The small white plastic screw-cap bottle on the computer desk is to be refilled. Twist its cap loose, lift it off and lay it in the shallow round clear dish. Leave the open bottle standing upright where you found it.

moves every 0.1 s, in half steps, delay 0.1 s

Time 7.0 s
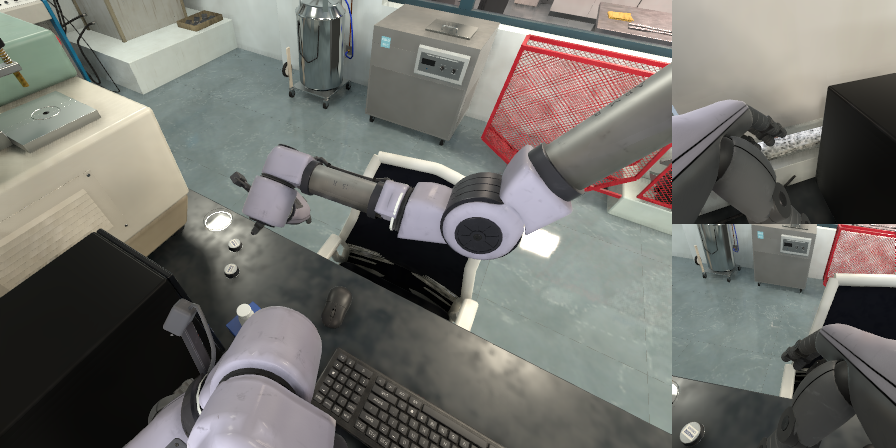C551 R468643370457588518562514577096t515488623i526605624m505606625r484606622l460602603e551580318 L452609259454585526551502586096t515512623i526395624m505394625r484394622l460398603e555588224

hold
B500497501
B500490503
B499479505
B498468508
B498458511
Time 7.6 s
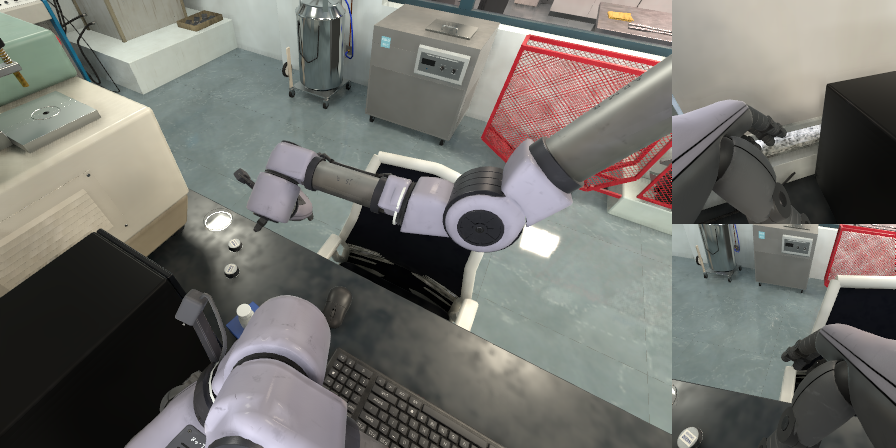C551 R470643373456588518561515578096t515488623i526605624m505606625r484606622l460602603e553580321 L454609262453585525550502587096t515512623i526395624m505394625r484394622l460398603e558589227

B498451514
B498445515
B498438517
B498434518
B498432518
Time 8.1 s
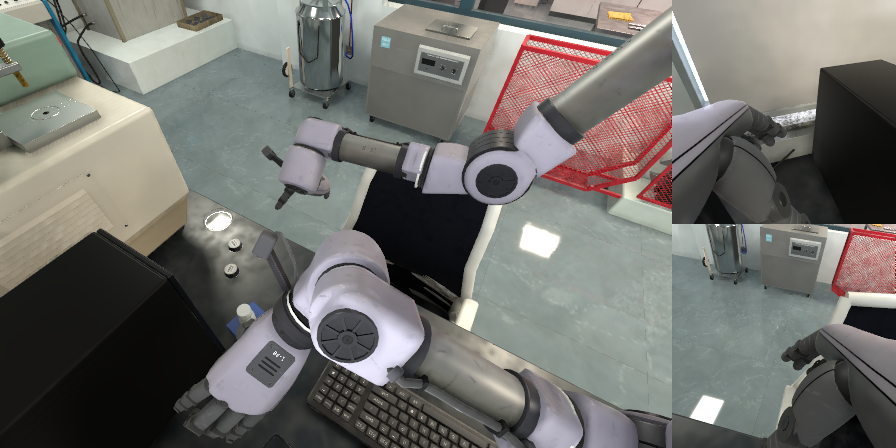C551 R481643395456588515556514581096t515488623i526605624m505606625r484606622l460602603e567580349 L472609283452585522545502590096t515512623i526395624m505394625r484394622l460398603e578589256

B498432518
B498432518
B498435517
B498439517
B498446515
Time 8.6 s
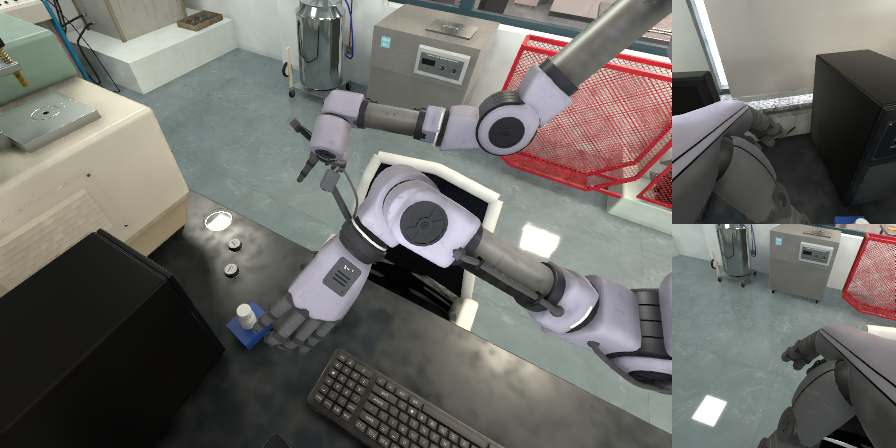C551 R489643417455588512551514585096t515488623i526605624m505606625r484606622l460602603e577580373 L487609305451585519539502592096t515512623i526395624m505394625r484394622l460398603e593589281

B498454513
B498462510
B498472507
B499481505
hold
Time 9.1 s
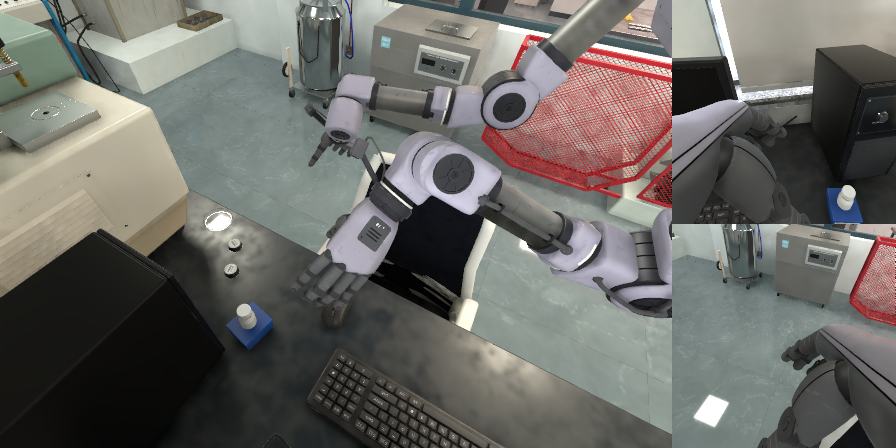C551 R495643432454588511548514587096t515488623i526605624m505606625r484606622l460602603e585580395 L498609320450585517535502594096t515512623i526395624m505394625r484394622l460398603e605588303

B499497506
B498496516
B496491529
B495487541
B494483551
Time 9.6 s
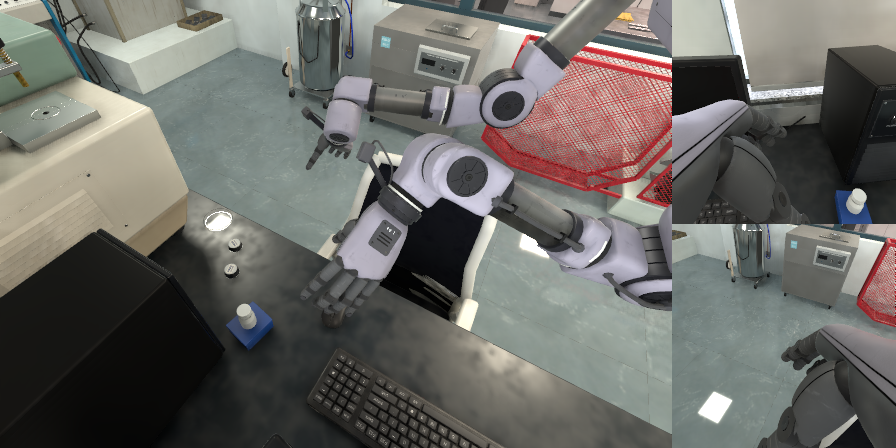C551 R491643426454588508542514589096t515488623i526605624m505606625r484606622l460602603e584580395 L501609315449585514530502596096t515512623i526395624m505394625r484394622l460398603e609589304

B492480561
B491478569
B491476573
B491475576
B491475576
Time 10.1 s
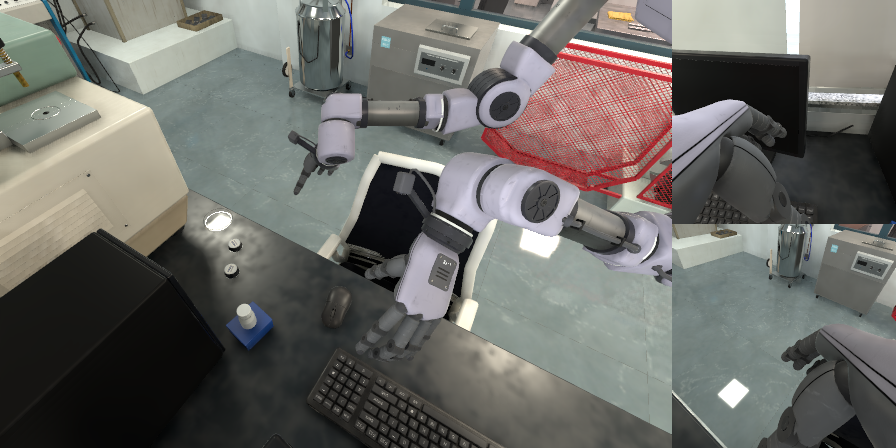C551 R481643400453588495516514598096t515488623i526605624m505606625r484606622l460602603e579580395 L521609295447585500503502600096t515512623i526395624m505394625r484394622l460398603e628589315

B491476576
B492477573
B492478570
B493480561
B493483553
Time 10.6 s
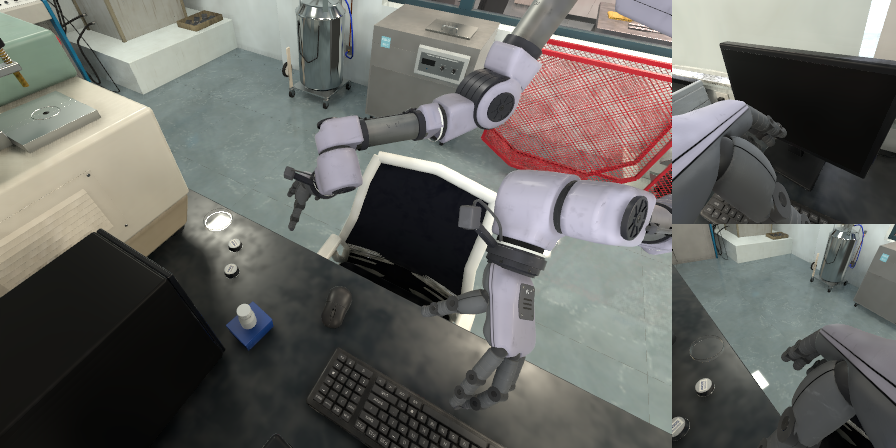C551 R478643375456588484492514599096t515488623i526605624m505606625r484606622l460602603e575580394 L542609282449585487478502598096t515512623i526395624m505394625r484394622l460398603e640589326

B495487542
B496491530
B498494519
hold
hold
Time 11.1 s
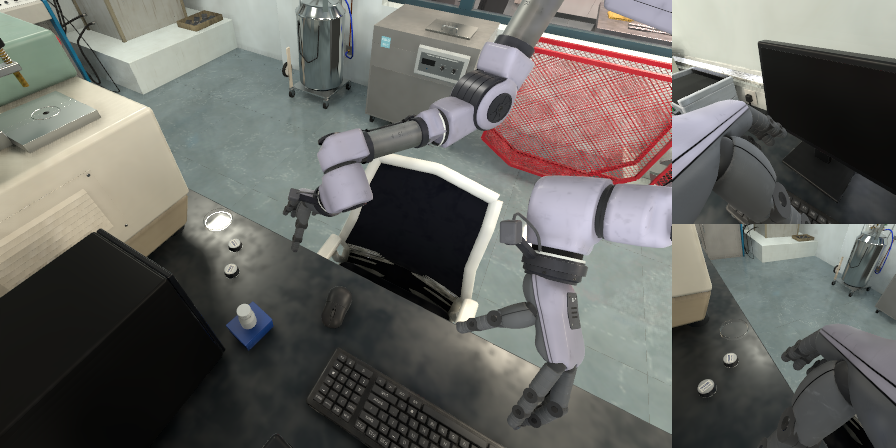C551 R479643362458588479480514597096t515488623i526605624m505606625r484606622l460602603e572580392 L554609278451585481466502594096t515512623i526395624m505394625r484394622l460398603e647589335

hold
hold
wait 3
Lr501513501l501503502
Lr503539494l505524506
Lr505560468l511555493
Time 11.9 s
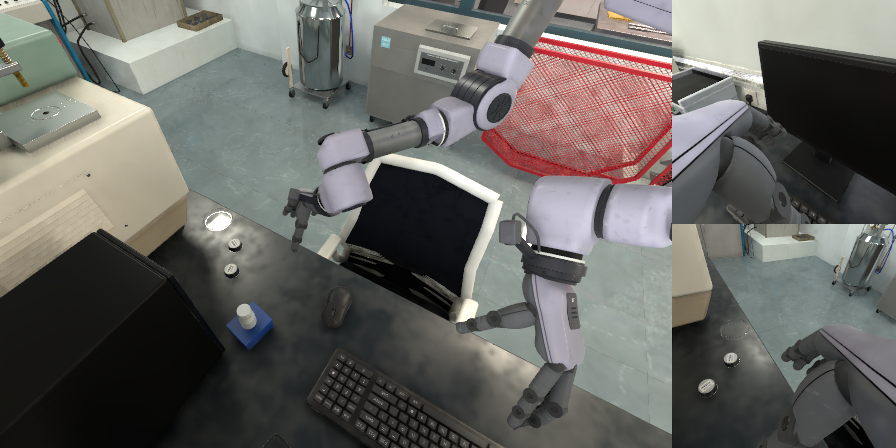C551 R479643362458588478480514597096t515488623i526605624m505606625r484606622l460602603e572580392 L554609278451585481466502594096t515512623i526395624m505394625r484397622l460399604e647588336

Lr503550451l512559464
Lr501523454l506535452
hold
Ll500500489
Ll500499496
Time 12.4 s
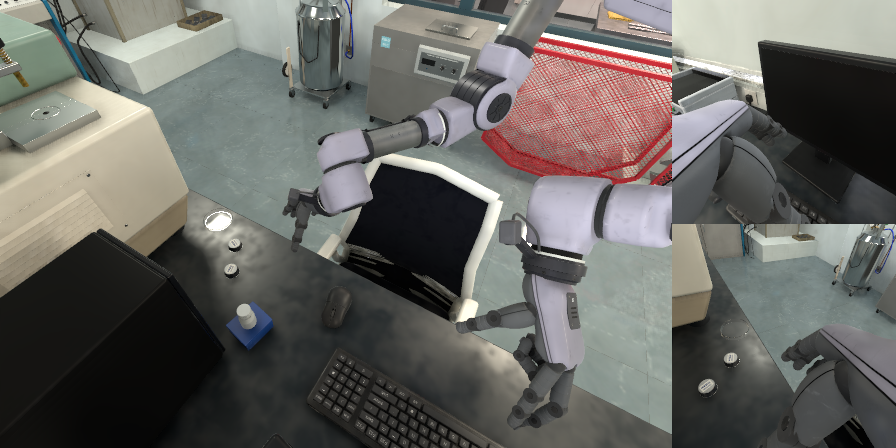C551 R479643362458588478480514597096t515488623i526605624m505606625r484606622l460602603e572580392 L554609278451585481466502594096t515512623i526395624m505394625r489460568l473463562e647588336

Lr500500499
Rr501487501l501497502
Rr503461494l505476506
Rr505440468l511445493
Rr503450451l512441464
Rr501477454l506465452
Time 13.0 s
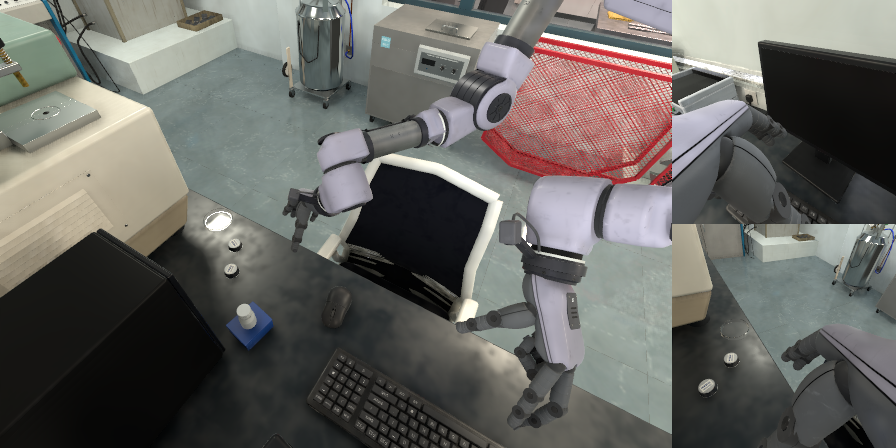C551 R479643362458588478480514597096t515488623i526605624m505606625r488551602l470558604e572580392 L554609278451585481466502594096t515512623i526395624m505394625r489460566l473462559e647588336

hold
Rl500500489
Rt500501500i500499500m500499500r500500497l500501496 Lt500499500i500501500m500501500
R484502507504496510500t500504501i500496501m500496500r500500499 L493504499496504504500t500496501i500504501m500504500
R465504519507488524500t500507501i499493501m500492500 L479512496489512511500t500493501i499507501m500508500
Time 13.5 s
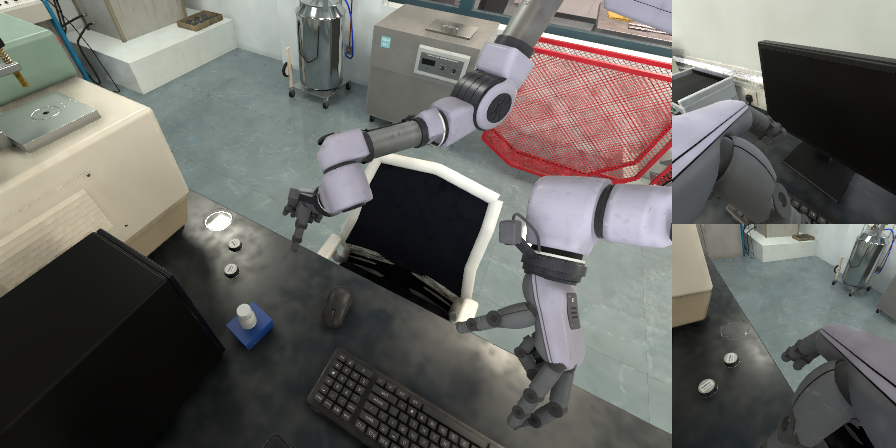C551 R479643362458588478480514597096t515488623i526605625m505606625r489540567l473537561e572580392 L554609278451585481466502594096t515512623i526395625m505394625r489460566l473462559e647588336

R446500526510480538500t500509501i499491501m500490500 L469516494485518518500t500491501i499509501m500510500
R438496529513474547500t500510500i499490500m500490500 L462518496482520527500t500490500i499510500m500510500
R435486523513466552500t500510500i499490500m500490500 L456514499480522531500t500490500i499510500m500510500
R438476517512460554500t500511500i499490500m500489500 L455512503480524534500t500489500i499510500m500511500
R448466507510456549500t500506500i499490500m500489500 L453506507480526537500t500494500i500504500m500505500
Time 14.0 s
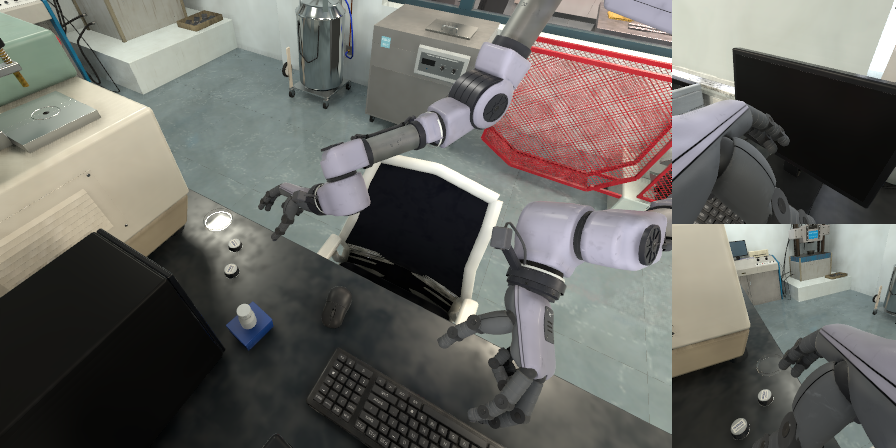C551 R464641368435572476460494591074t515502624i524591626m505592625r489540566l473538559e573582397 L544612277433571479480510597075t515498624i524409626m505408625r489460566l473462559e651588334

R456460499510452547500t500506500i500497500m500495500 L452502512483528540500t500495500i500503500m500505500
R467456490507448541500t500505500i500497500m500496500 L451496516486530540500t500495500
R476452485507446535500 L448494519487530538500t499500500i500499500m500501500
R486456483507452527500t500505500i500496500m500496500r500500499 L452492520492528531500t500499500i500502500m500501500
R490462484507460518500t500499500i500500499m500499500r500500499 L459492519494526525500
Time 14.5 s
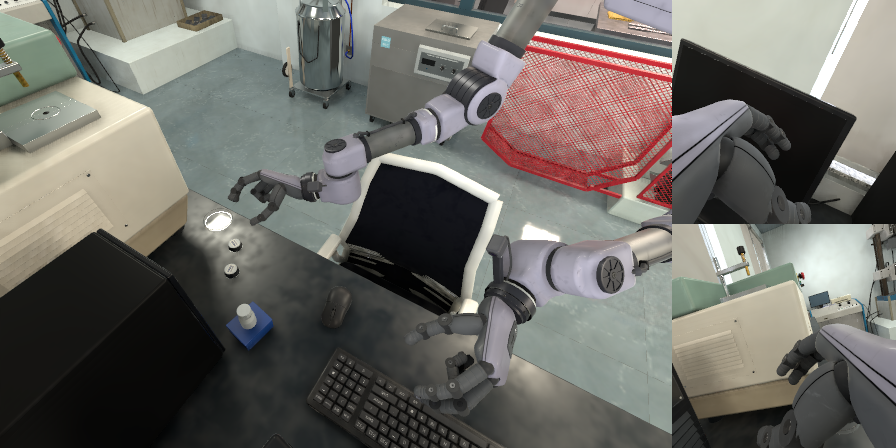C551 R453630366428547449432466565055t515511624i524582626m505581625r489540566l473538559e573584405 L530612281410542490499521598059t515490624i524415626m505416625r489460566l473462559e653589330

R497470486507468510500t499500500i500500499m500501500r500500501 L466492514497522520500
R499470490507474507500i500501500m500501500r500500501 L469494514499520516500
R497468492506478506500t500501500e500502508 L469494514499518513500
R497470489507478504500e499500501 L468494513497518511500
R497468489508478503500 L466494514497518511500
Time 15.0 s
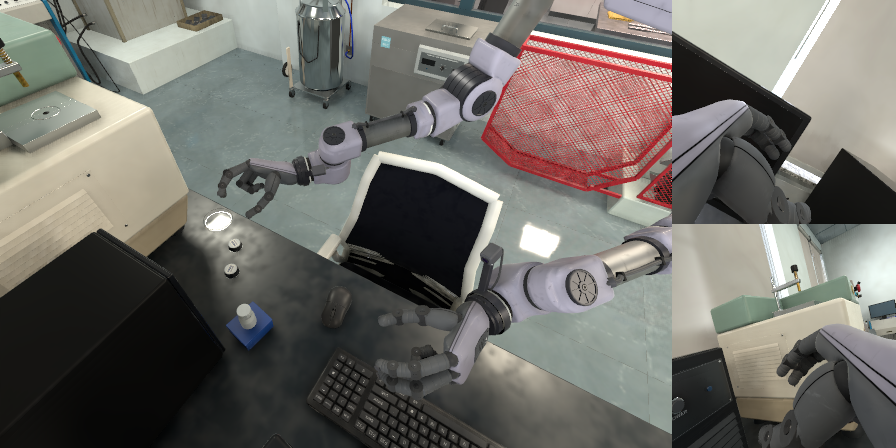C551 R452622362441544433420455540053t515512624i524581625m505581625r489540566l473538559e573584408 L520609286403525508515526596058t515490624i524417626m505416625r489460566l473462559e648590326

R497468492510480501500 L465494516499520510500
R497464492513482501500 L462494516500520508500
R496462490514482500500 L460492512501520507500
R494462492513484499500 L462494513500520506500e463500492
R493464496513488499500 L463496511500518503500e462498504
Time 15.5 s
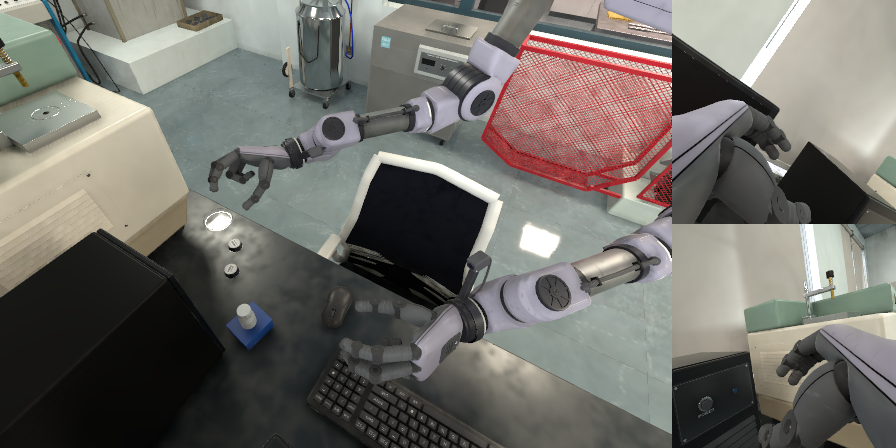C551 R452613359454552428415451519053t515513624i524581625m505581625r489540566l473538559e572584409 L510607291405516526530528591058t515490624i524417626m505416625r489460566l473462559e640591323

R493466496513492499500 L465496513501518501500
R490452496518492498500 L453492516503522500500
R486436494524492496500 L439490516501526499500
R479406499533498496500 L417484522501532493500
R477384500540506494500 L401478523503536486500
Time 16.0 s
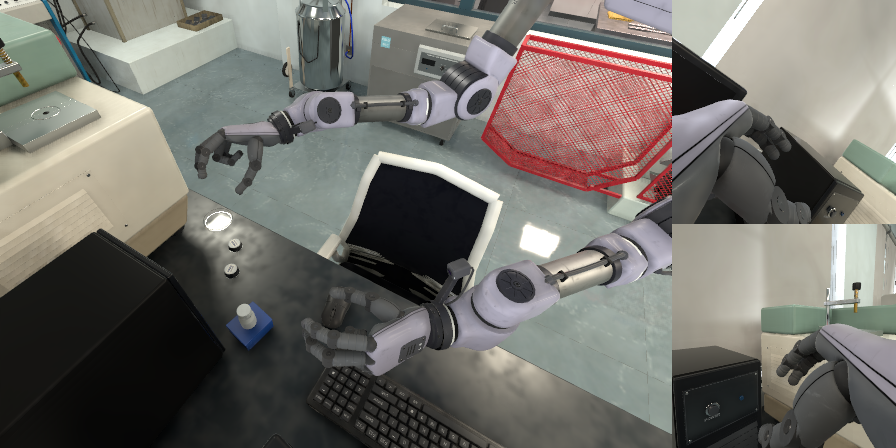C551 R450601358462564433413451503053t515513624i524581625m505581625r489540566l473538559e568582407 L498604296412514545547528584058t515490624i524417626m505417625r489460566l473462559e627590320

R482370504541516490500 L400474525504536482500
R489368511540522488500 L407474523503532477500
R501374513535526487500 L419474522501528476500
R513390510531524486500 L434476522501522476500
R524400507527522484500 L448480521500520477500
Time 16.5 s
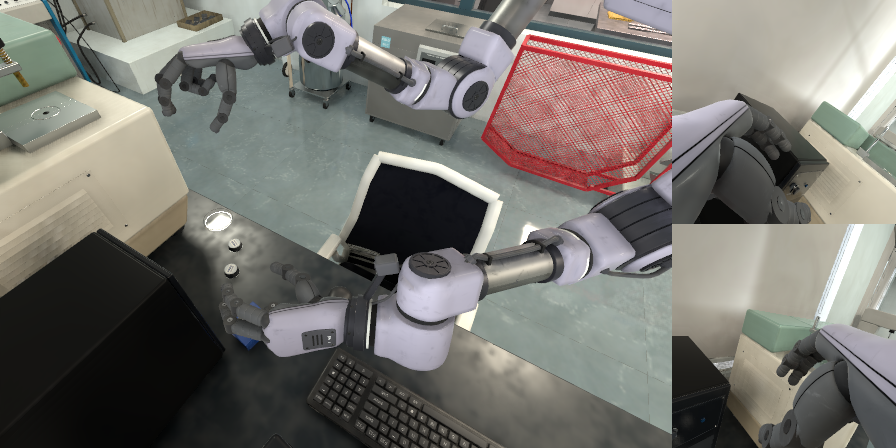C551 R446569361461585465409459501053t515513624i524581625m505581625r489540566l473538559e559573392 L474598303433524570574515565058t515490624i524417626m505417625r489460566l473462559e600581314

R530414504523518486500 L458480517498516479500
R533432501517514486500 L469484517498514482500
R533444498514512486500 L476488516500510486500
R521466498510506490500 L486492509500506492500
R508486497
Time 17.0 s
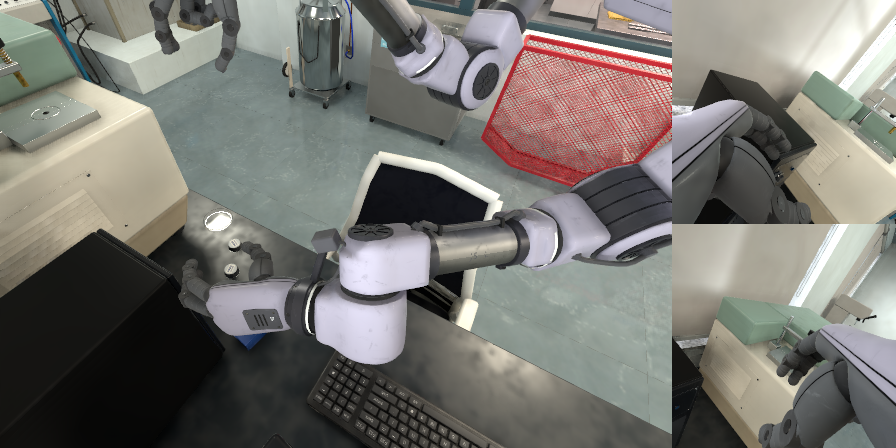C551 R454548364469594487405470510053t515513624i524581625m505581625r489540566l473538559e554561378 L464594308450534579584501553058t515490624i524417626m505417625r489460566l473462559e586571312

L500500500
hold
R500502500
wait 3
R499502501
hold
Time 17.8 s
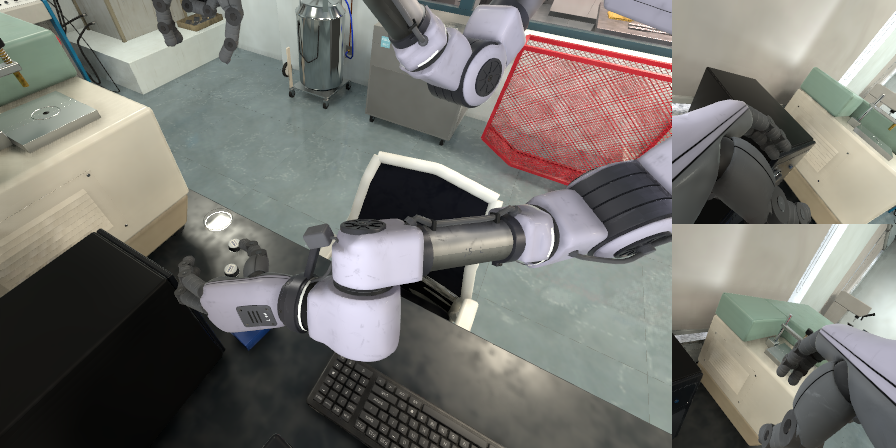C551 R455546364471595489405472510053t515513624i524581625m505581625r489540566l473538559e553560377 L463594309451536580585500553058t515490624i524417626m505417625r489460566l473462559e584570311

hold
hold
L500502500
R501506499 L500506500
R501514499e500512497 L500514500e500514500
R500522500e499522499 L500522500e500526500
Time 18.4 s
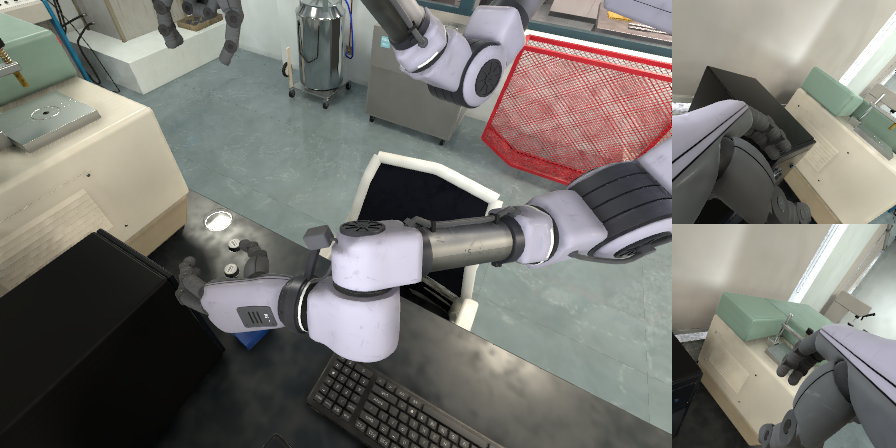C551 R455547364471595489405472510053t515513624i524581625m505581625r489540566l473538559e554560377 L463595309451535580585500553058t515490624i524417626m505417625r489460566l473462559e584570311

R499528501e497530500 L500530500e501534501
R500536500e499536499 L500536500e500538500
R500544500e501542499 L500544500e500540500
R500554500e504546501 L500552500e499542499
R500550500e503544500 L500548500e499540499
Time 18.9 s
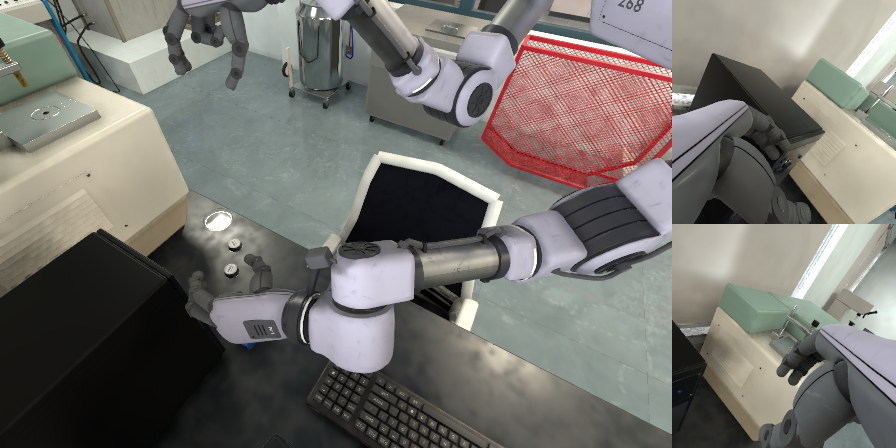C551 R455557364471595489405472510053t515513624i524581625m505581625r489540566l473538559e554569377 L464605309451536580585500553058t515490624i524417626m505417625r489460566l473462559e584579311

R500542500e501540499 L500542500e500540500
R500538500e499540499 L500540500e500540500
R500540500e499540499 L500540500e500542500
R500542500e500540500 L500540500e500542500
R500544500e500542500 L500544500e500542500
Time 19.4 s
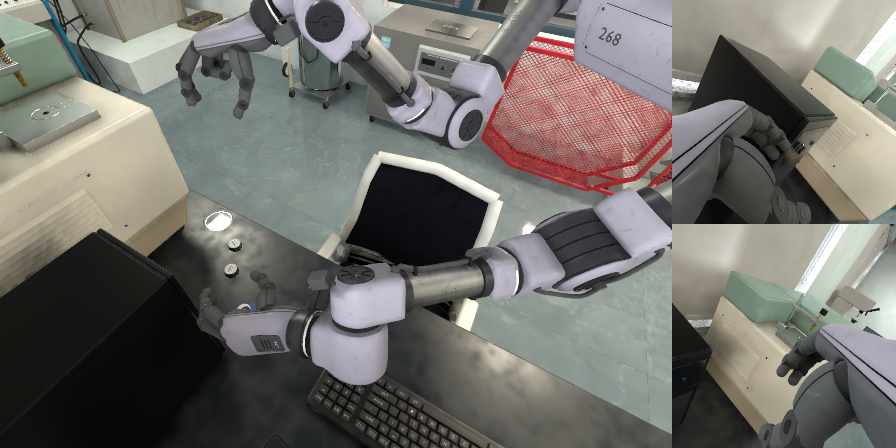C551 R455570364471595489405472510053t515513624i524581625m505581625r489540566l473538559e554583377 L463617309451536580585500553058t515490624i524417626m505417625r489460566l473462559e584592311

R500542500e500542500 L500542500e500542500
R500542500e500540500 L500542500e500542500
R500540500e500540500 L500542500e500542500
R500540500e499540499 L500540500e500540500
R500538500e499540499 L500538500e500542500
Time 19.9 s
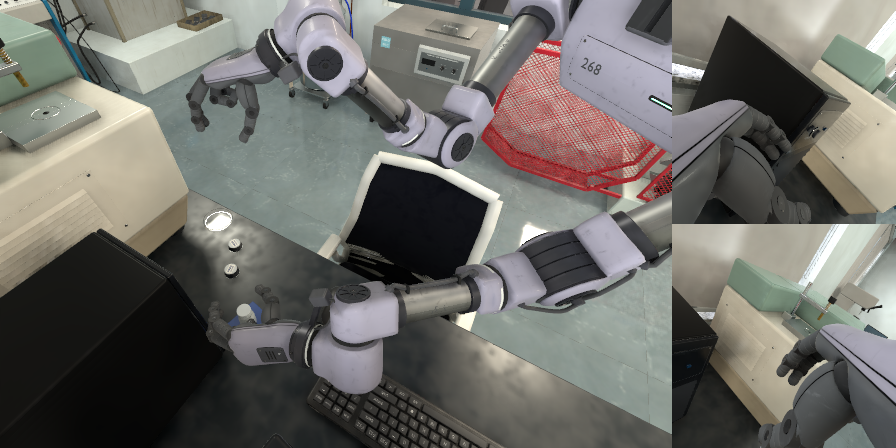C551 R455580364471595489405472510053t515513624i524581625m505581625r489540566l473538559e554592377 L464628309451536580585500553058t515490624i524417626m505417625r489460566l473462559e584601311

R500542500e500542500 L500540500e500542500
R500542500e500542500 L500542500e500542500
R500544500e500542500 L500544500e500542500
R500540500e499540499 L500540500e500542500
R500542500e500540500 L500540500e500542500
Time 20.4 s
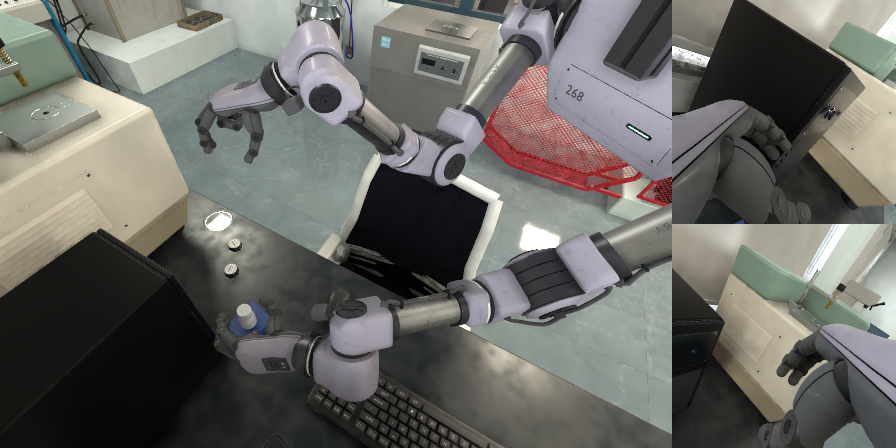C551 R455593364471595489405472510053t515513624i524581625m505581625r489540566l473538559e554605377 L464640309451536580585500553058t515490624i524417626m505417625r489460566l473462559e584614311

R500538500e499540499 L500540500e500540500
R500540500e500540500 L500542500e500540500
R500540500e500540500 L500540500e500540500
R500542500e500540500 L500540500e500540500
R500540500e499540499 L500540500e500540500
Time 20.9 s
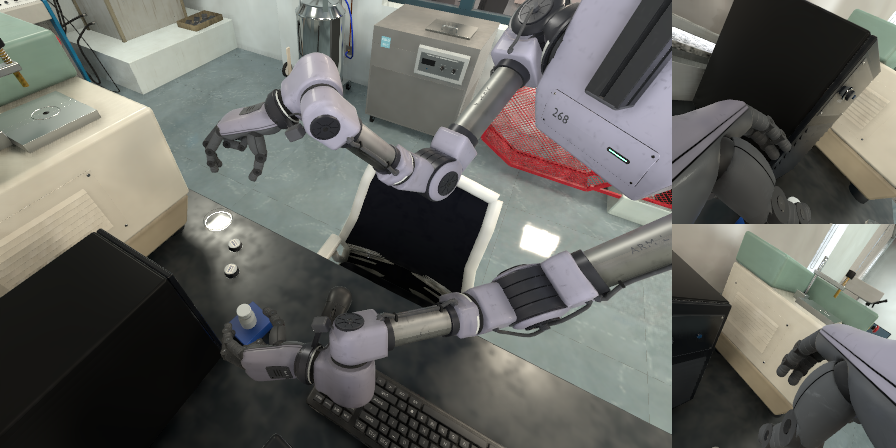C551 R455604364471595489405472510053t515513624i524581625m505581625r489540566l473538559e554616377 L464651309451536580585500553058t515490624i524417626m505417625r489460566l473462559e584625311

R500540500e499540499 L500540500e500542500
R500538500e499540499 L500538500e500542500
R500540500e500540500 L500542500e500542500
R500542500e500542500 L500542500e500542500
R500540500e499540499 L500538500e500542500
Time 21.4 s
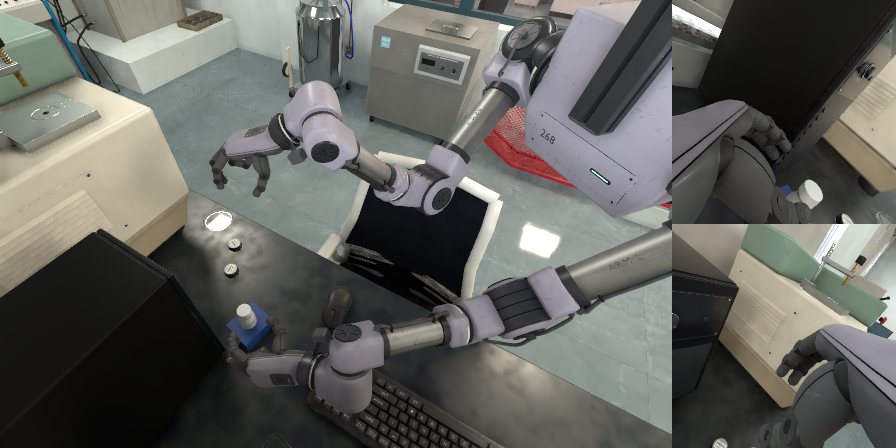C551 R455615364471595489405472510053t515513624i524581625m505581625r489540566l473538559e554627377 L464662309451535580585500553058t515490624i524417626m505417625r489460566l473462559e584636311

R500534500e496538499 L500534500e500542503
R500524500e494530497 L500526500e500538503
R500516500e497520497 L500516500e501524501
R500508500 L500508500e500510500
hold
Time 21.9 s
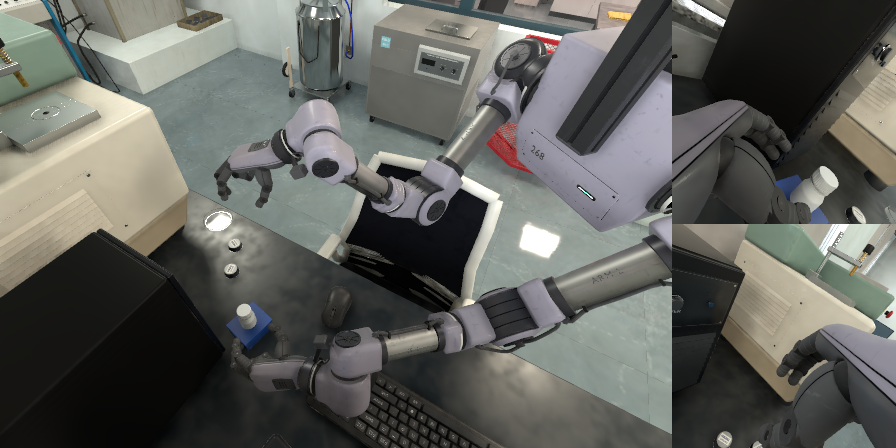C551 R455620364471595489405472510053t515513624i524581625m505581625r489540566l473538559e553634377 L464668309451536580585500553058t515490624i524417626m505417625r489460566l473462559e584644312

hold
hold
L492514511
L483526526
L479526533
L479522533
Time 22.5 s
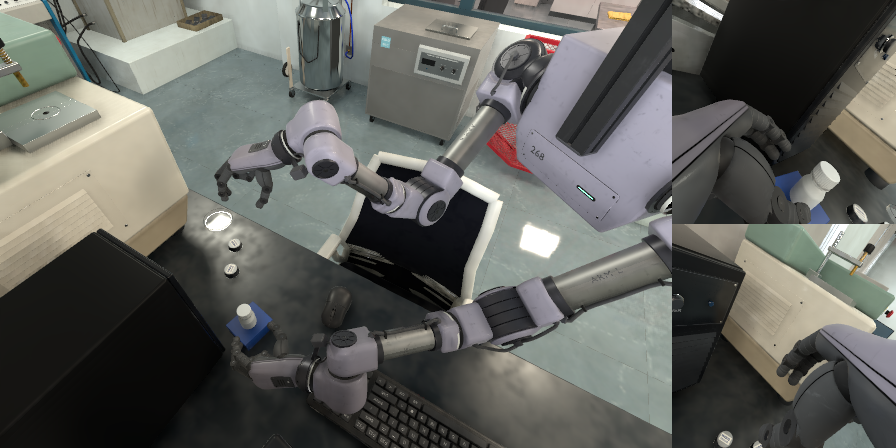C551 R455621364471595489405472510053t515513624i524581625m505581625r489540566l473538559e553634377 L462670311451535580585500553058t515490624i524417626m505417625r489460566l473462559e583643312

L482518530
L483514526497500500500
L485514524
L487510521
L489508517
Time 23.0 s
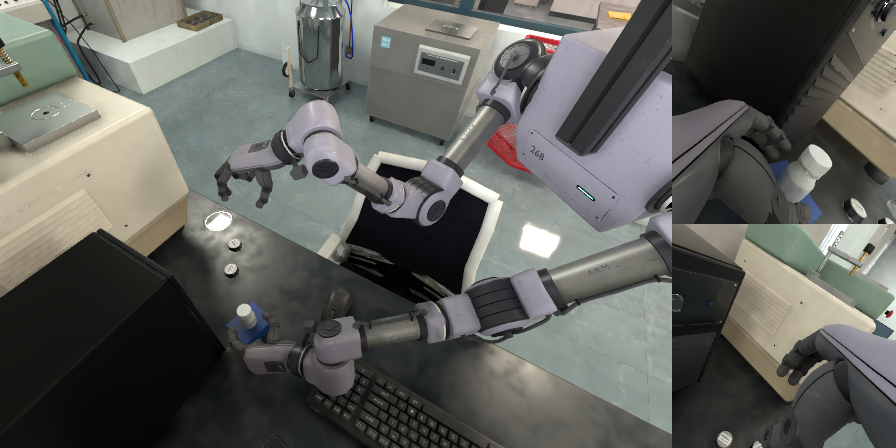C551 R455621364471595489405472510053t515513624i524581625m505581625r489540566l473538559e553634377 L457675319451536579585500552058t515490624i524417626m505417625r489460566l473462559e578638314

L492506514
L496504507
hold
L500502500
hold
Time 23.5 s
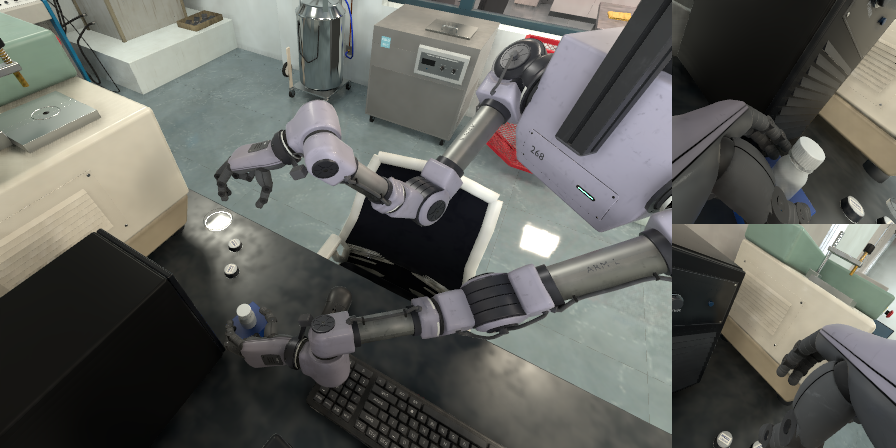C551 R455621364471595489405472510053t515513624i524581625m505581625r489540566l473538559e553634377 L455677322451536579585500552058t515490624i524417626m505417625r489460566l473462559e575635314

hold
Lt500498500i500501500m500502500
Lt500495500i500504500m500505500
Li500504500m500505500
Lt500495500i500505500m500505500
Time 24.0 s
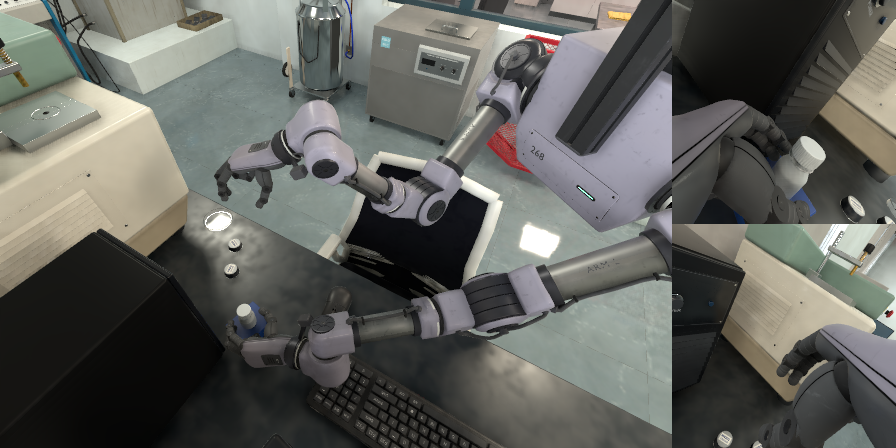C551 R455621364471595489405472510053t515513624i524581625m505581625r489540566l473538559e553634377 L455677322451536579585500552052t515487624i524419626m505420625r489460566l473462559e575635314

Lt500496500i500505500m500505500
Lt500496500i500505500m500505500
Lt500496500i499506500m500505500
Lt500496500i499506500m500505500
Lt500496500i499506500m500505500
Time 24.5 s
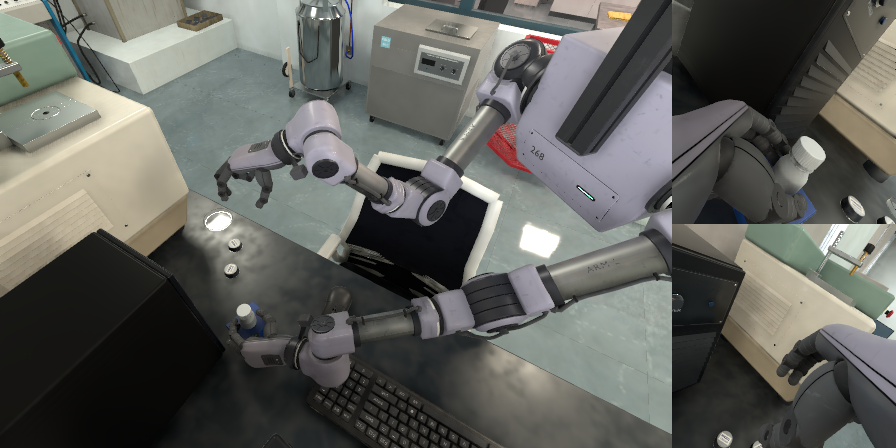C551 R455621364471595489405472510053t515513624i524581625m505581625r489540566l473538559e553634377 L455677322451536579585500552038t515481624i523427626m505428625r489460566l473462559e575635314

Lt500496500i499507500m500505500
Lt500499500i499507500m500505500
Lt500493499i500504499m500503499
L500500500t502477494i499510496m500509496r500500497l500500498
Lt503463487i499516494m500515493
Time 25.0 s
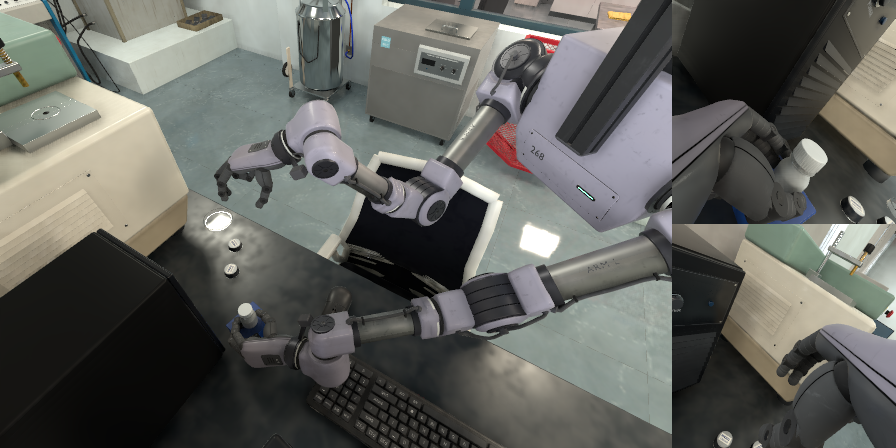C551 R455621364471595489405472510053t515513624i524581625m505581625r489540566l473538559e553634377 L455677322451536579585500552031t515479625i522433626m505432625r489460566l473462559e575635314

R500500500500504500500 L500496500t504461484i498519493m500517492r500500497l500500497
R500498497500516494500 L500482500t504461484i498520493m500518492r500500497
R499496493500530489500 L499466501t505462485m500519492r500500497l500500498
R497492492499538487500 L499452504500506500500r500500497l500500498
R497488489499540487500 L499442507500512500500r500499497l500500498
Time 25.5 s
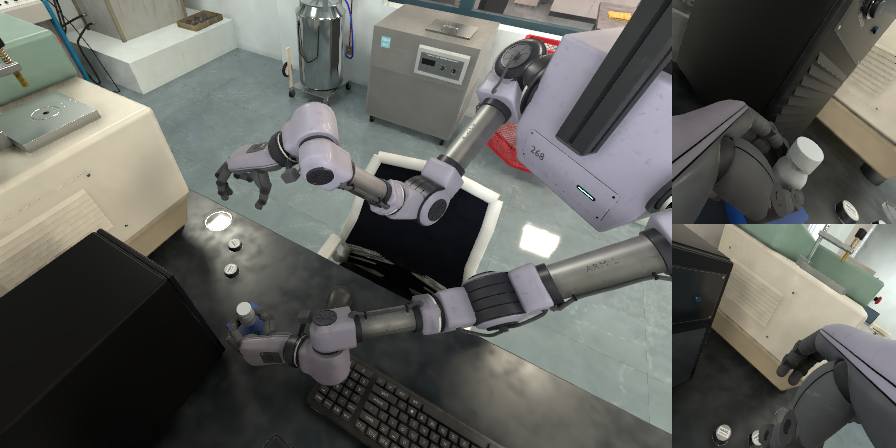C551 R455620363475596493406477525053t515513624i524581625m505581625r489540566l473538559e552631375 L455672322451536579585500552028t514476624i522433625m505432625r489460561l473462555e576636316

R497488486499540487500 L499432516500520500500
R499490484499538487500 L499424527500526500500r500499497l500499498
R499492484499538487500 L497426545501530499500
R497496486499538487500 L497430565503534500500
R497500486499538487500 L496446578501534501500r500499499l500499498
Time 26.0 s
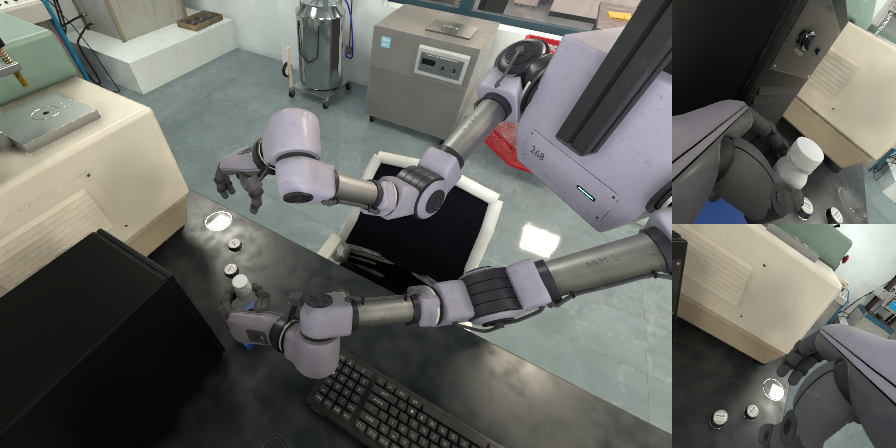C551 R455618359486599499421489561053t515513624i524581625m505581625r489540566l473538559e545617369 L456651333473536589596500529028t514476624i522433625m505432625r488458556l473461553e571630316

R496508487499538484500 L496466578500530500500
R497516489499538484500 L496480575500524500500
R497522492499536487500 L495488565500520500500
R500526494499530490500 L496494555500516500500
R500524497497524492500 L497498545500512500500
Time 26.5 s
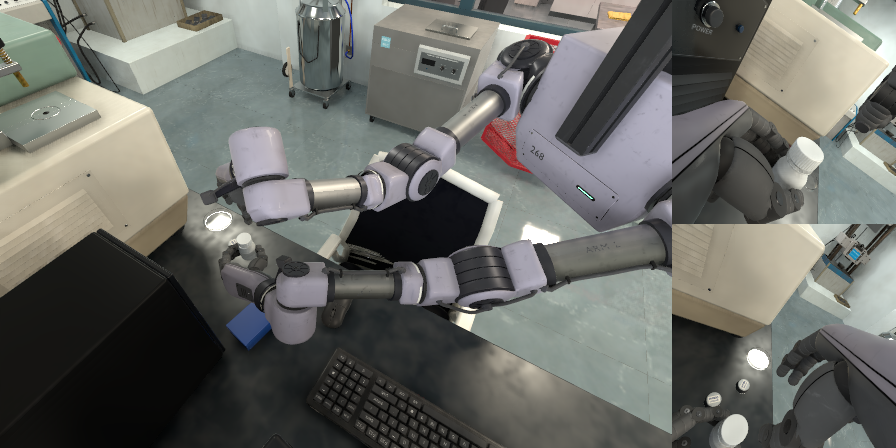C551 R455622356498600501445498583053t515513624i524581625m505581625r489540566l473538559e539603368 L455646352492536593600500508028t514476624i522433625m505432625r488457556l472460551e563617318

R500516500499514496500 L499500527
hold
hold
hold
hold
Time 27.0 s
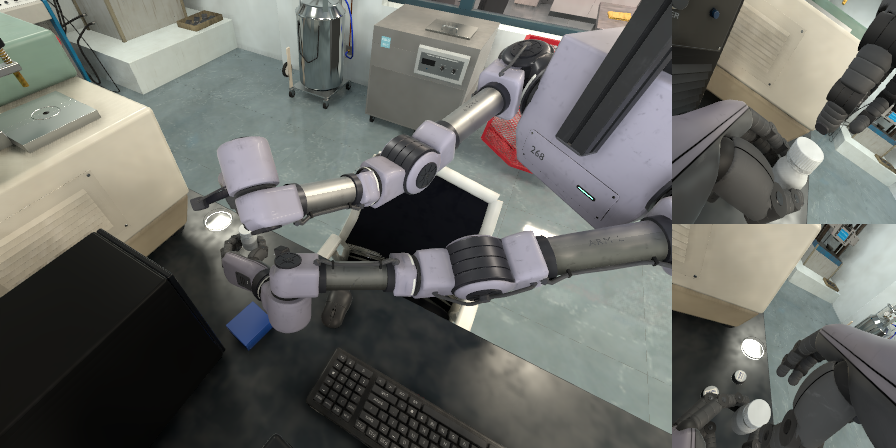C551 R455624356500600500450500587053t515513624i524581625m505581625r489540566l473538559e538601369 L455646355495536593600500506028t514476624i522433625m505432625r488457556l472460551e561613319

hold
hold
R499498499
hold
Lt506462484l500499500
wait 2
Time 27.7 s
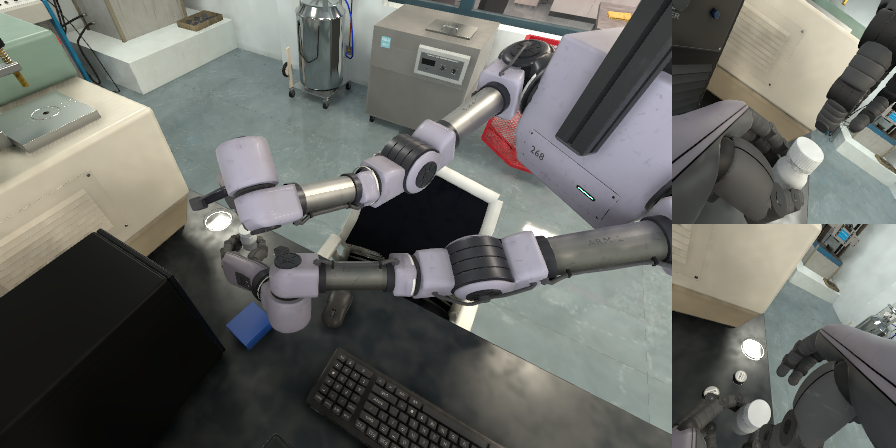C551 R455624356500600500450500587053t515513624i524581625m505581625r489540566l473538559e538600369 L455646355495536593600500506028t515476624i522433625m505432625r488457556l472460551e561613319

R499516496
R500534492
R500544492
R500542494
R500536497
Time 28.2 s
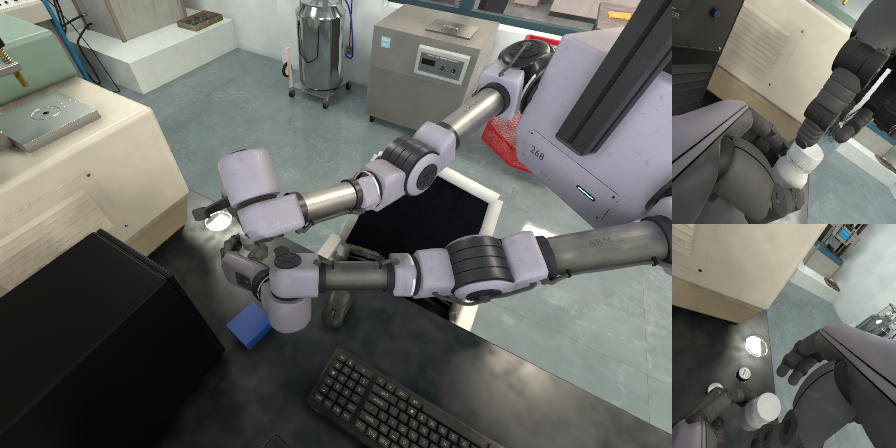C551 R455630355500600500450500587053t515513624i524581625m505581625r489540566l473538559e538602369 L455646355495536593600500506028t515476624i522433625m505432625r488457556l472459551e561613319

R500528500
R500516500
hold
hold
hold
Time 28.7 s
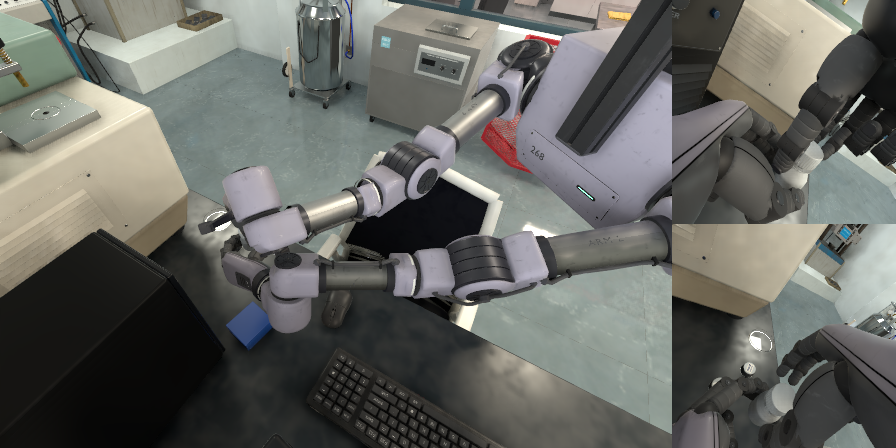C551 R455636355500600500450500587053t515513624i524581625m505581625r489540566l473538559e539604369 L455646355495536593600500506028t515476624i522433625m505432625r488457556l472459551e561613319

Rt500502500i500498500m500498500
Rt500505500i500495500m500495500
Rm500495500
Rt500504500i500495500m500495500
Rt500504500i500495500m500495500
Rt500504500i499495500m500495500
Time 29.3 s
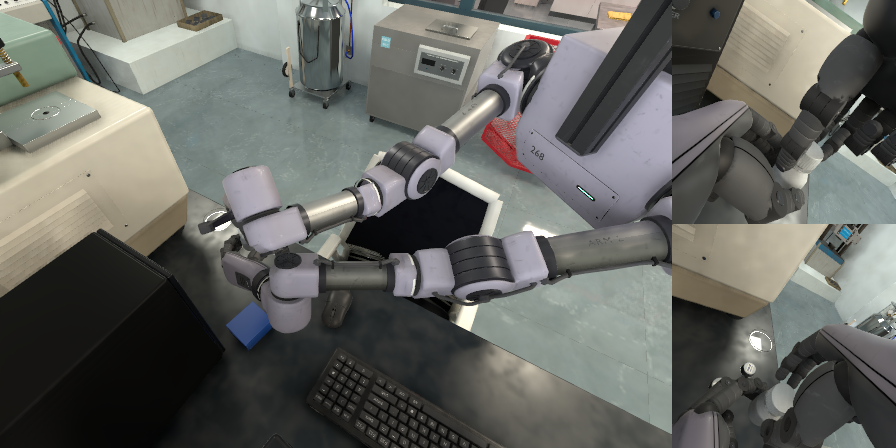C551 R455636355500600500450500587040t515519624i523574625m505574625r489540566l473538559e539604369 L455646355495536593600500506028t515476624i522433625m505432625r488457556l472459551e561613319

Rt500504500i499495500m500495500
Rt500504500i499494500m500495500
Rt500504500i499494500m500495500
Rt500504500i499494500m500495500
Rt500504500i499494500m500495500
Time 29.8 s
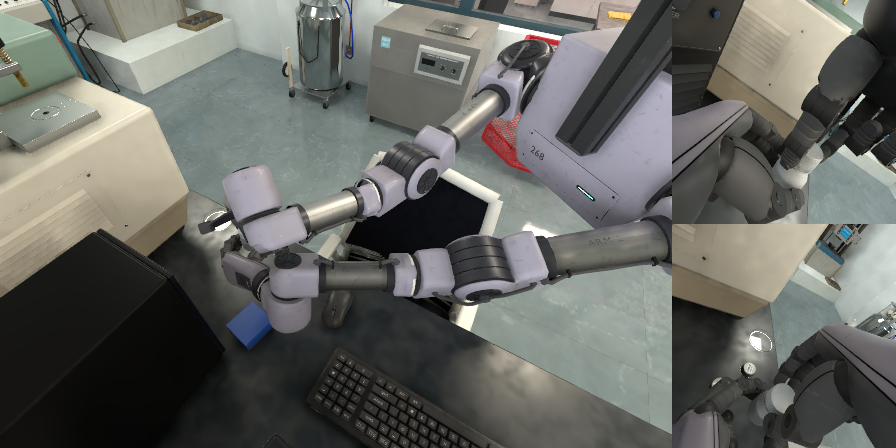C551 R455636355500600500450500587027t515524624i522567626m505567625r489540566l473538559e539604369 L455646355495536593600500506028t515476624i522433625m505432625r488457556l472459551e561613319

Rt500505500i500499500m500499500
Rt500508498i500495498m500496498r500500499
Rt502522493i499488496m500489495r500500497l500500498
Rt504534486i498481493m500482492
Rt504536484i498479492m500481491r500500497l500500497
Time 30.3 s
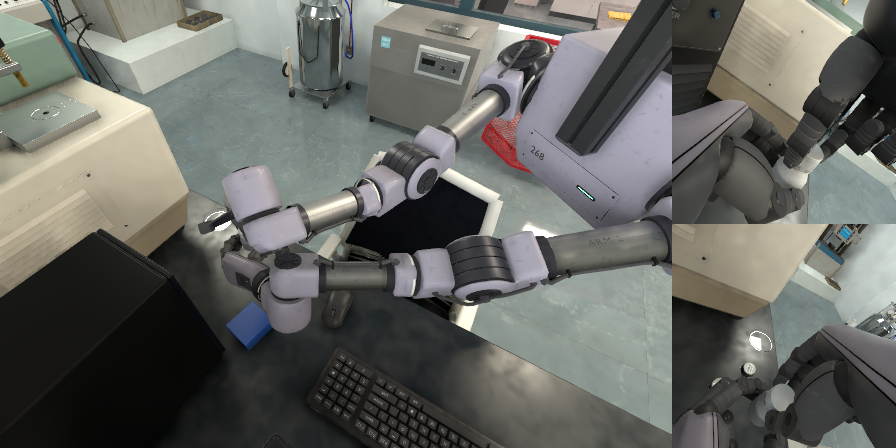C551 R455636355500600500450500587022t515527624i522565625m505565625r489540564l473538558e539604369 L455646355495536593600500506028t515476624i522433625m505432625r488457556l472459551e562613319

Rt504536484i498478492m500480491r500500497 L500500500
Rt505536484r500500497l500500498
Rr500500497l500500498
Rr500501497l500500498
hold
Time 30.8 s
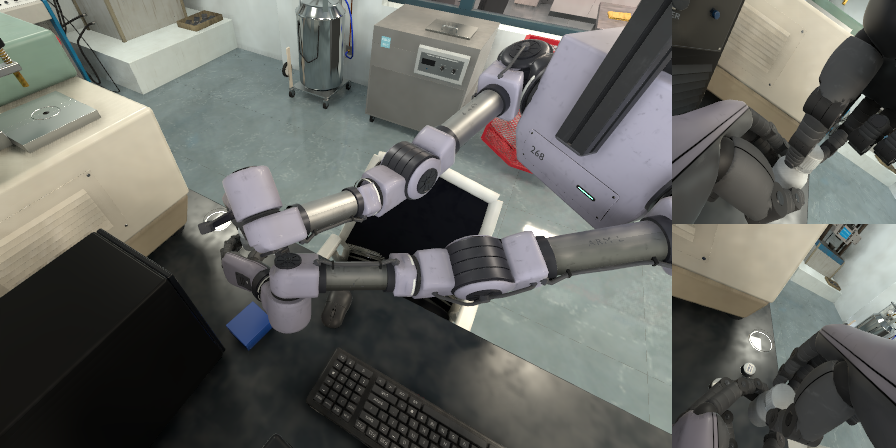C551 R455636355500600500450500587021t514528624i522564626m505564625r489540560l473538555e539604369 L455646355495536593600500506028t515476624i522433625m505432625r488457556l472459551e562613319

Rt504528489i499483494m500485493l500500499
Rt501510497i500494498m500495498r500499501
Rt500499500i500501500m500501500l500500501
hold
Ri500501500
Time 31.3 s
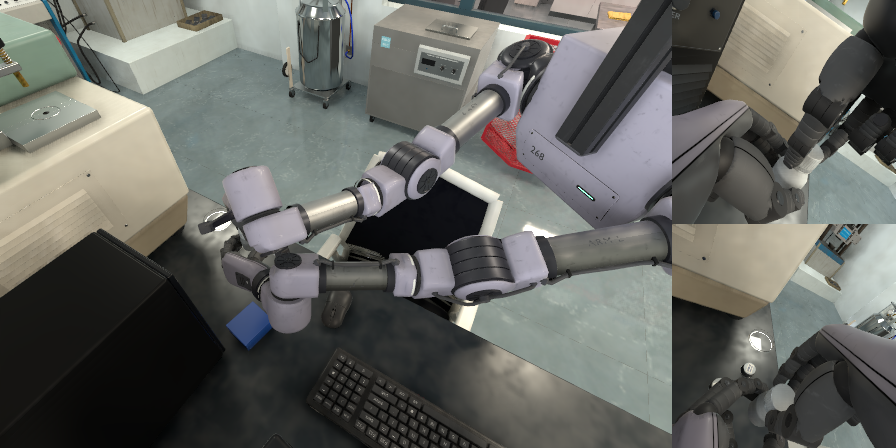C551 R455636355500600500450500587025t515526624i522566626m505566625r489540559l473538554e539604369 L455646355495536593600500506028t515476624i522433625m505432625r488457556l472459551e562613319

Rt500500499m500501500
Rt500498500i500502500m500503500
Rt500494500i501507500m500507500r500500502l500500501
Rt500495500r500500504l500500503
Rt500498501i500504500m500503500r500500505l500500504
Rr500500504
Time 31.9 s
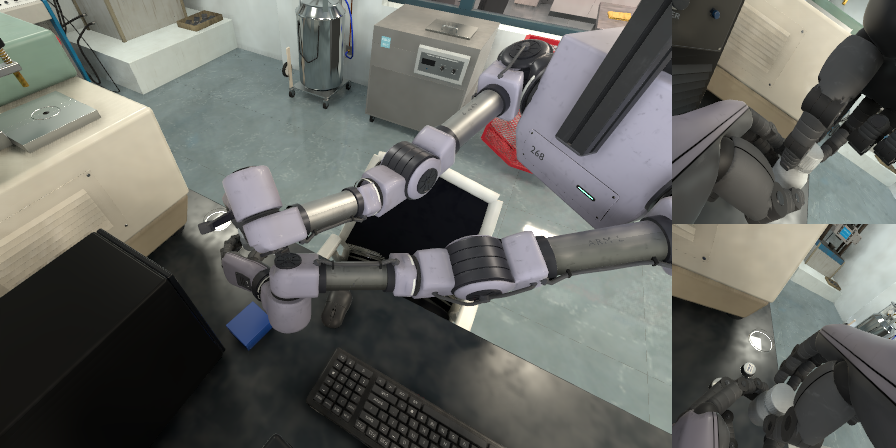C551 R455636355500600500450500587036t515521624i523572626m505572626r489540561l473538556e539604369 L455646355495536593600500506028t515476624i522433625m505432625r488457556l472459551e562613319

R497500500t500501500i500499500m500499500
R496500499499500499500l500500501
Rr500500501
hold
hold
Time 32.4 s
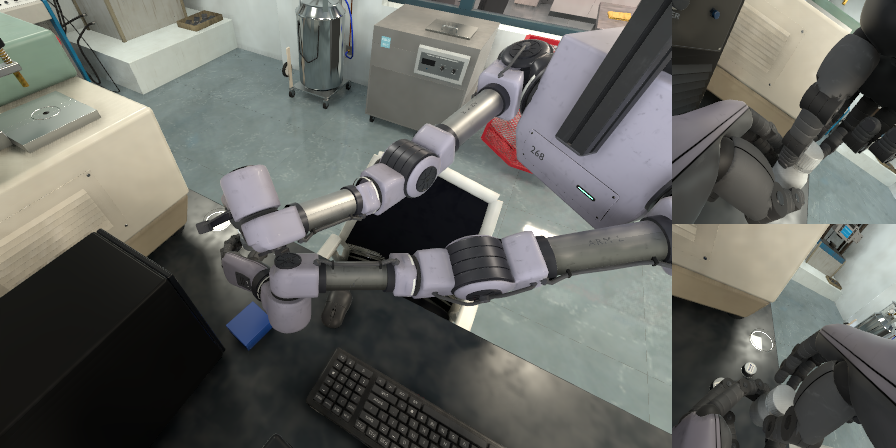C551 R454636354501600500450501587035t515522624i523572626m505572626r489540565l473538559e538603369 L455646355495536593600500506028t515476624i522433625m505432625r488457556l472459551e562613319

Rt500501500i500497500m500498500
Rt500505500i499494500m500495500
Ri499494500m500495500
Rt500504500i499493500m500494500
Rt500504500i499493499m500494499
Rt501500500i500498499m500499499
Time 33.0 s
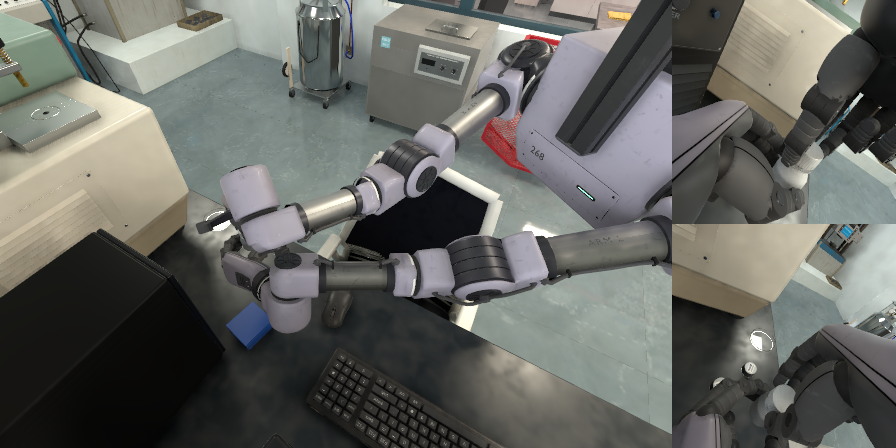C551 R454636355501600500450501587026t515525624i522566626m505567626r489540566l473538559e538603369 L455646355495536593600500506028t515476624i522433625m505432625r488457556l472459551e562613319

Rt502515496i499493497m500494497r500500499l500500499
Rt503529489i499486495m500487494r500500497l500500497
Rt504539483i498480493m500482492
Rt504536484m500482492r500500497l500500498
Rm500481492r500500497l500500498
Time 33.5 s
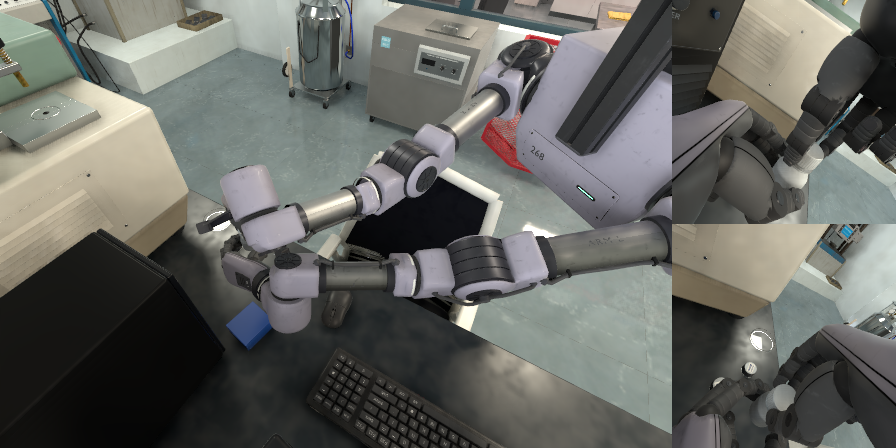C551 R454636355501600500450501587021t514529624i522564625m505566625r489540563l473538557e538603369 L455646355495536593600500506028t516476624i522433625m505432625r488457556l472459551e562613319

Rl500500498
Ri498479492r500500497l500500498
R500498500500498500500
R500498500500484500500r500501497l500501498
R501500499501470501500
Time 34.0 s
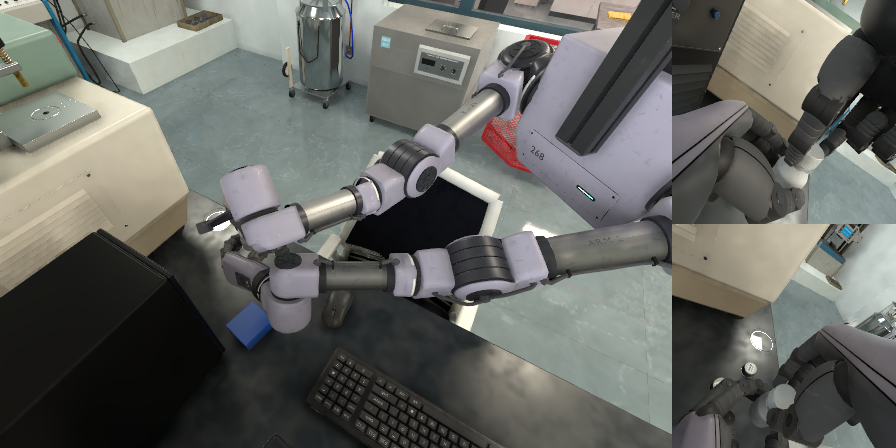C551 R454636355500600500450500586021t514529624i522564625m505566625r489540559l473538554e539603369 L455646355495536593600500506028t516476624i522433625m505432625r488457556l472459551e562613319

R501500499501458501500
R501500499500450500500r500501499l500501498
R501500499500444500500
R501500499500440500500
R501500499500434500500t498534485r500501499l500501499 Lt502462484m500517493
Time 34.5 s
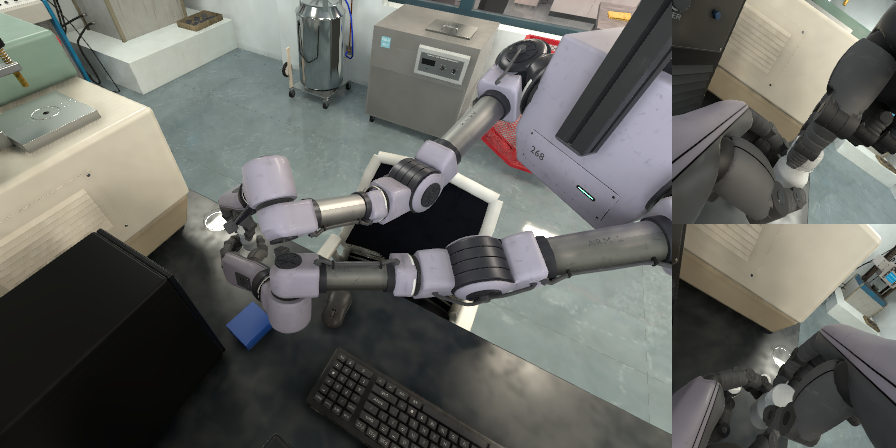C551 R455636354500600500420500560020t519529623i522564626m505565625r488542557l472539551e544616370 L455646355494536593600500506028t517476624i522434625m505433624r488457556l472459551e562614319

R501498499499426499500
R501498499499416499500
R503498500499406501500t493534485m500485493
R503498500499398501500
R501498501500392500500t497530487i499482493
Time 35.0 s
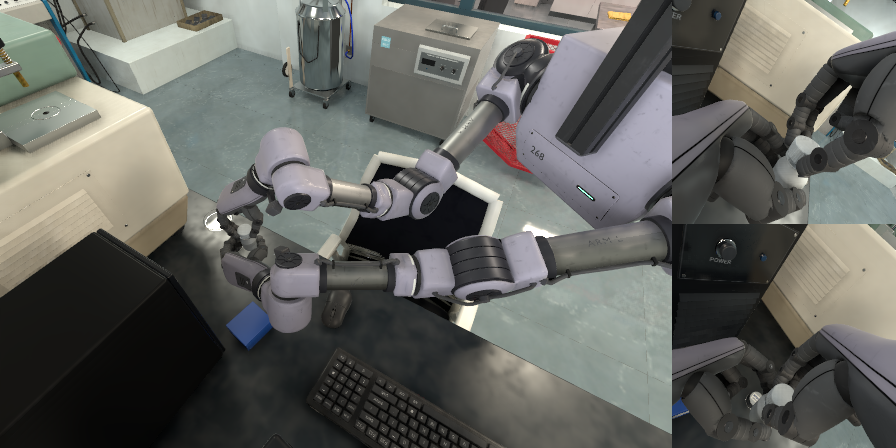C551 R455636354500600500400500494020t518529624i522563625m505565625r488543556l472540550e547626376 L455646355494536593600500506028t516477624i522434625m505433624r488457556l472459551e562614319

R499498504500390500500t502534485i499481492m500480490
R499498504499392499500
R499498504499396499500t505535485i499483493
R499498504497402500500
R499500504497408500500
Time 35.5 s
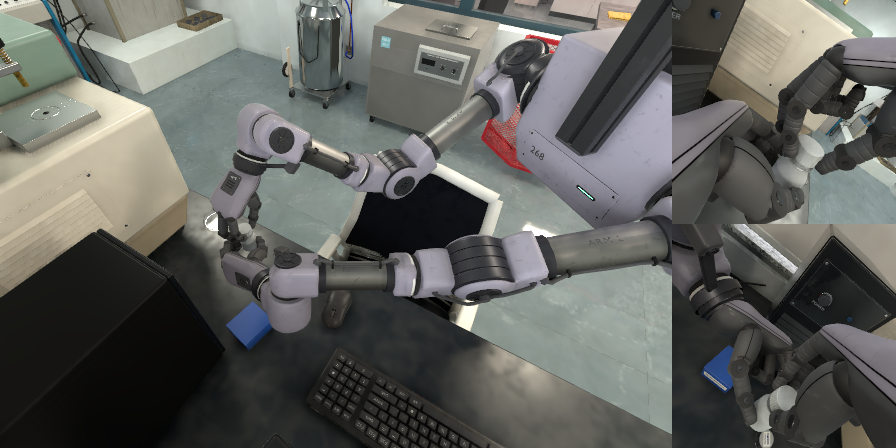C551 R456636354500600501450501413020t511529623i522562625m505566626r488543556l472540550e535623390 L455646355494536593600500506028t515475624i522432626m505432625r488457556l472459551e561613319

R499500504499414499500
R497498503499424499500
R497498503499436499500t507535485m500479490
R499500501499462499500
hold
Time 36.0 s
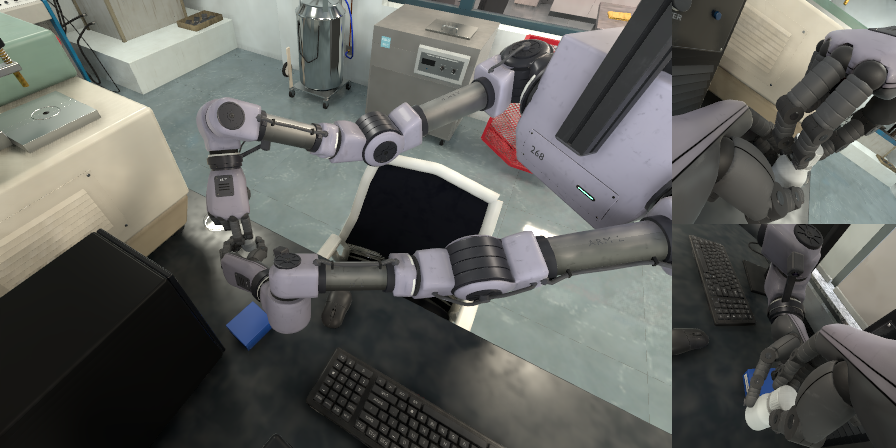C551 R456636355499600500523500403020t512529623i522562625m505566626r488543556l472540550e524601394 L455646354494536593600500506028t516475624i522432626m505432625r488457556l472459551e561613319

hold
Lt503464485i498522492m500519492
Rt504527490i499486495m500484493
R500500500t501510498i500495499m500495498
Rt499500500i500501500m500501500
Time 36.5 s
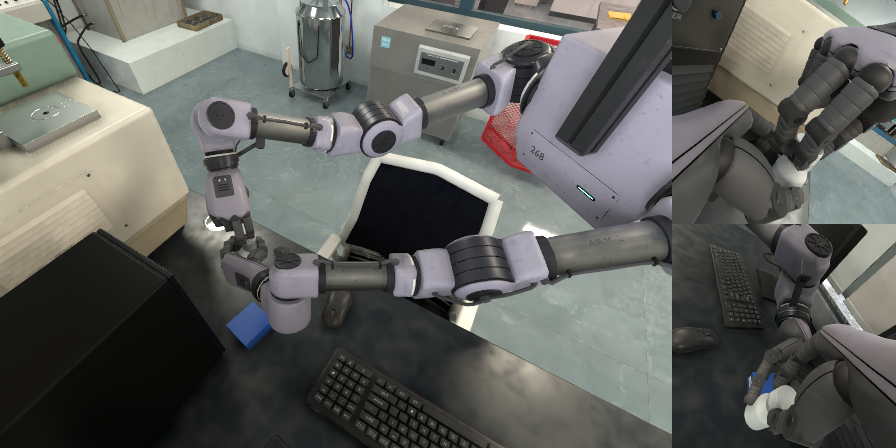C551 R456635355500600500528500404021t514528623i522562625m505566626r488543556l472540550e523598393 L455646354495536593600500506028t516475624i522432626m505432625r488457556l472459551e561613319

Rt499500500
Rt500500499m500501500
Rt500499500i500500499
Rt500498500i500502500m500502500
Rt500494500i501507500m500505499r500499503l500499502
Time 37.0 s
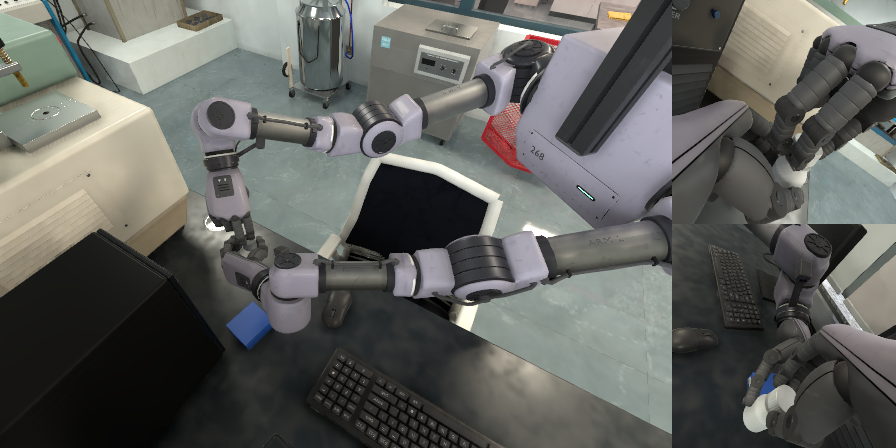C551 R456635355500600500528500404025t514526623i522565625m505568626r488543556l472540550e523598393 L455646355495536593600500506028t515475624i522433625m505432625r488457556l472459551e561613319

Rt501491500i501512500m500508499r500498506l501498505
Rt501490501i501512500m500510500r500498506l501498506
Rt501492501i501509500m500508500r500499506l500498505
Rl500499504
Rr500500503
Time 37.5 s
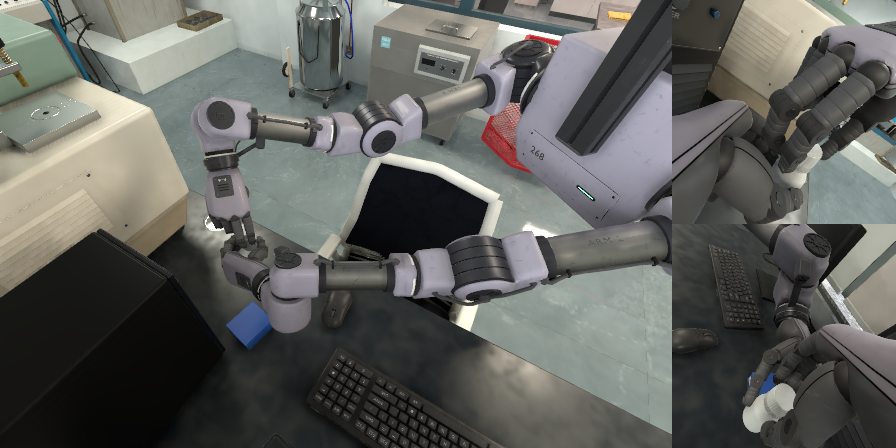C551 R456635355500600500528500404049t515515624i523579625m505579626r489540563l473538557e523598393 L455646355495536593600500506028t514475624i522433625m505432625r488457556l472459551e562613319

hold
R500498500500504500500l500500501
R500488500500524500500
R500478500500548500500
R500474500500574500500
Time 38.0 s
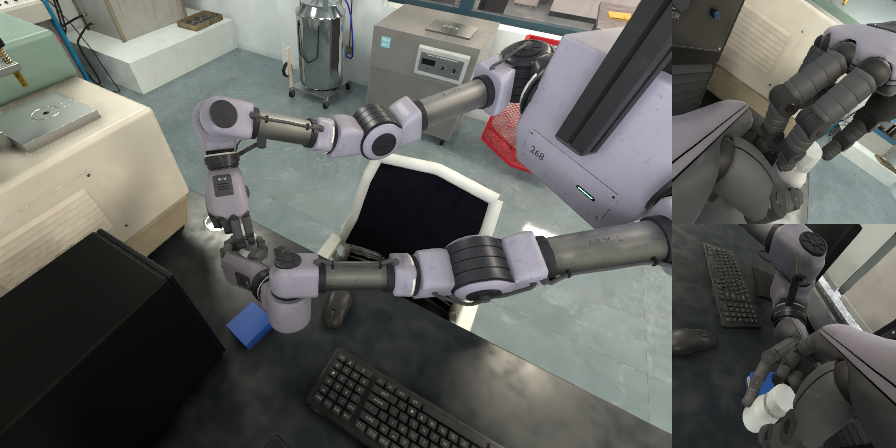C551 R456634355500600500516500401053t515513625i524581625m505581625r489540566l473537559e525606394 L455646355495536593600500506028t514475624i522433625m505432625r488457556l472459551e561613319

R500474500500594500500
R501478499500606500500
R501480499500614500500
R501484499500616500500
R501488499501618501500
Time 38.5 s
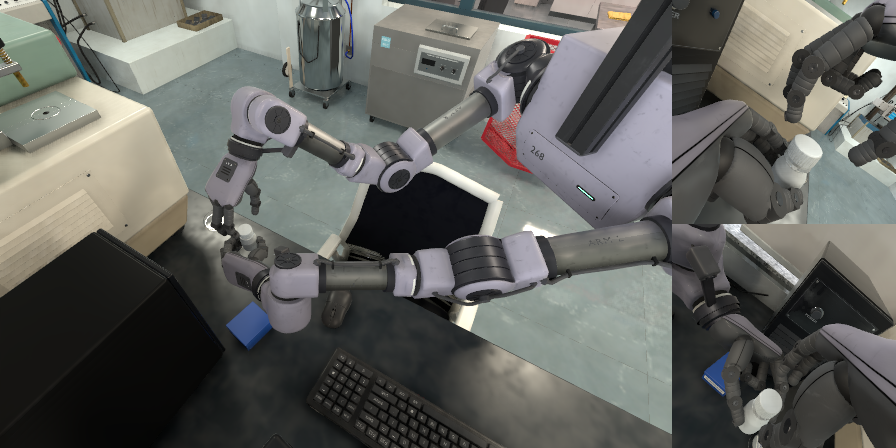C551 R456628355500600500439500421053t515513625i524581625m505581625r489540566l473537560e535622389 L455646355495536593600500506028t514475624i522433625m505432625r488457556l472459551e561613319

R500490497503618500500
R500492497503616500500
R499494499503616500500
R500496497503614500500
R500498497504606501500
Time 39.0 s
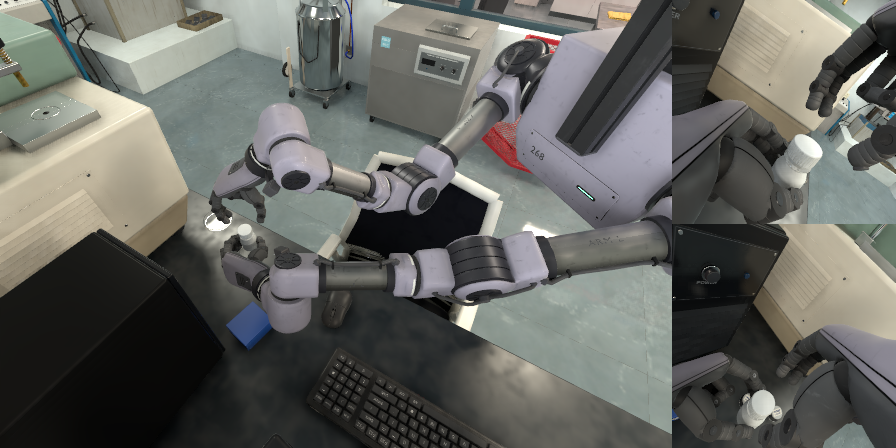C551 R456626355501600499402501517053t515513625i524581625m505581625r489540566l473537560e544620373 L455646355495536593600500506028t514475624i522433625m505432625r488457556l472459551e562613319

R500500497504596501500
R499500499503580500500
R499498501501562501500
R500498503500536500500
hold
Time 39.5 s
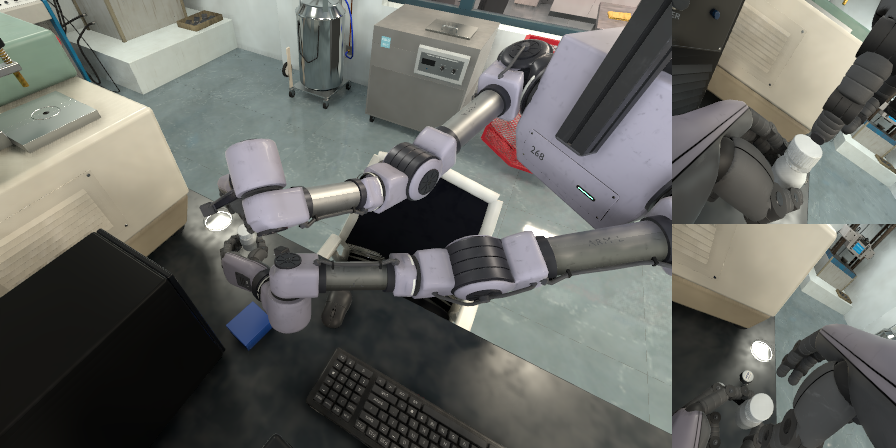C551 R456626355500600500445500584053t515513625i524581625m505581625r489540566l473537560e539603368 L455646355495536593600500506028t514475624i522433625m505432625r488457556l472459551e562613319

R500500500500502500500
Lt506464486m500520492
hold
R499502499
R497516497 L500500500496500499500
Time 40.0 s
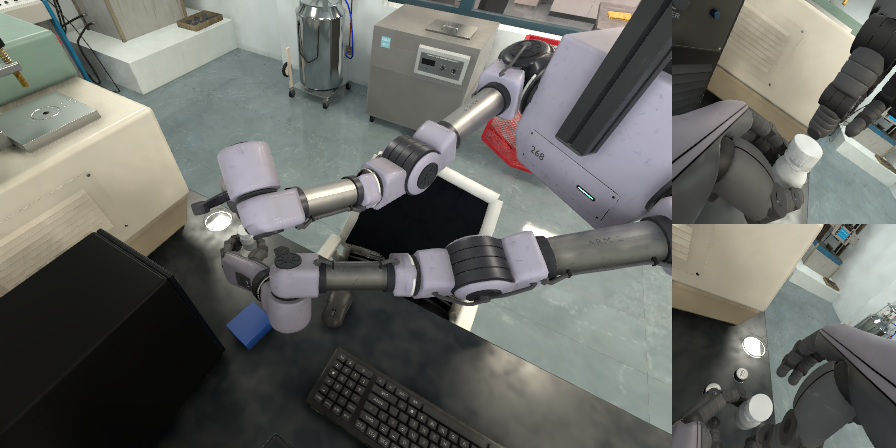C551 R456625355500600500450500587053t515513625i524581625m505581625r489540566l473537560e538601368 L455646355495536593600500506028t516475624i522433625m505432625r488457556l472459551e562613319

R494530497500498500500 L500498500493500499500
R496536499 L501498501494502500500
R499536499 L501500501496502501500
R499530499 L500500500497500500500
R499524499
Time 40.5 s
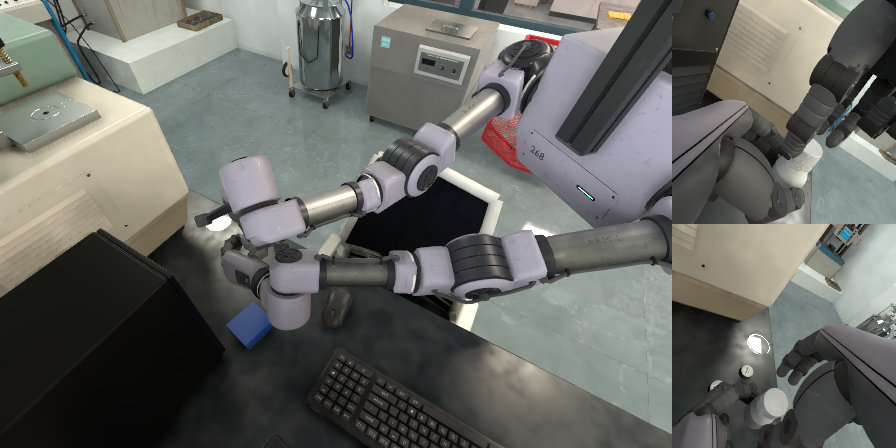C551 R455633354500600500450500586053t515513625i524581625m505581625r489540566l473537560e539603369 L455646355495540592600500505028t516476624i522433625m505432625r488457556l472459551e562614320

R500514500
hold
Lt503463485m500519492
hold
Rt500502500i500498500m500498500
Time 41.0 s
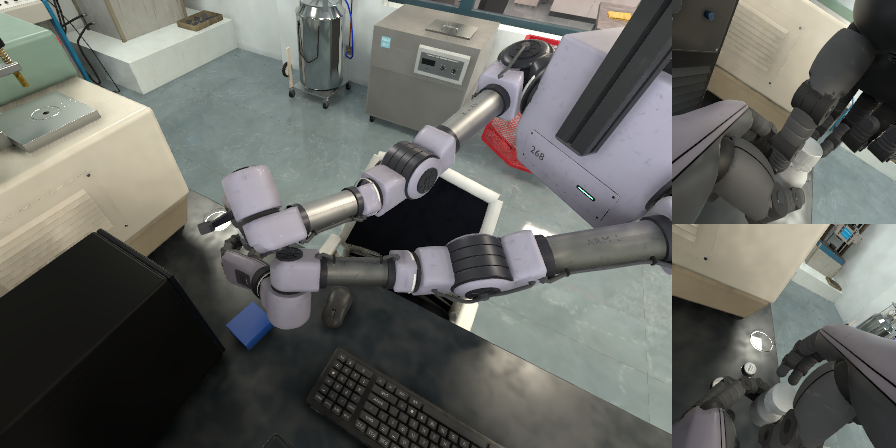C551 R455636354500600500450500586053t515513625i524581625m505581625r489540566l473537560e539604369 L455646355495540591600500505028t515475624i522433625m505432625r488457556l472459551e562614320

Rt500505500i500495500m500495500
Rm500495500
Rt500505500i500495500m500495500
Rt500504500i500495500m500495500
Rt500504500i500495500m500495500
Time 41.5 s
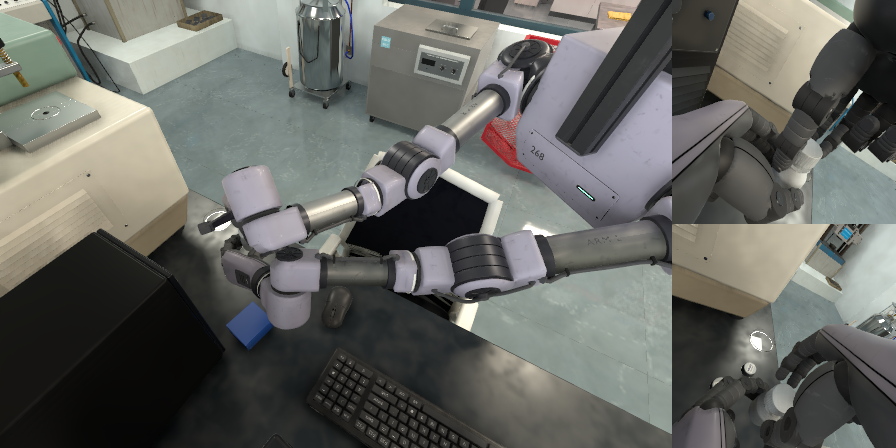C551 R455636354500600500450500586043t515517625i523576625m505576625r489540566l473537560e539604369 L455646355495540591600500505028t515475624i522433625m505432625r488457556l472459551e562614320

Rt500505500i500495500m500495500
Rt500505500i500495500m500495500
Rt500505500i500495500m500495500
Rt500505500i500495500m500495500
Rt500505500i500495500m500494500
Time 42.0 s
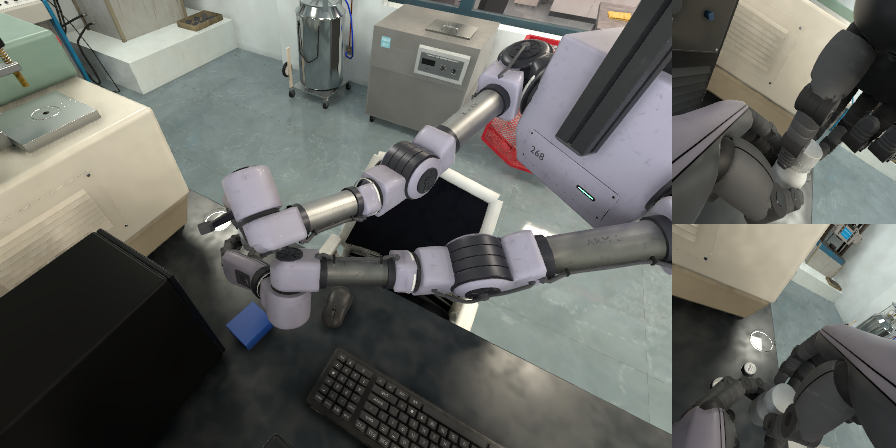C551 R455636354500600500450500586028t515524625i522567625m505568626r489540566l473537560e539604369 L455646355495540591600500505028t515475624i522433625m505432625r488457556l472459551e562614320

Rt500502500i500499500m500499500
Rt501507498i500498499m500497498l500500499
Rt501512496i500496498m500495497r500500497l500500498
R500500500500496500500t501514496i500494498m500493497l500500497
R500500500500476500500r500500497
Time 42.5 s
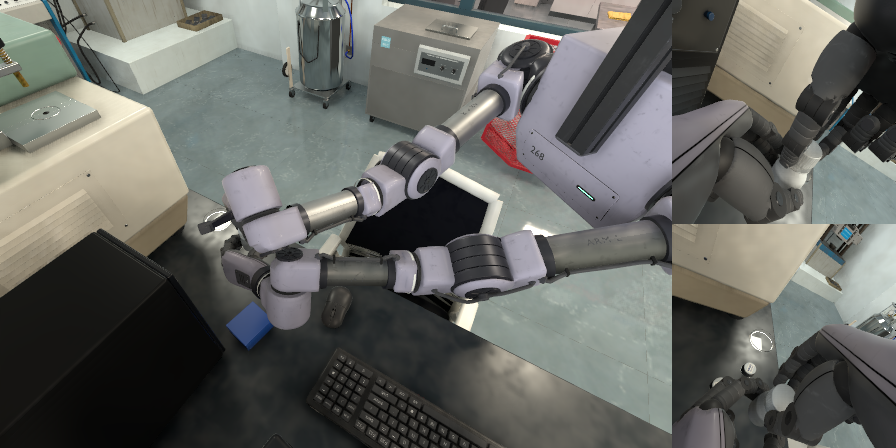C551 R455636354500600500450500586024t515527624i522566625m505566625r489540565l473537559e539604369 L455646355495540592600500505028t514475624i522433625m505432625r488457556l472459551e562614320

R499500501500454500500r500500497l500500498 Lt506463485i498521493
R500500503500434500500l500500498
R501500501500422500500r500500497l500500498
R500500500500412500500
R500500500500402500500r500501497l500501498
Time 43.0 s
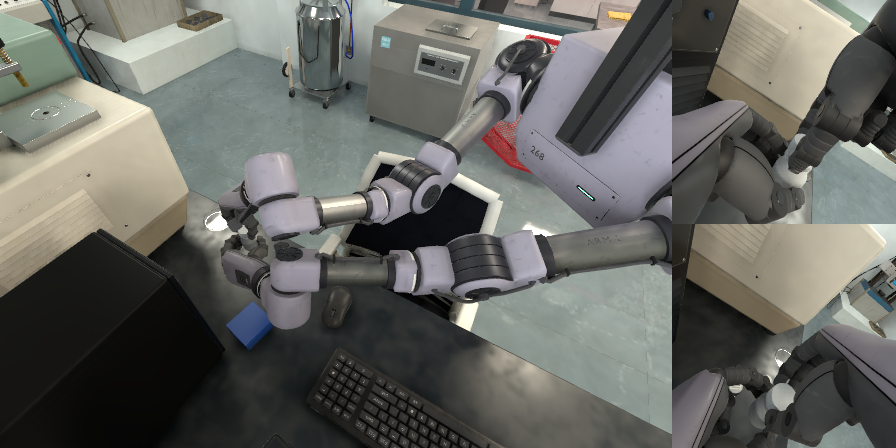C551 R455636355500600500416500555023t515527624i522565625m505565625r489540560l473537555e545618370 L455646355495540591600500505028t516475624i522433625m505432625r488457556l472459551e562614320

R501498501499394501500
R500498503499388501500
R499500501500386500500r500501498l500501498
R499500501500388500500
R499498499499388499500
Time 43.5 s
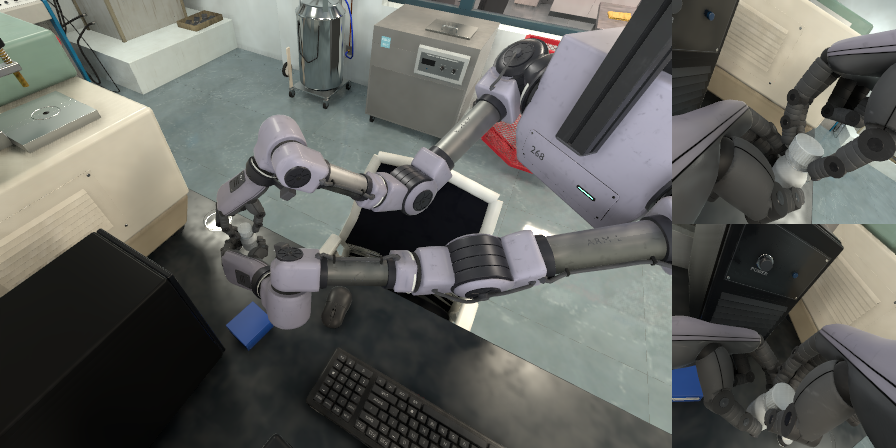C551 R455636355500600501408501460023t516527624i522565625m505565625r488542557l473539553e544628381 L455646355495540591600500505028t516475624i522433626m505432625r488457556l472459551e562614320

R500498500499386499500
R499498501497390500500t499512497r500501500l500501499
R499498501496396499500
R499500501497412497500
R499500501499430499500
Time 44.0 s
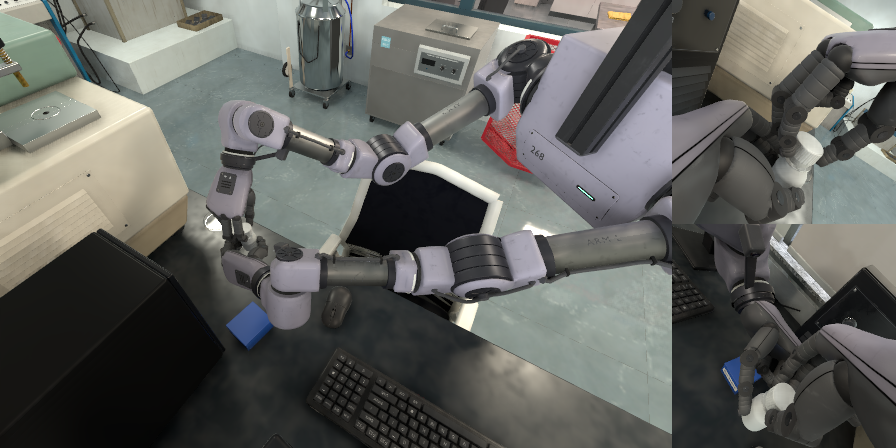C551 R455635355499600500493500400023t515527624i522565625m505565625r488543556l472540551e527611394 L455646355495540591600500505028t516475624i522433626m505432625r488457556l472459551e562614320

R501500501499448499500
R501498501500466497500
R501494501500482497500
R500488500
R500480500
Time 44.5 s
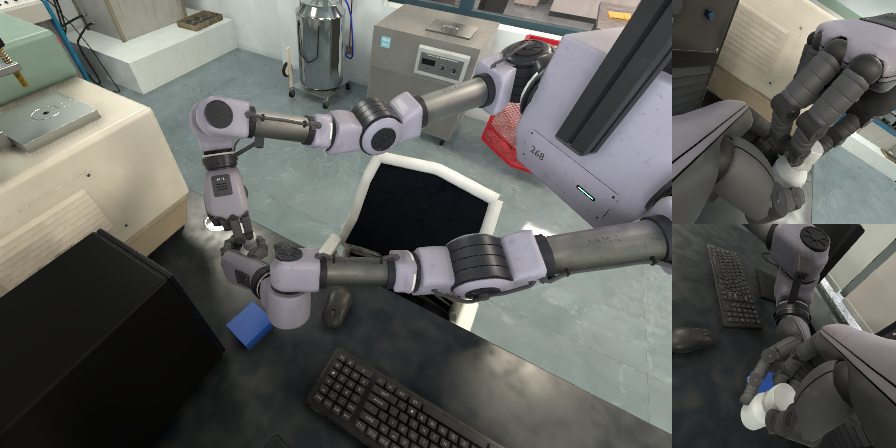C551 R455635355500600500528500404023t515527624i522565625m505566625r488543556l472540550e523596393 L455646355495540592600500505028t516475624i522433626m505432625r488457556l472459551e562614320

R501474501
R500466500
R500464500
R500474500 Lt503464486
hold
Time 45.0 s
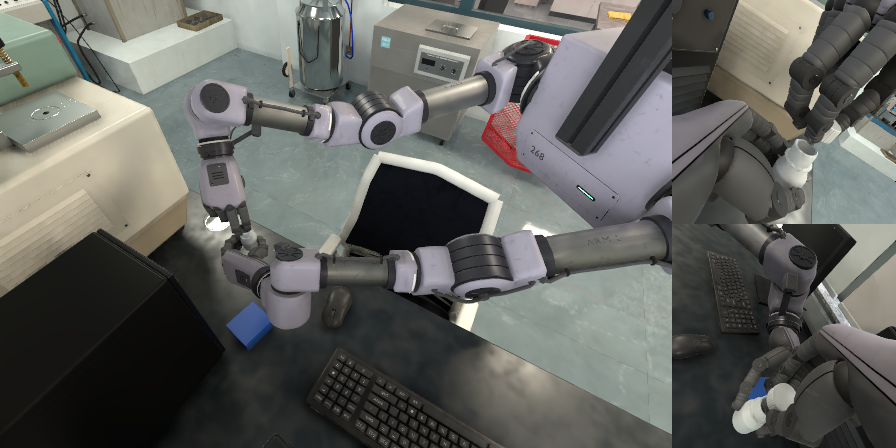C551 R455627355500600500528500404023t514527624i522565625m505566625r488543556l472540550e522592393 L455646355495540591600500505028t516475624i522433626m505432625r488457556l472459551e562614320

hold
hold
R485500516500516500500 L500500483
R466502531500532500500 L503500466500498500500
R458508543501540501500t502512497m500493497 L503502455500492500500
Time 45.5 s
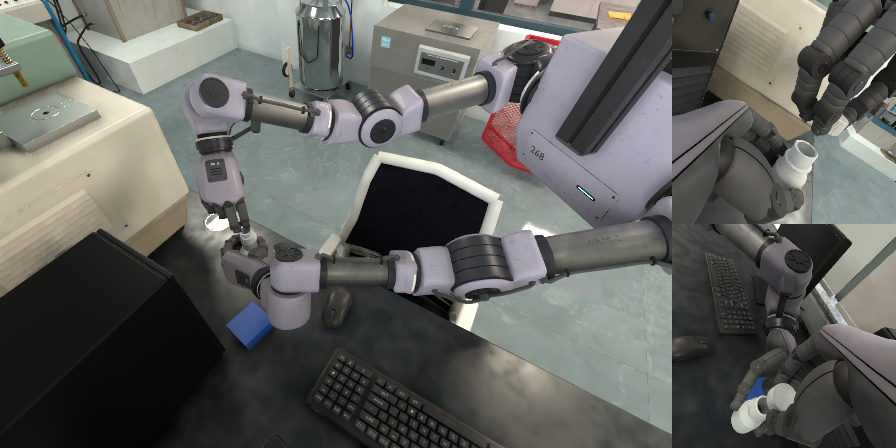C551 R453626357500600500520500402023t514527624i522565625m505566625r488543556l472540550e521593396 L455646352495540591600500505028t515476624i522433626m505432625r488457556l472459551e562615318

R454514547503542503500 L504504453500488500500
R451530550503544506500 L504508448499484499500
R447544551504546510500 L503512441497482500500
R449560551507546513500 L503518441497478500500
R451576553509546514500 L503528438497474500500
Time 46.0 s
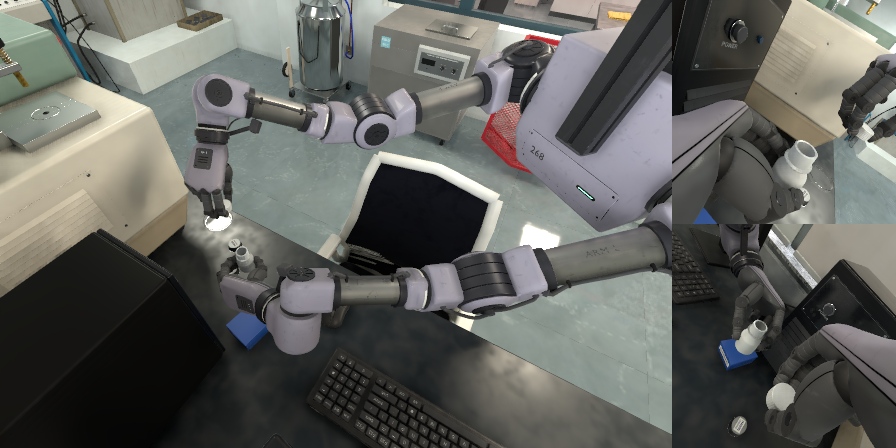C551 R441632369497600502484502401023t515527624i522565625m505566625r488543556l472540550e521599401 L456647340485541590599500517028t515476624i522433626m505432625r488457556l472459551e567624317

R456586555506548514500 L501540445499472499500
R459588558503552517500 L500550452499472499500
R464582560497552517500 L500554466497476500500
R468572561492552517500 L500554477496478499500
R471564564487552516500 L500552486497482500500
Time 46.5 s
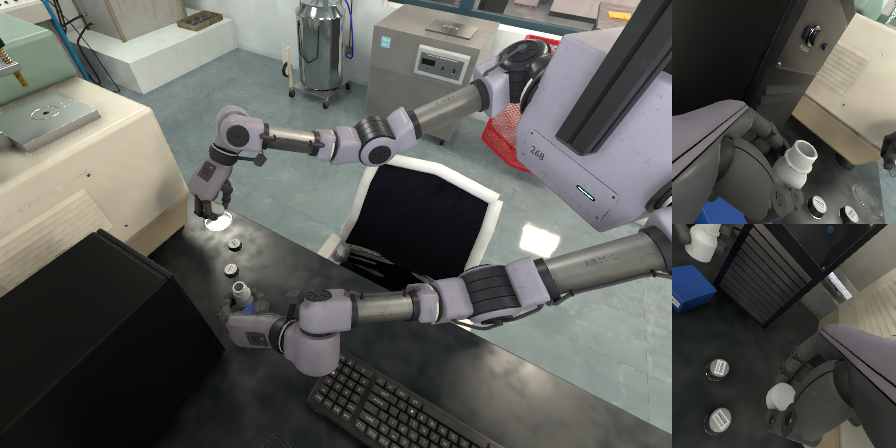C551 R429653384488599509442500419023t515527624i522565625m505566625r488543556l472540550e526616407 L455658326464544583592500540028t515476624i522433626m505432625r488457556l472459551e573633317

R475554562483550517500 L500550492499484499500
R479540558480546517500 L500544494499488499500
R482530555479540516500 L500540497499490499500t505463486
R486520551479534516500 L499534499499494501500
R489514545479530513500 L499528499
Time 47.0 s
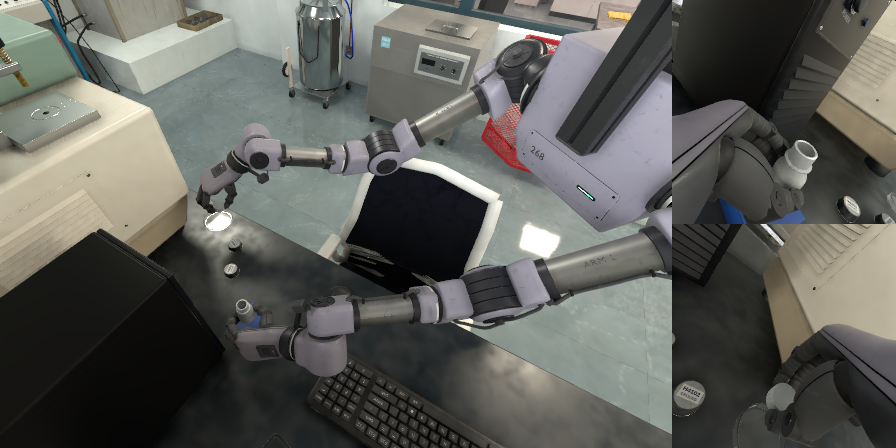C551 R422666402475597500413478456023t515527624i522565625m505566625r488543556l472540550e535632418 L455672323454545576585500552028t515476624i522433626m505432625r488457556l472459551e575635319

R492508537480524511500 L500522497
R493504530483520511500 L499518499
R497504517t500512498i500493499
R500502506497504503500 L500502500
hold
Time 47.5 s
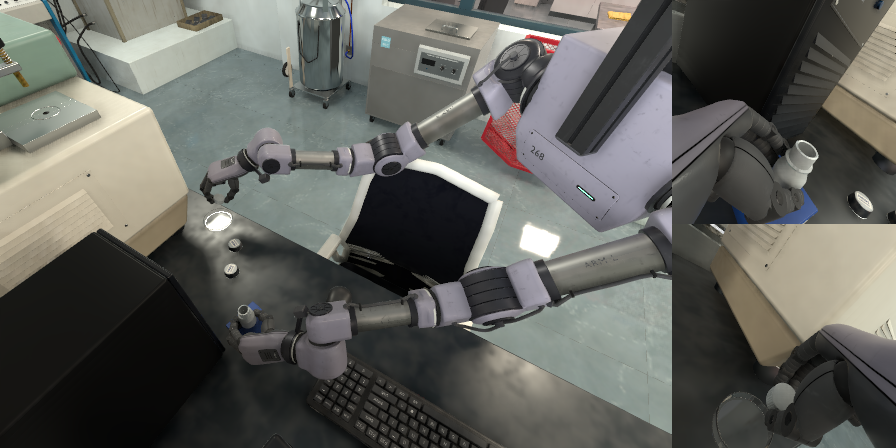C551 R420668409467594492409466476023t515527624i522565625m505565625r488543556l472540550e538636422 L454677323453545576585500552028t515476624i522433626m505432625r488457556l472459551e574634317

hold
R490514499
R480530497
R480540497
R483544497501500499500
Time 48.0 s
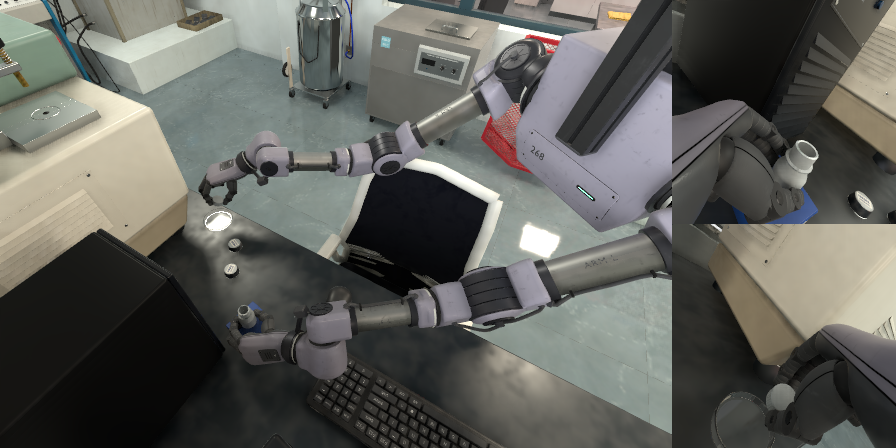C551 R418671409467594491409465476023t514527625i522565625m505565625r488543556l472540550e536634421 L454677323453545576585500553028t515476624i522433626m505432625r488457556l472459551e575634317

R490542499
R493538499500500500500
R497536500
R499530499
R500524500
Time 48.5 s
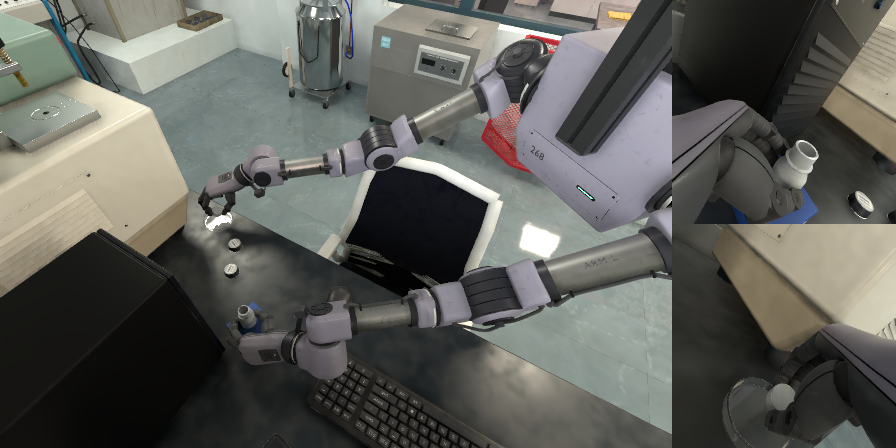C551 R415683408467594491409466476023t514527625i522565625m505565625r488543556l472540550e530626417 L454677323453545576585500553028t515476624i522433626m505432625r488457556l472459551e575634317

R500518500
hold
hold
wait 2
R501502501
R501504501t501513497m500494499
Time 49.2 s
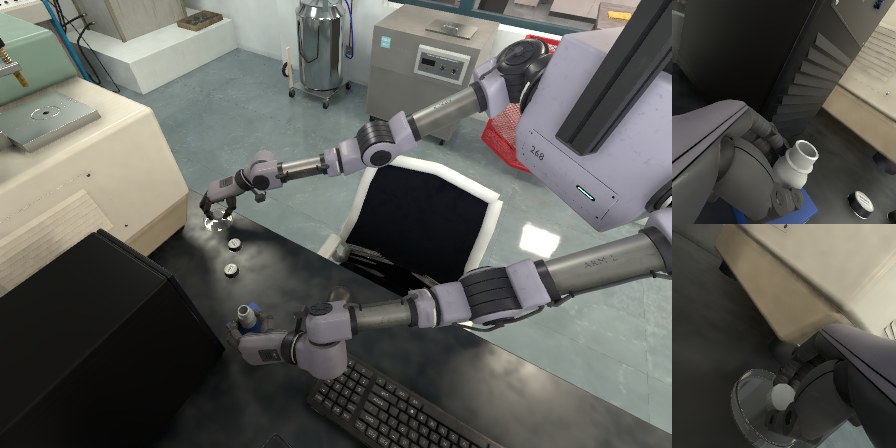C551 R415686408467594492409466476023t514527625i522565625m505565625r488543556l472540550e529624416 L454677323453545576585500552028t515476624i522433626m505432625r488457556l472459551e575634317

hold
hold
R503504500
Lt506463485
Rt501509498i500495499m500495498 Lt504471490i499516495m500515494
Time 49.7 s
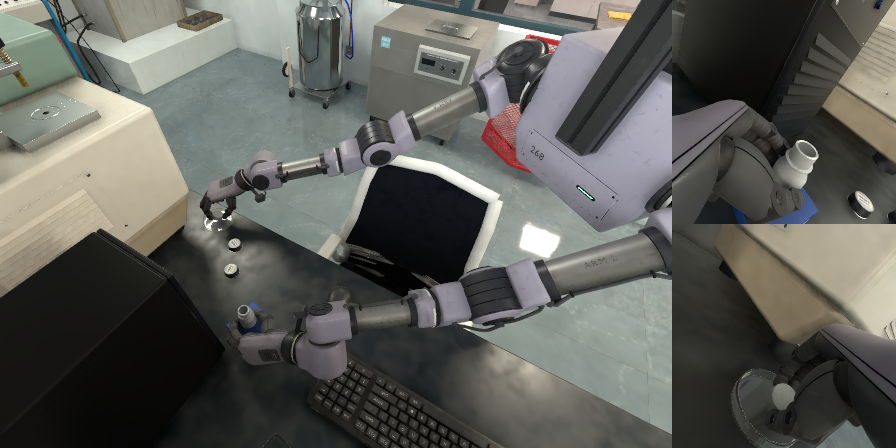C551 R415686408467594492409466476023t514527625i522565626m505566626r488543556l472540550e529624416 L454677323453545576585500552028t515476624i522433626m505432625r488457556l472459551e575634317

Rt500503499i500498499m500498499 Lt501490498i500505499m500505499
Rt500499500i500501500m500501500 Lt499500500i500499500m500499500
Lt499500500
Rt500499500 Lt499500500m500499500
Rt500498500i500501500m500501500 Li500499500
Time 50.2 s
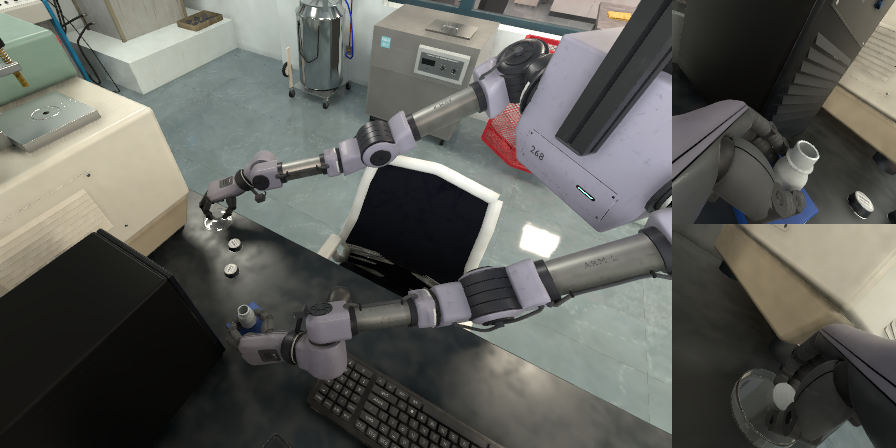C551 R414686408467594492409466476025t514527624i522567626m505568626r488543556l472540550e529624416 L454677323453545576585500552032t515478624i522431626m505431625r488457556l472459551e575634317

Rt500495500i500503499m500503499 Lt500502500i500497500m500497500
Rt500491500i501507499m500506499r500499503l500499503 Lt500505499i501493499m500493499r500501503l500501502
Rt500490500r500499505l500499504 Lt500508499i501491499m500490499r500502506l501502505
Rt500490500i500503500m500503500r500499505l500499504 Lt500508500i501490500m500490500r500502506l501503506
Rt500491501r500499505l500499505 Lt500506500i501493500r500501506l500502505
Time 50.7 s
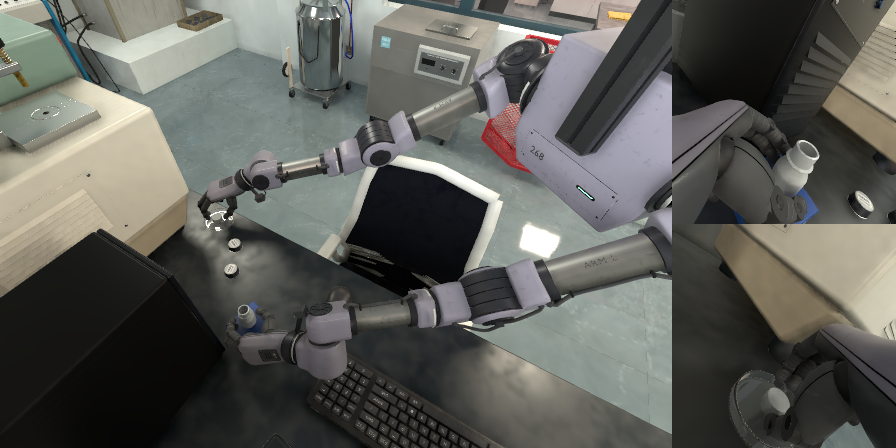C551 R414685408467594492409466476037t515522624i523574625m505574625r488542560l473539554e529624416 L454677323453545576585500552050t515486624i523422625m505420625r489459561l473462555e574634317

Rm500499500r500499505l500499504 Ll500501504
Rr500499504l500499504 Lt500501500r500500503
Rt500494501
R506506500r500499501 L503500497
R506494500 L510498487
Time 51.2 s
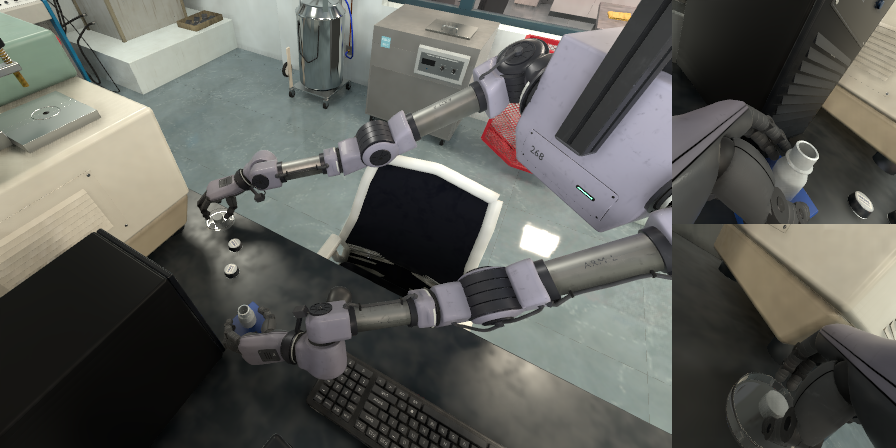C551 R414685408467594492409466476038t515520624i523574625m505573625r489541565l473538559e529624416 L454677323453545576585500552056t515489624i524418625m505418625r489460566l473463559e574634317

R506478497 L520494474
R506462491500498497500t501500500 L527486462
R504452484501496493500t500504500 L529480453
R507446476503494492500t500505499 L532470450
R511444466503492492500 L539462449
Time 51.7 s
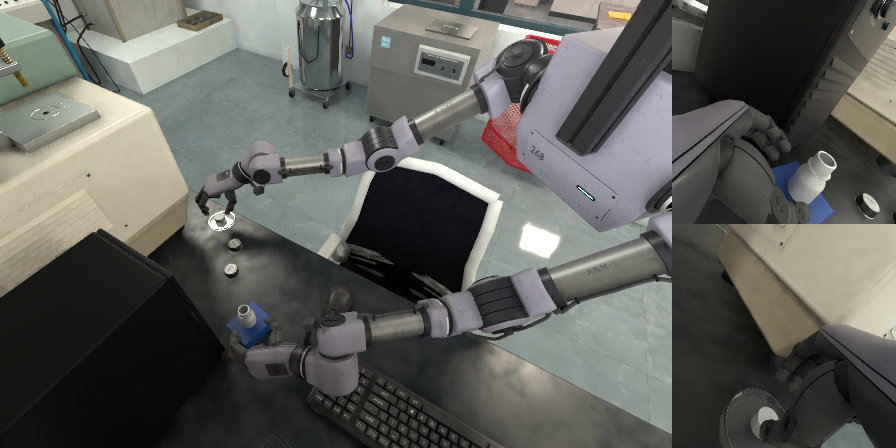C551 R416677406471595492408470474041t515517625i523574625m505573625r489540566l473538559e532628417 L460673314453545576585500553056t515489624i524418625m505417625r489460566l473463559e580640316

R518448459503492489500t500502500 L542454455
R518448453503494489500 L541446462
R517458455503494492500 L532442476
R514466460501496493500 L524448487
R510480476 L516468496
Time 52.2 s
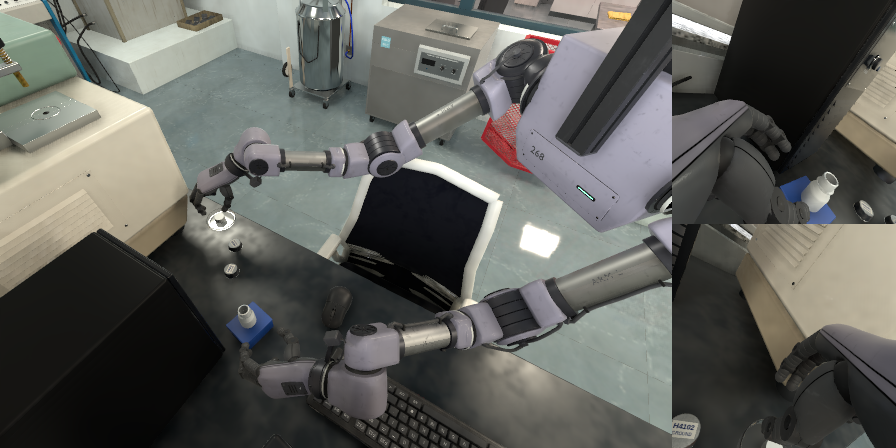C551 R421663394480598493408479468038t515520625i523574625m505573625r489540566l473538559e533629412 L471658304453545576585500553056t515489624i524418625m505417625r489460566l473463559e589648313

R503494492501498499500
hold
hold
R500500500
hold
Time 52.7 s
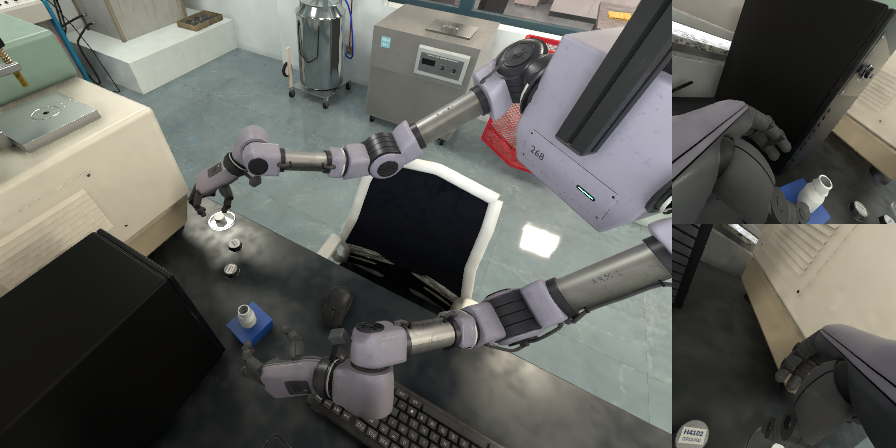C551 R422662393480598493408479467038t515520625i523574625m505573625r489540566l473538559e533629411 L472657304453545576585500552056t515489624i524418625m505417625r489460566l473463559e589648313

hold
hold
hold
hold
hold
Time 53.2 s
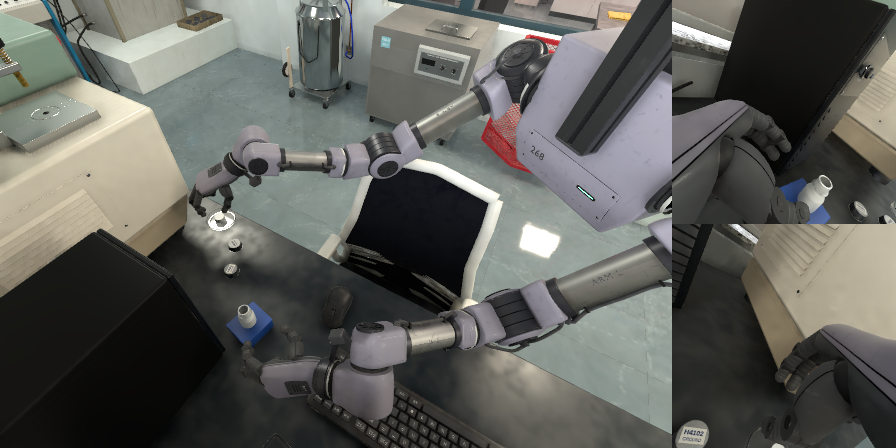C551 R422662393480598493408479467038t515520625i523574625m505573625r489540566l473538559e533629411 L472657304453545576585500552056t515489624i524418625m505417625r489460566l473463559e589648313

done
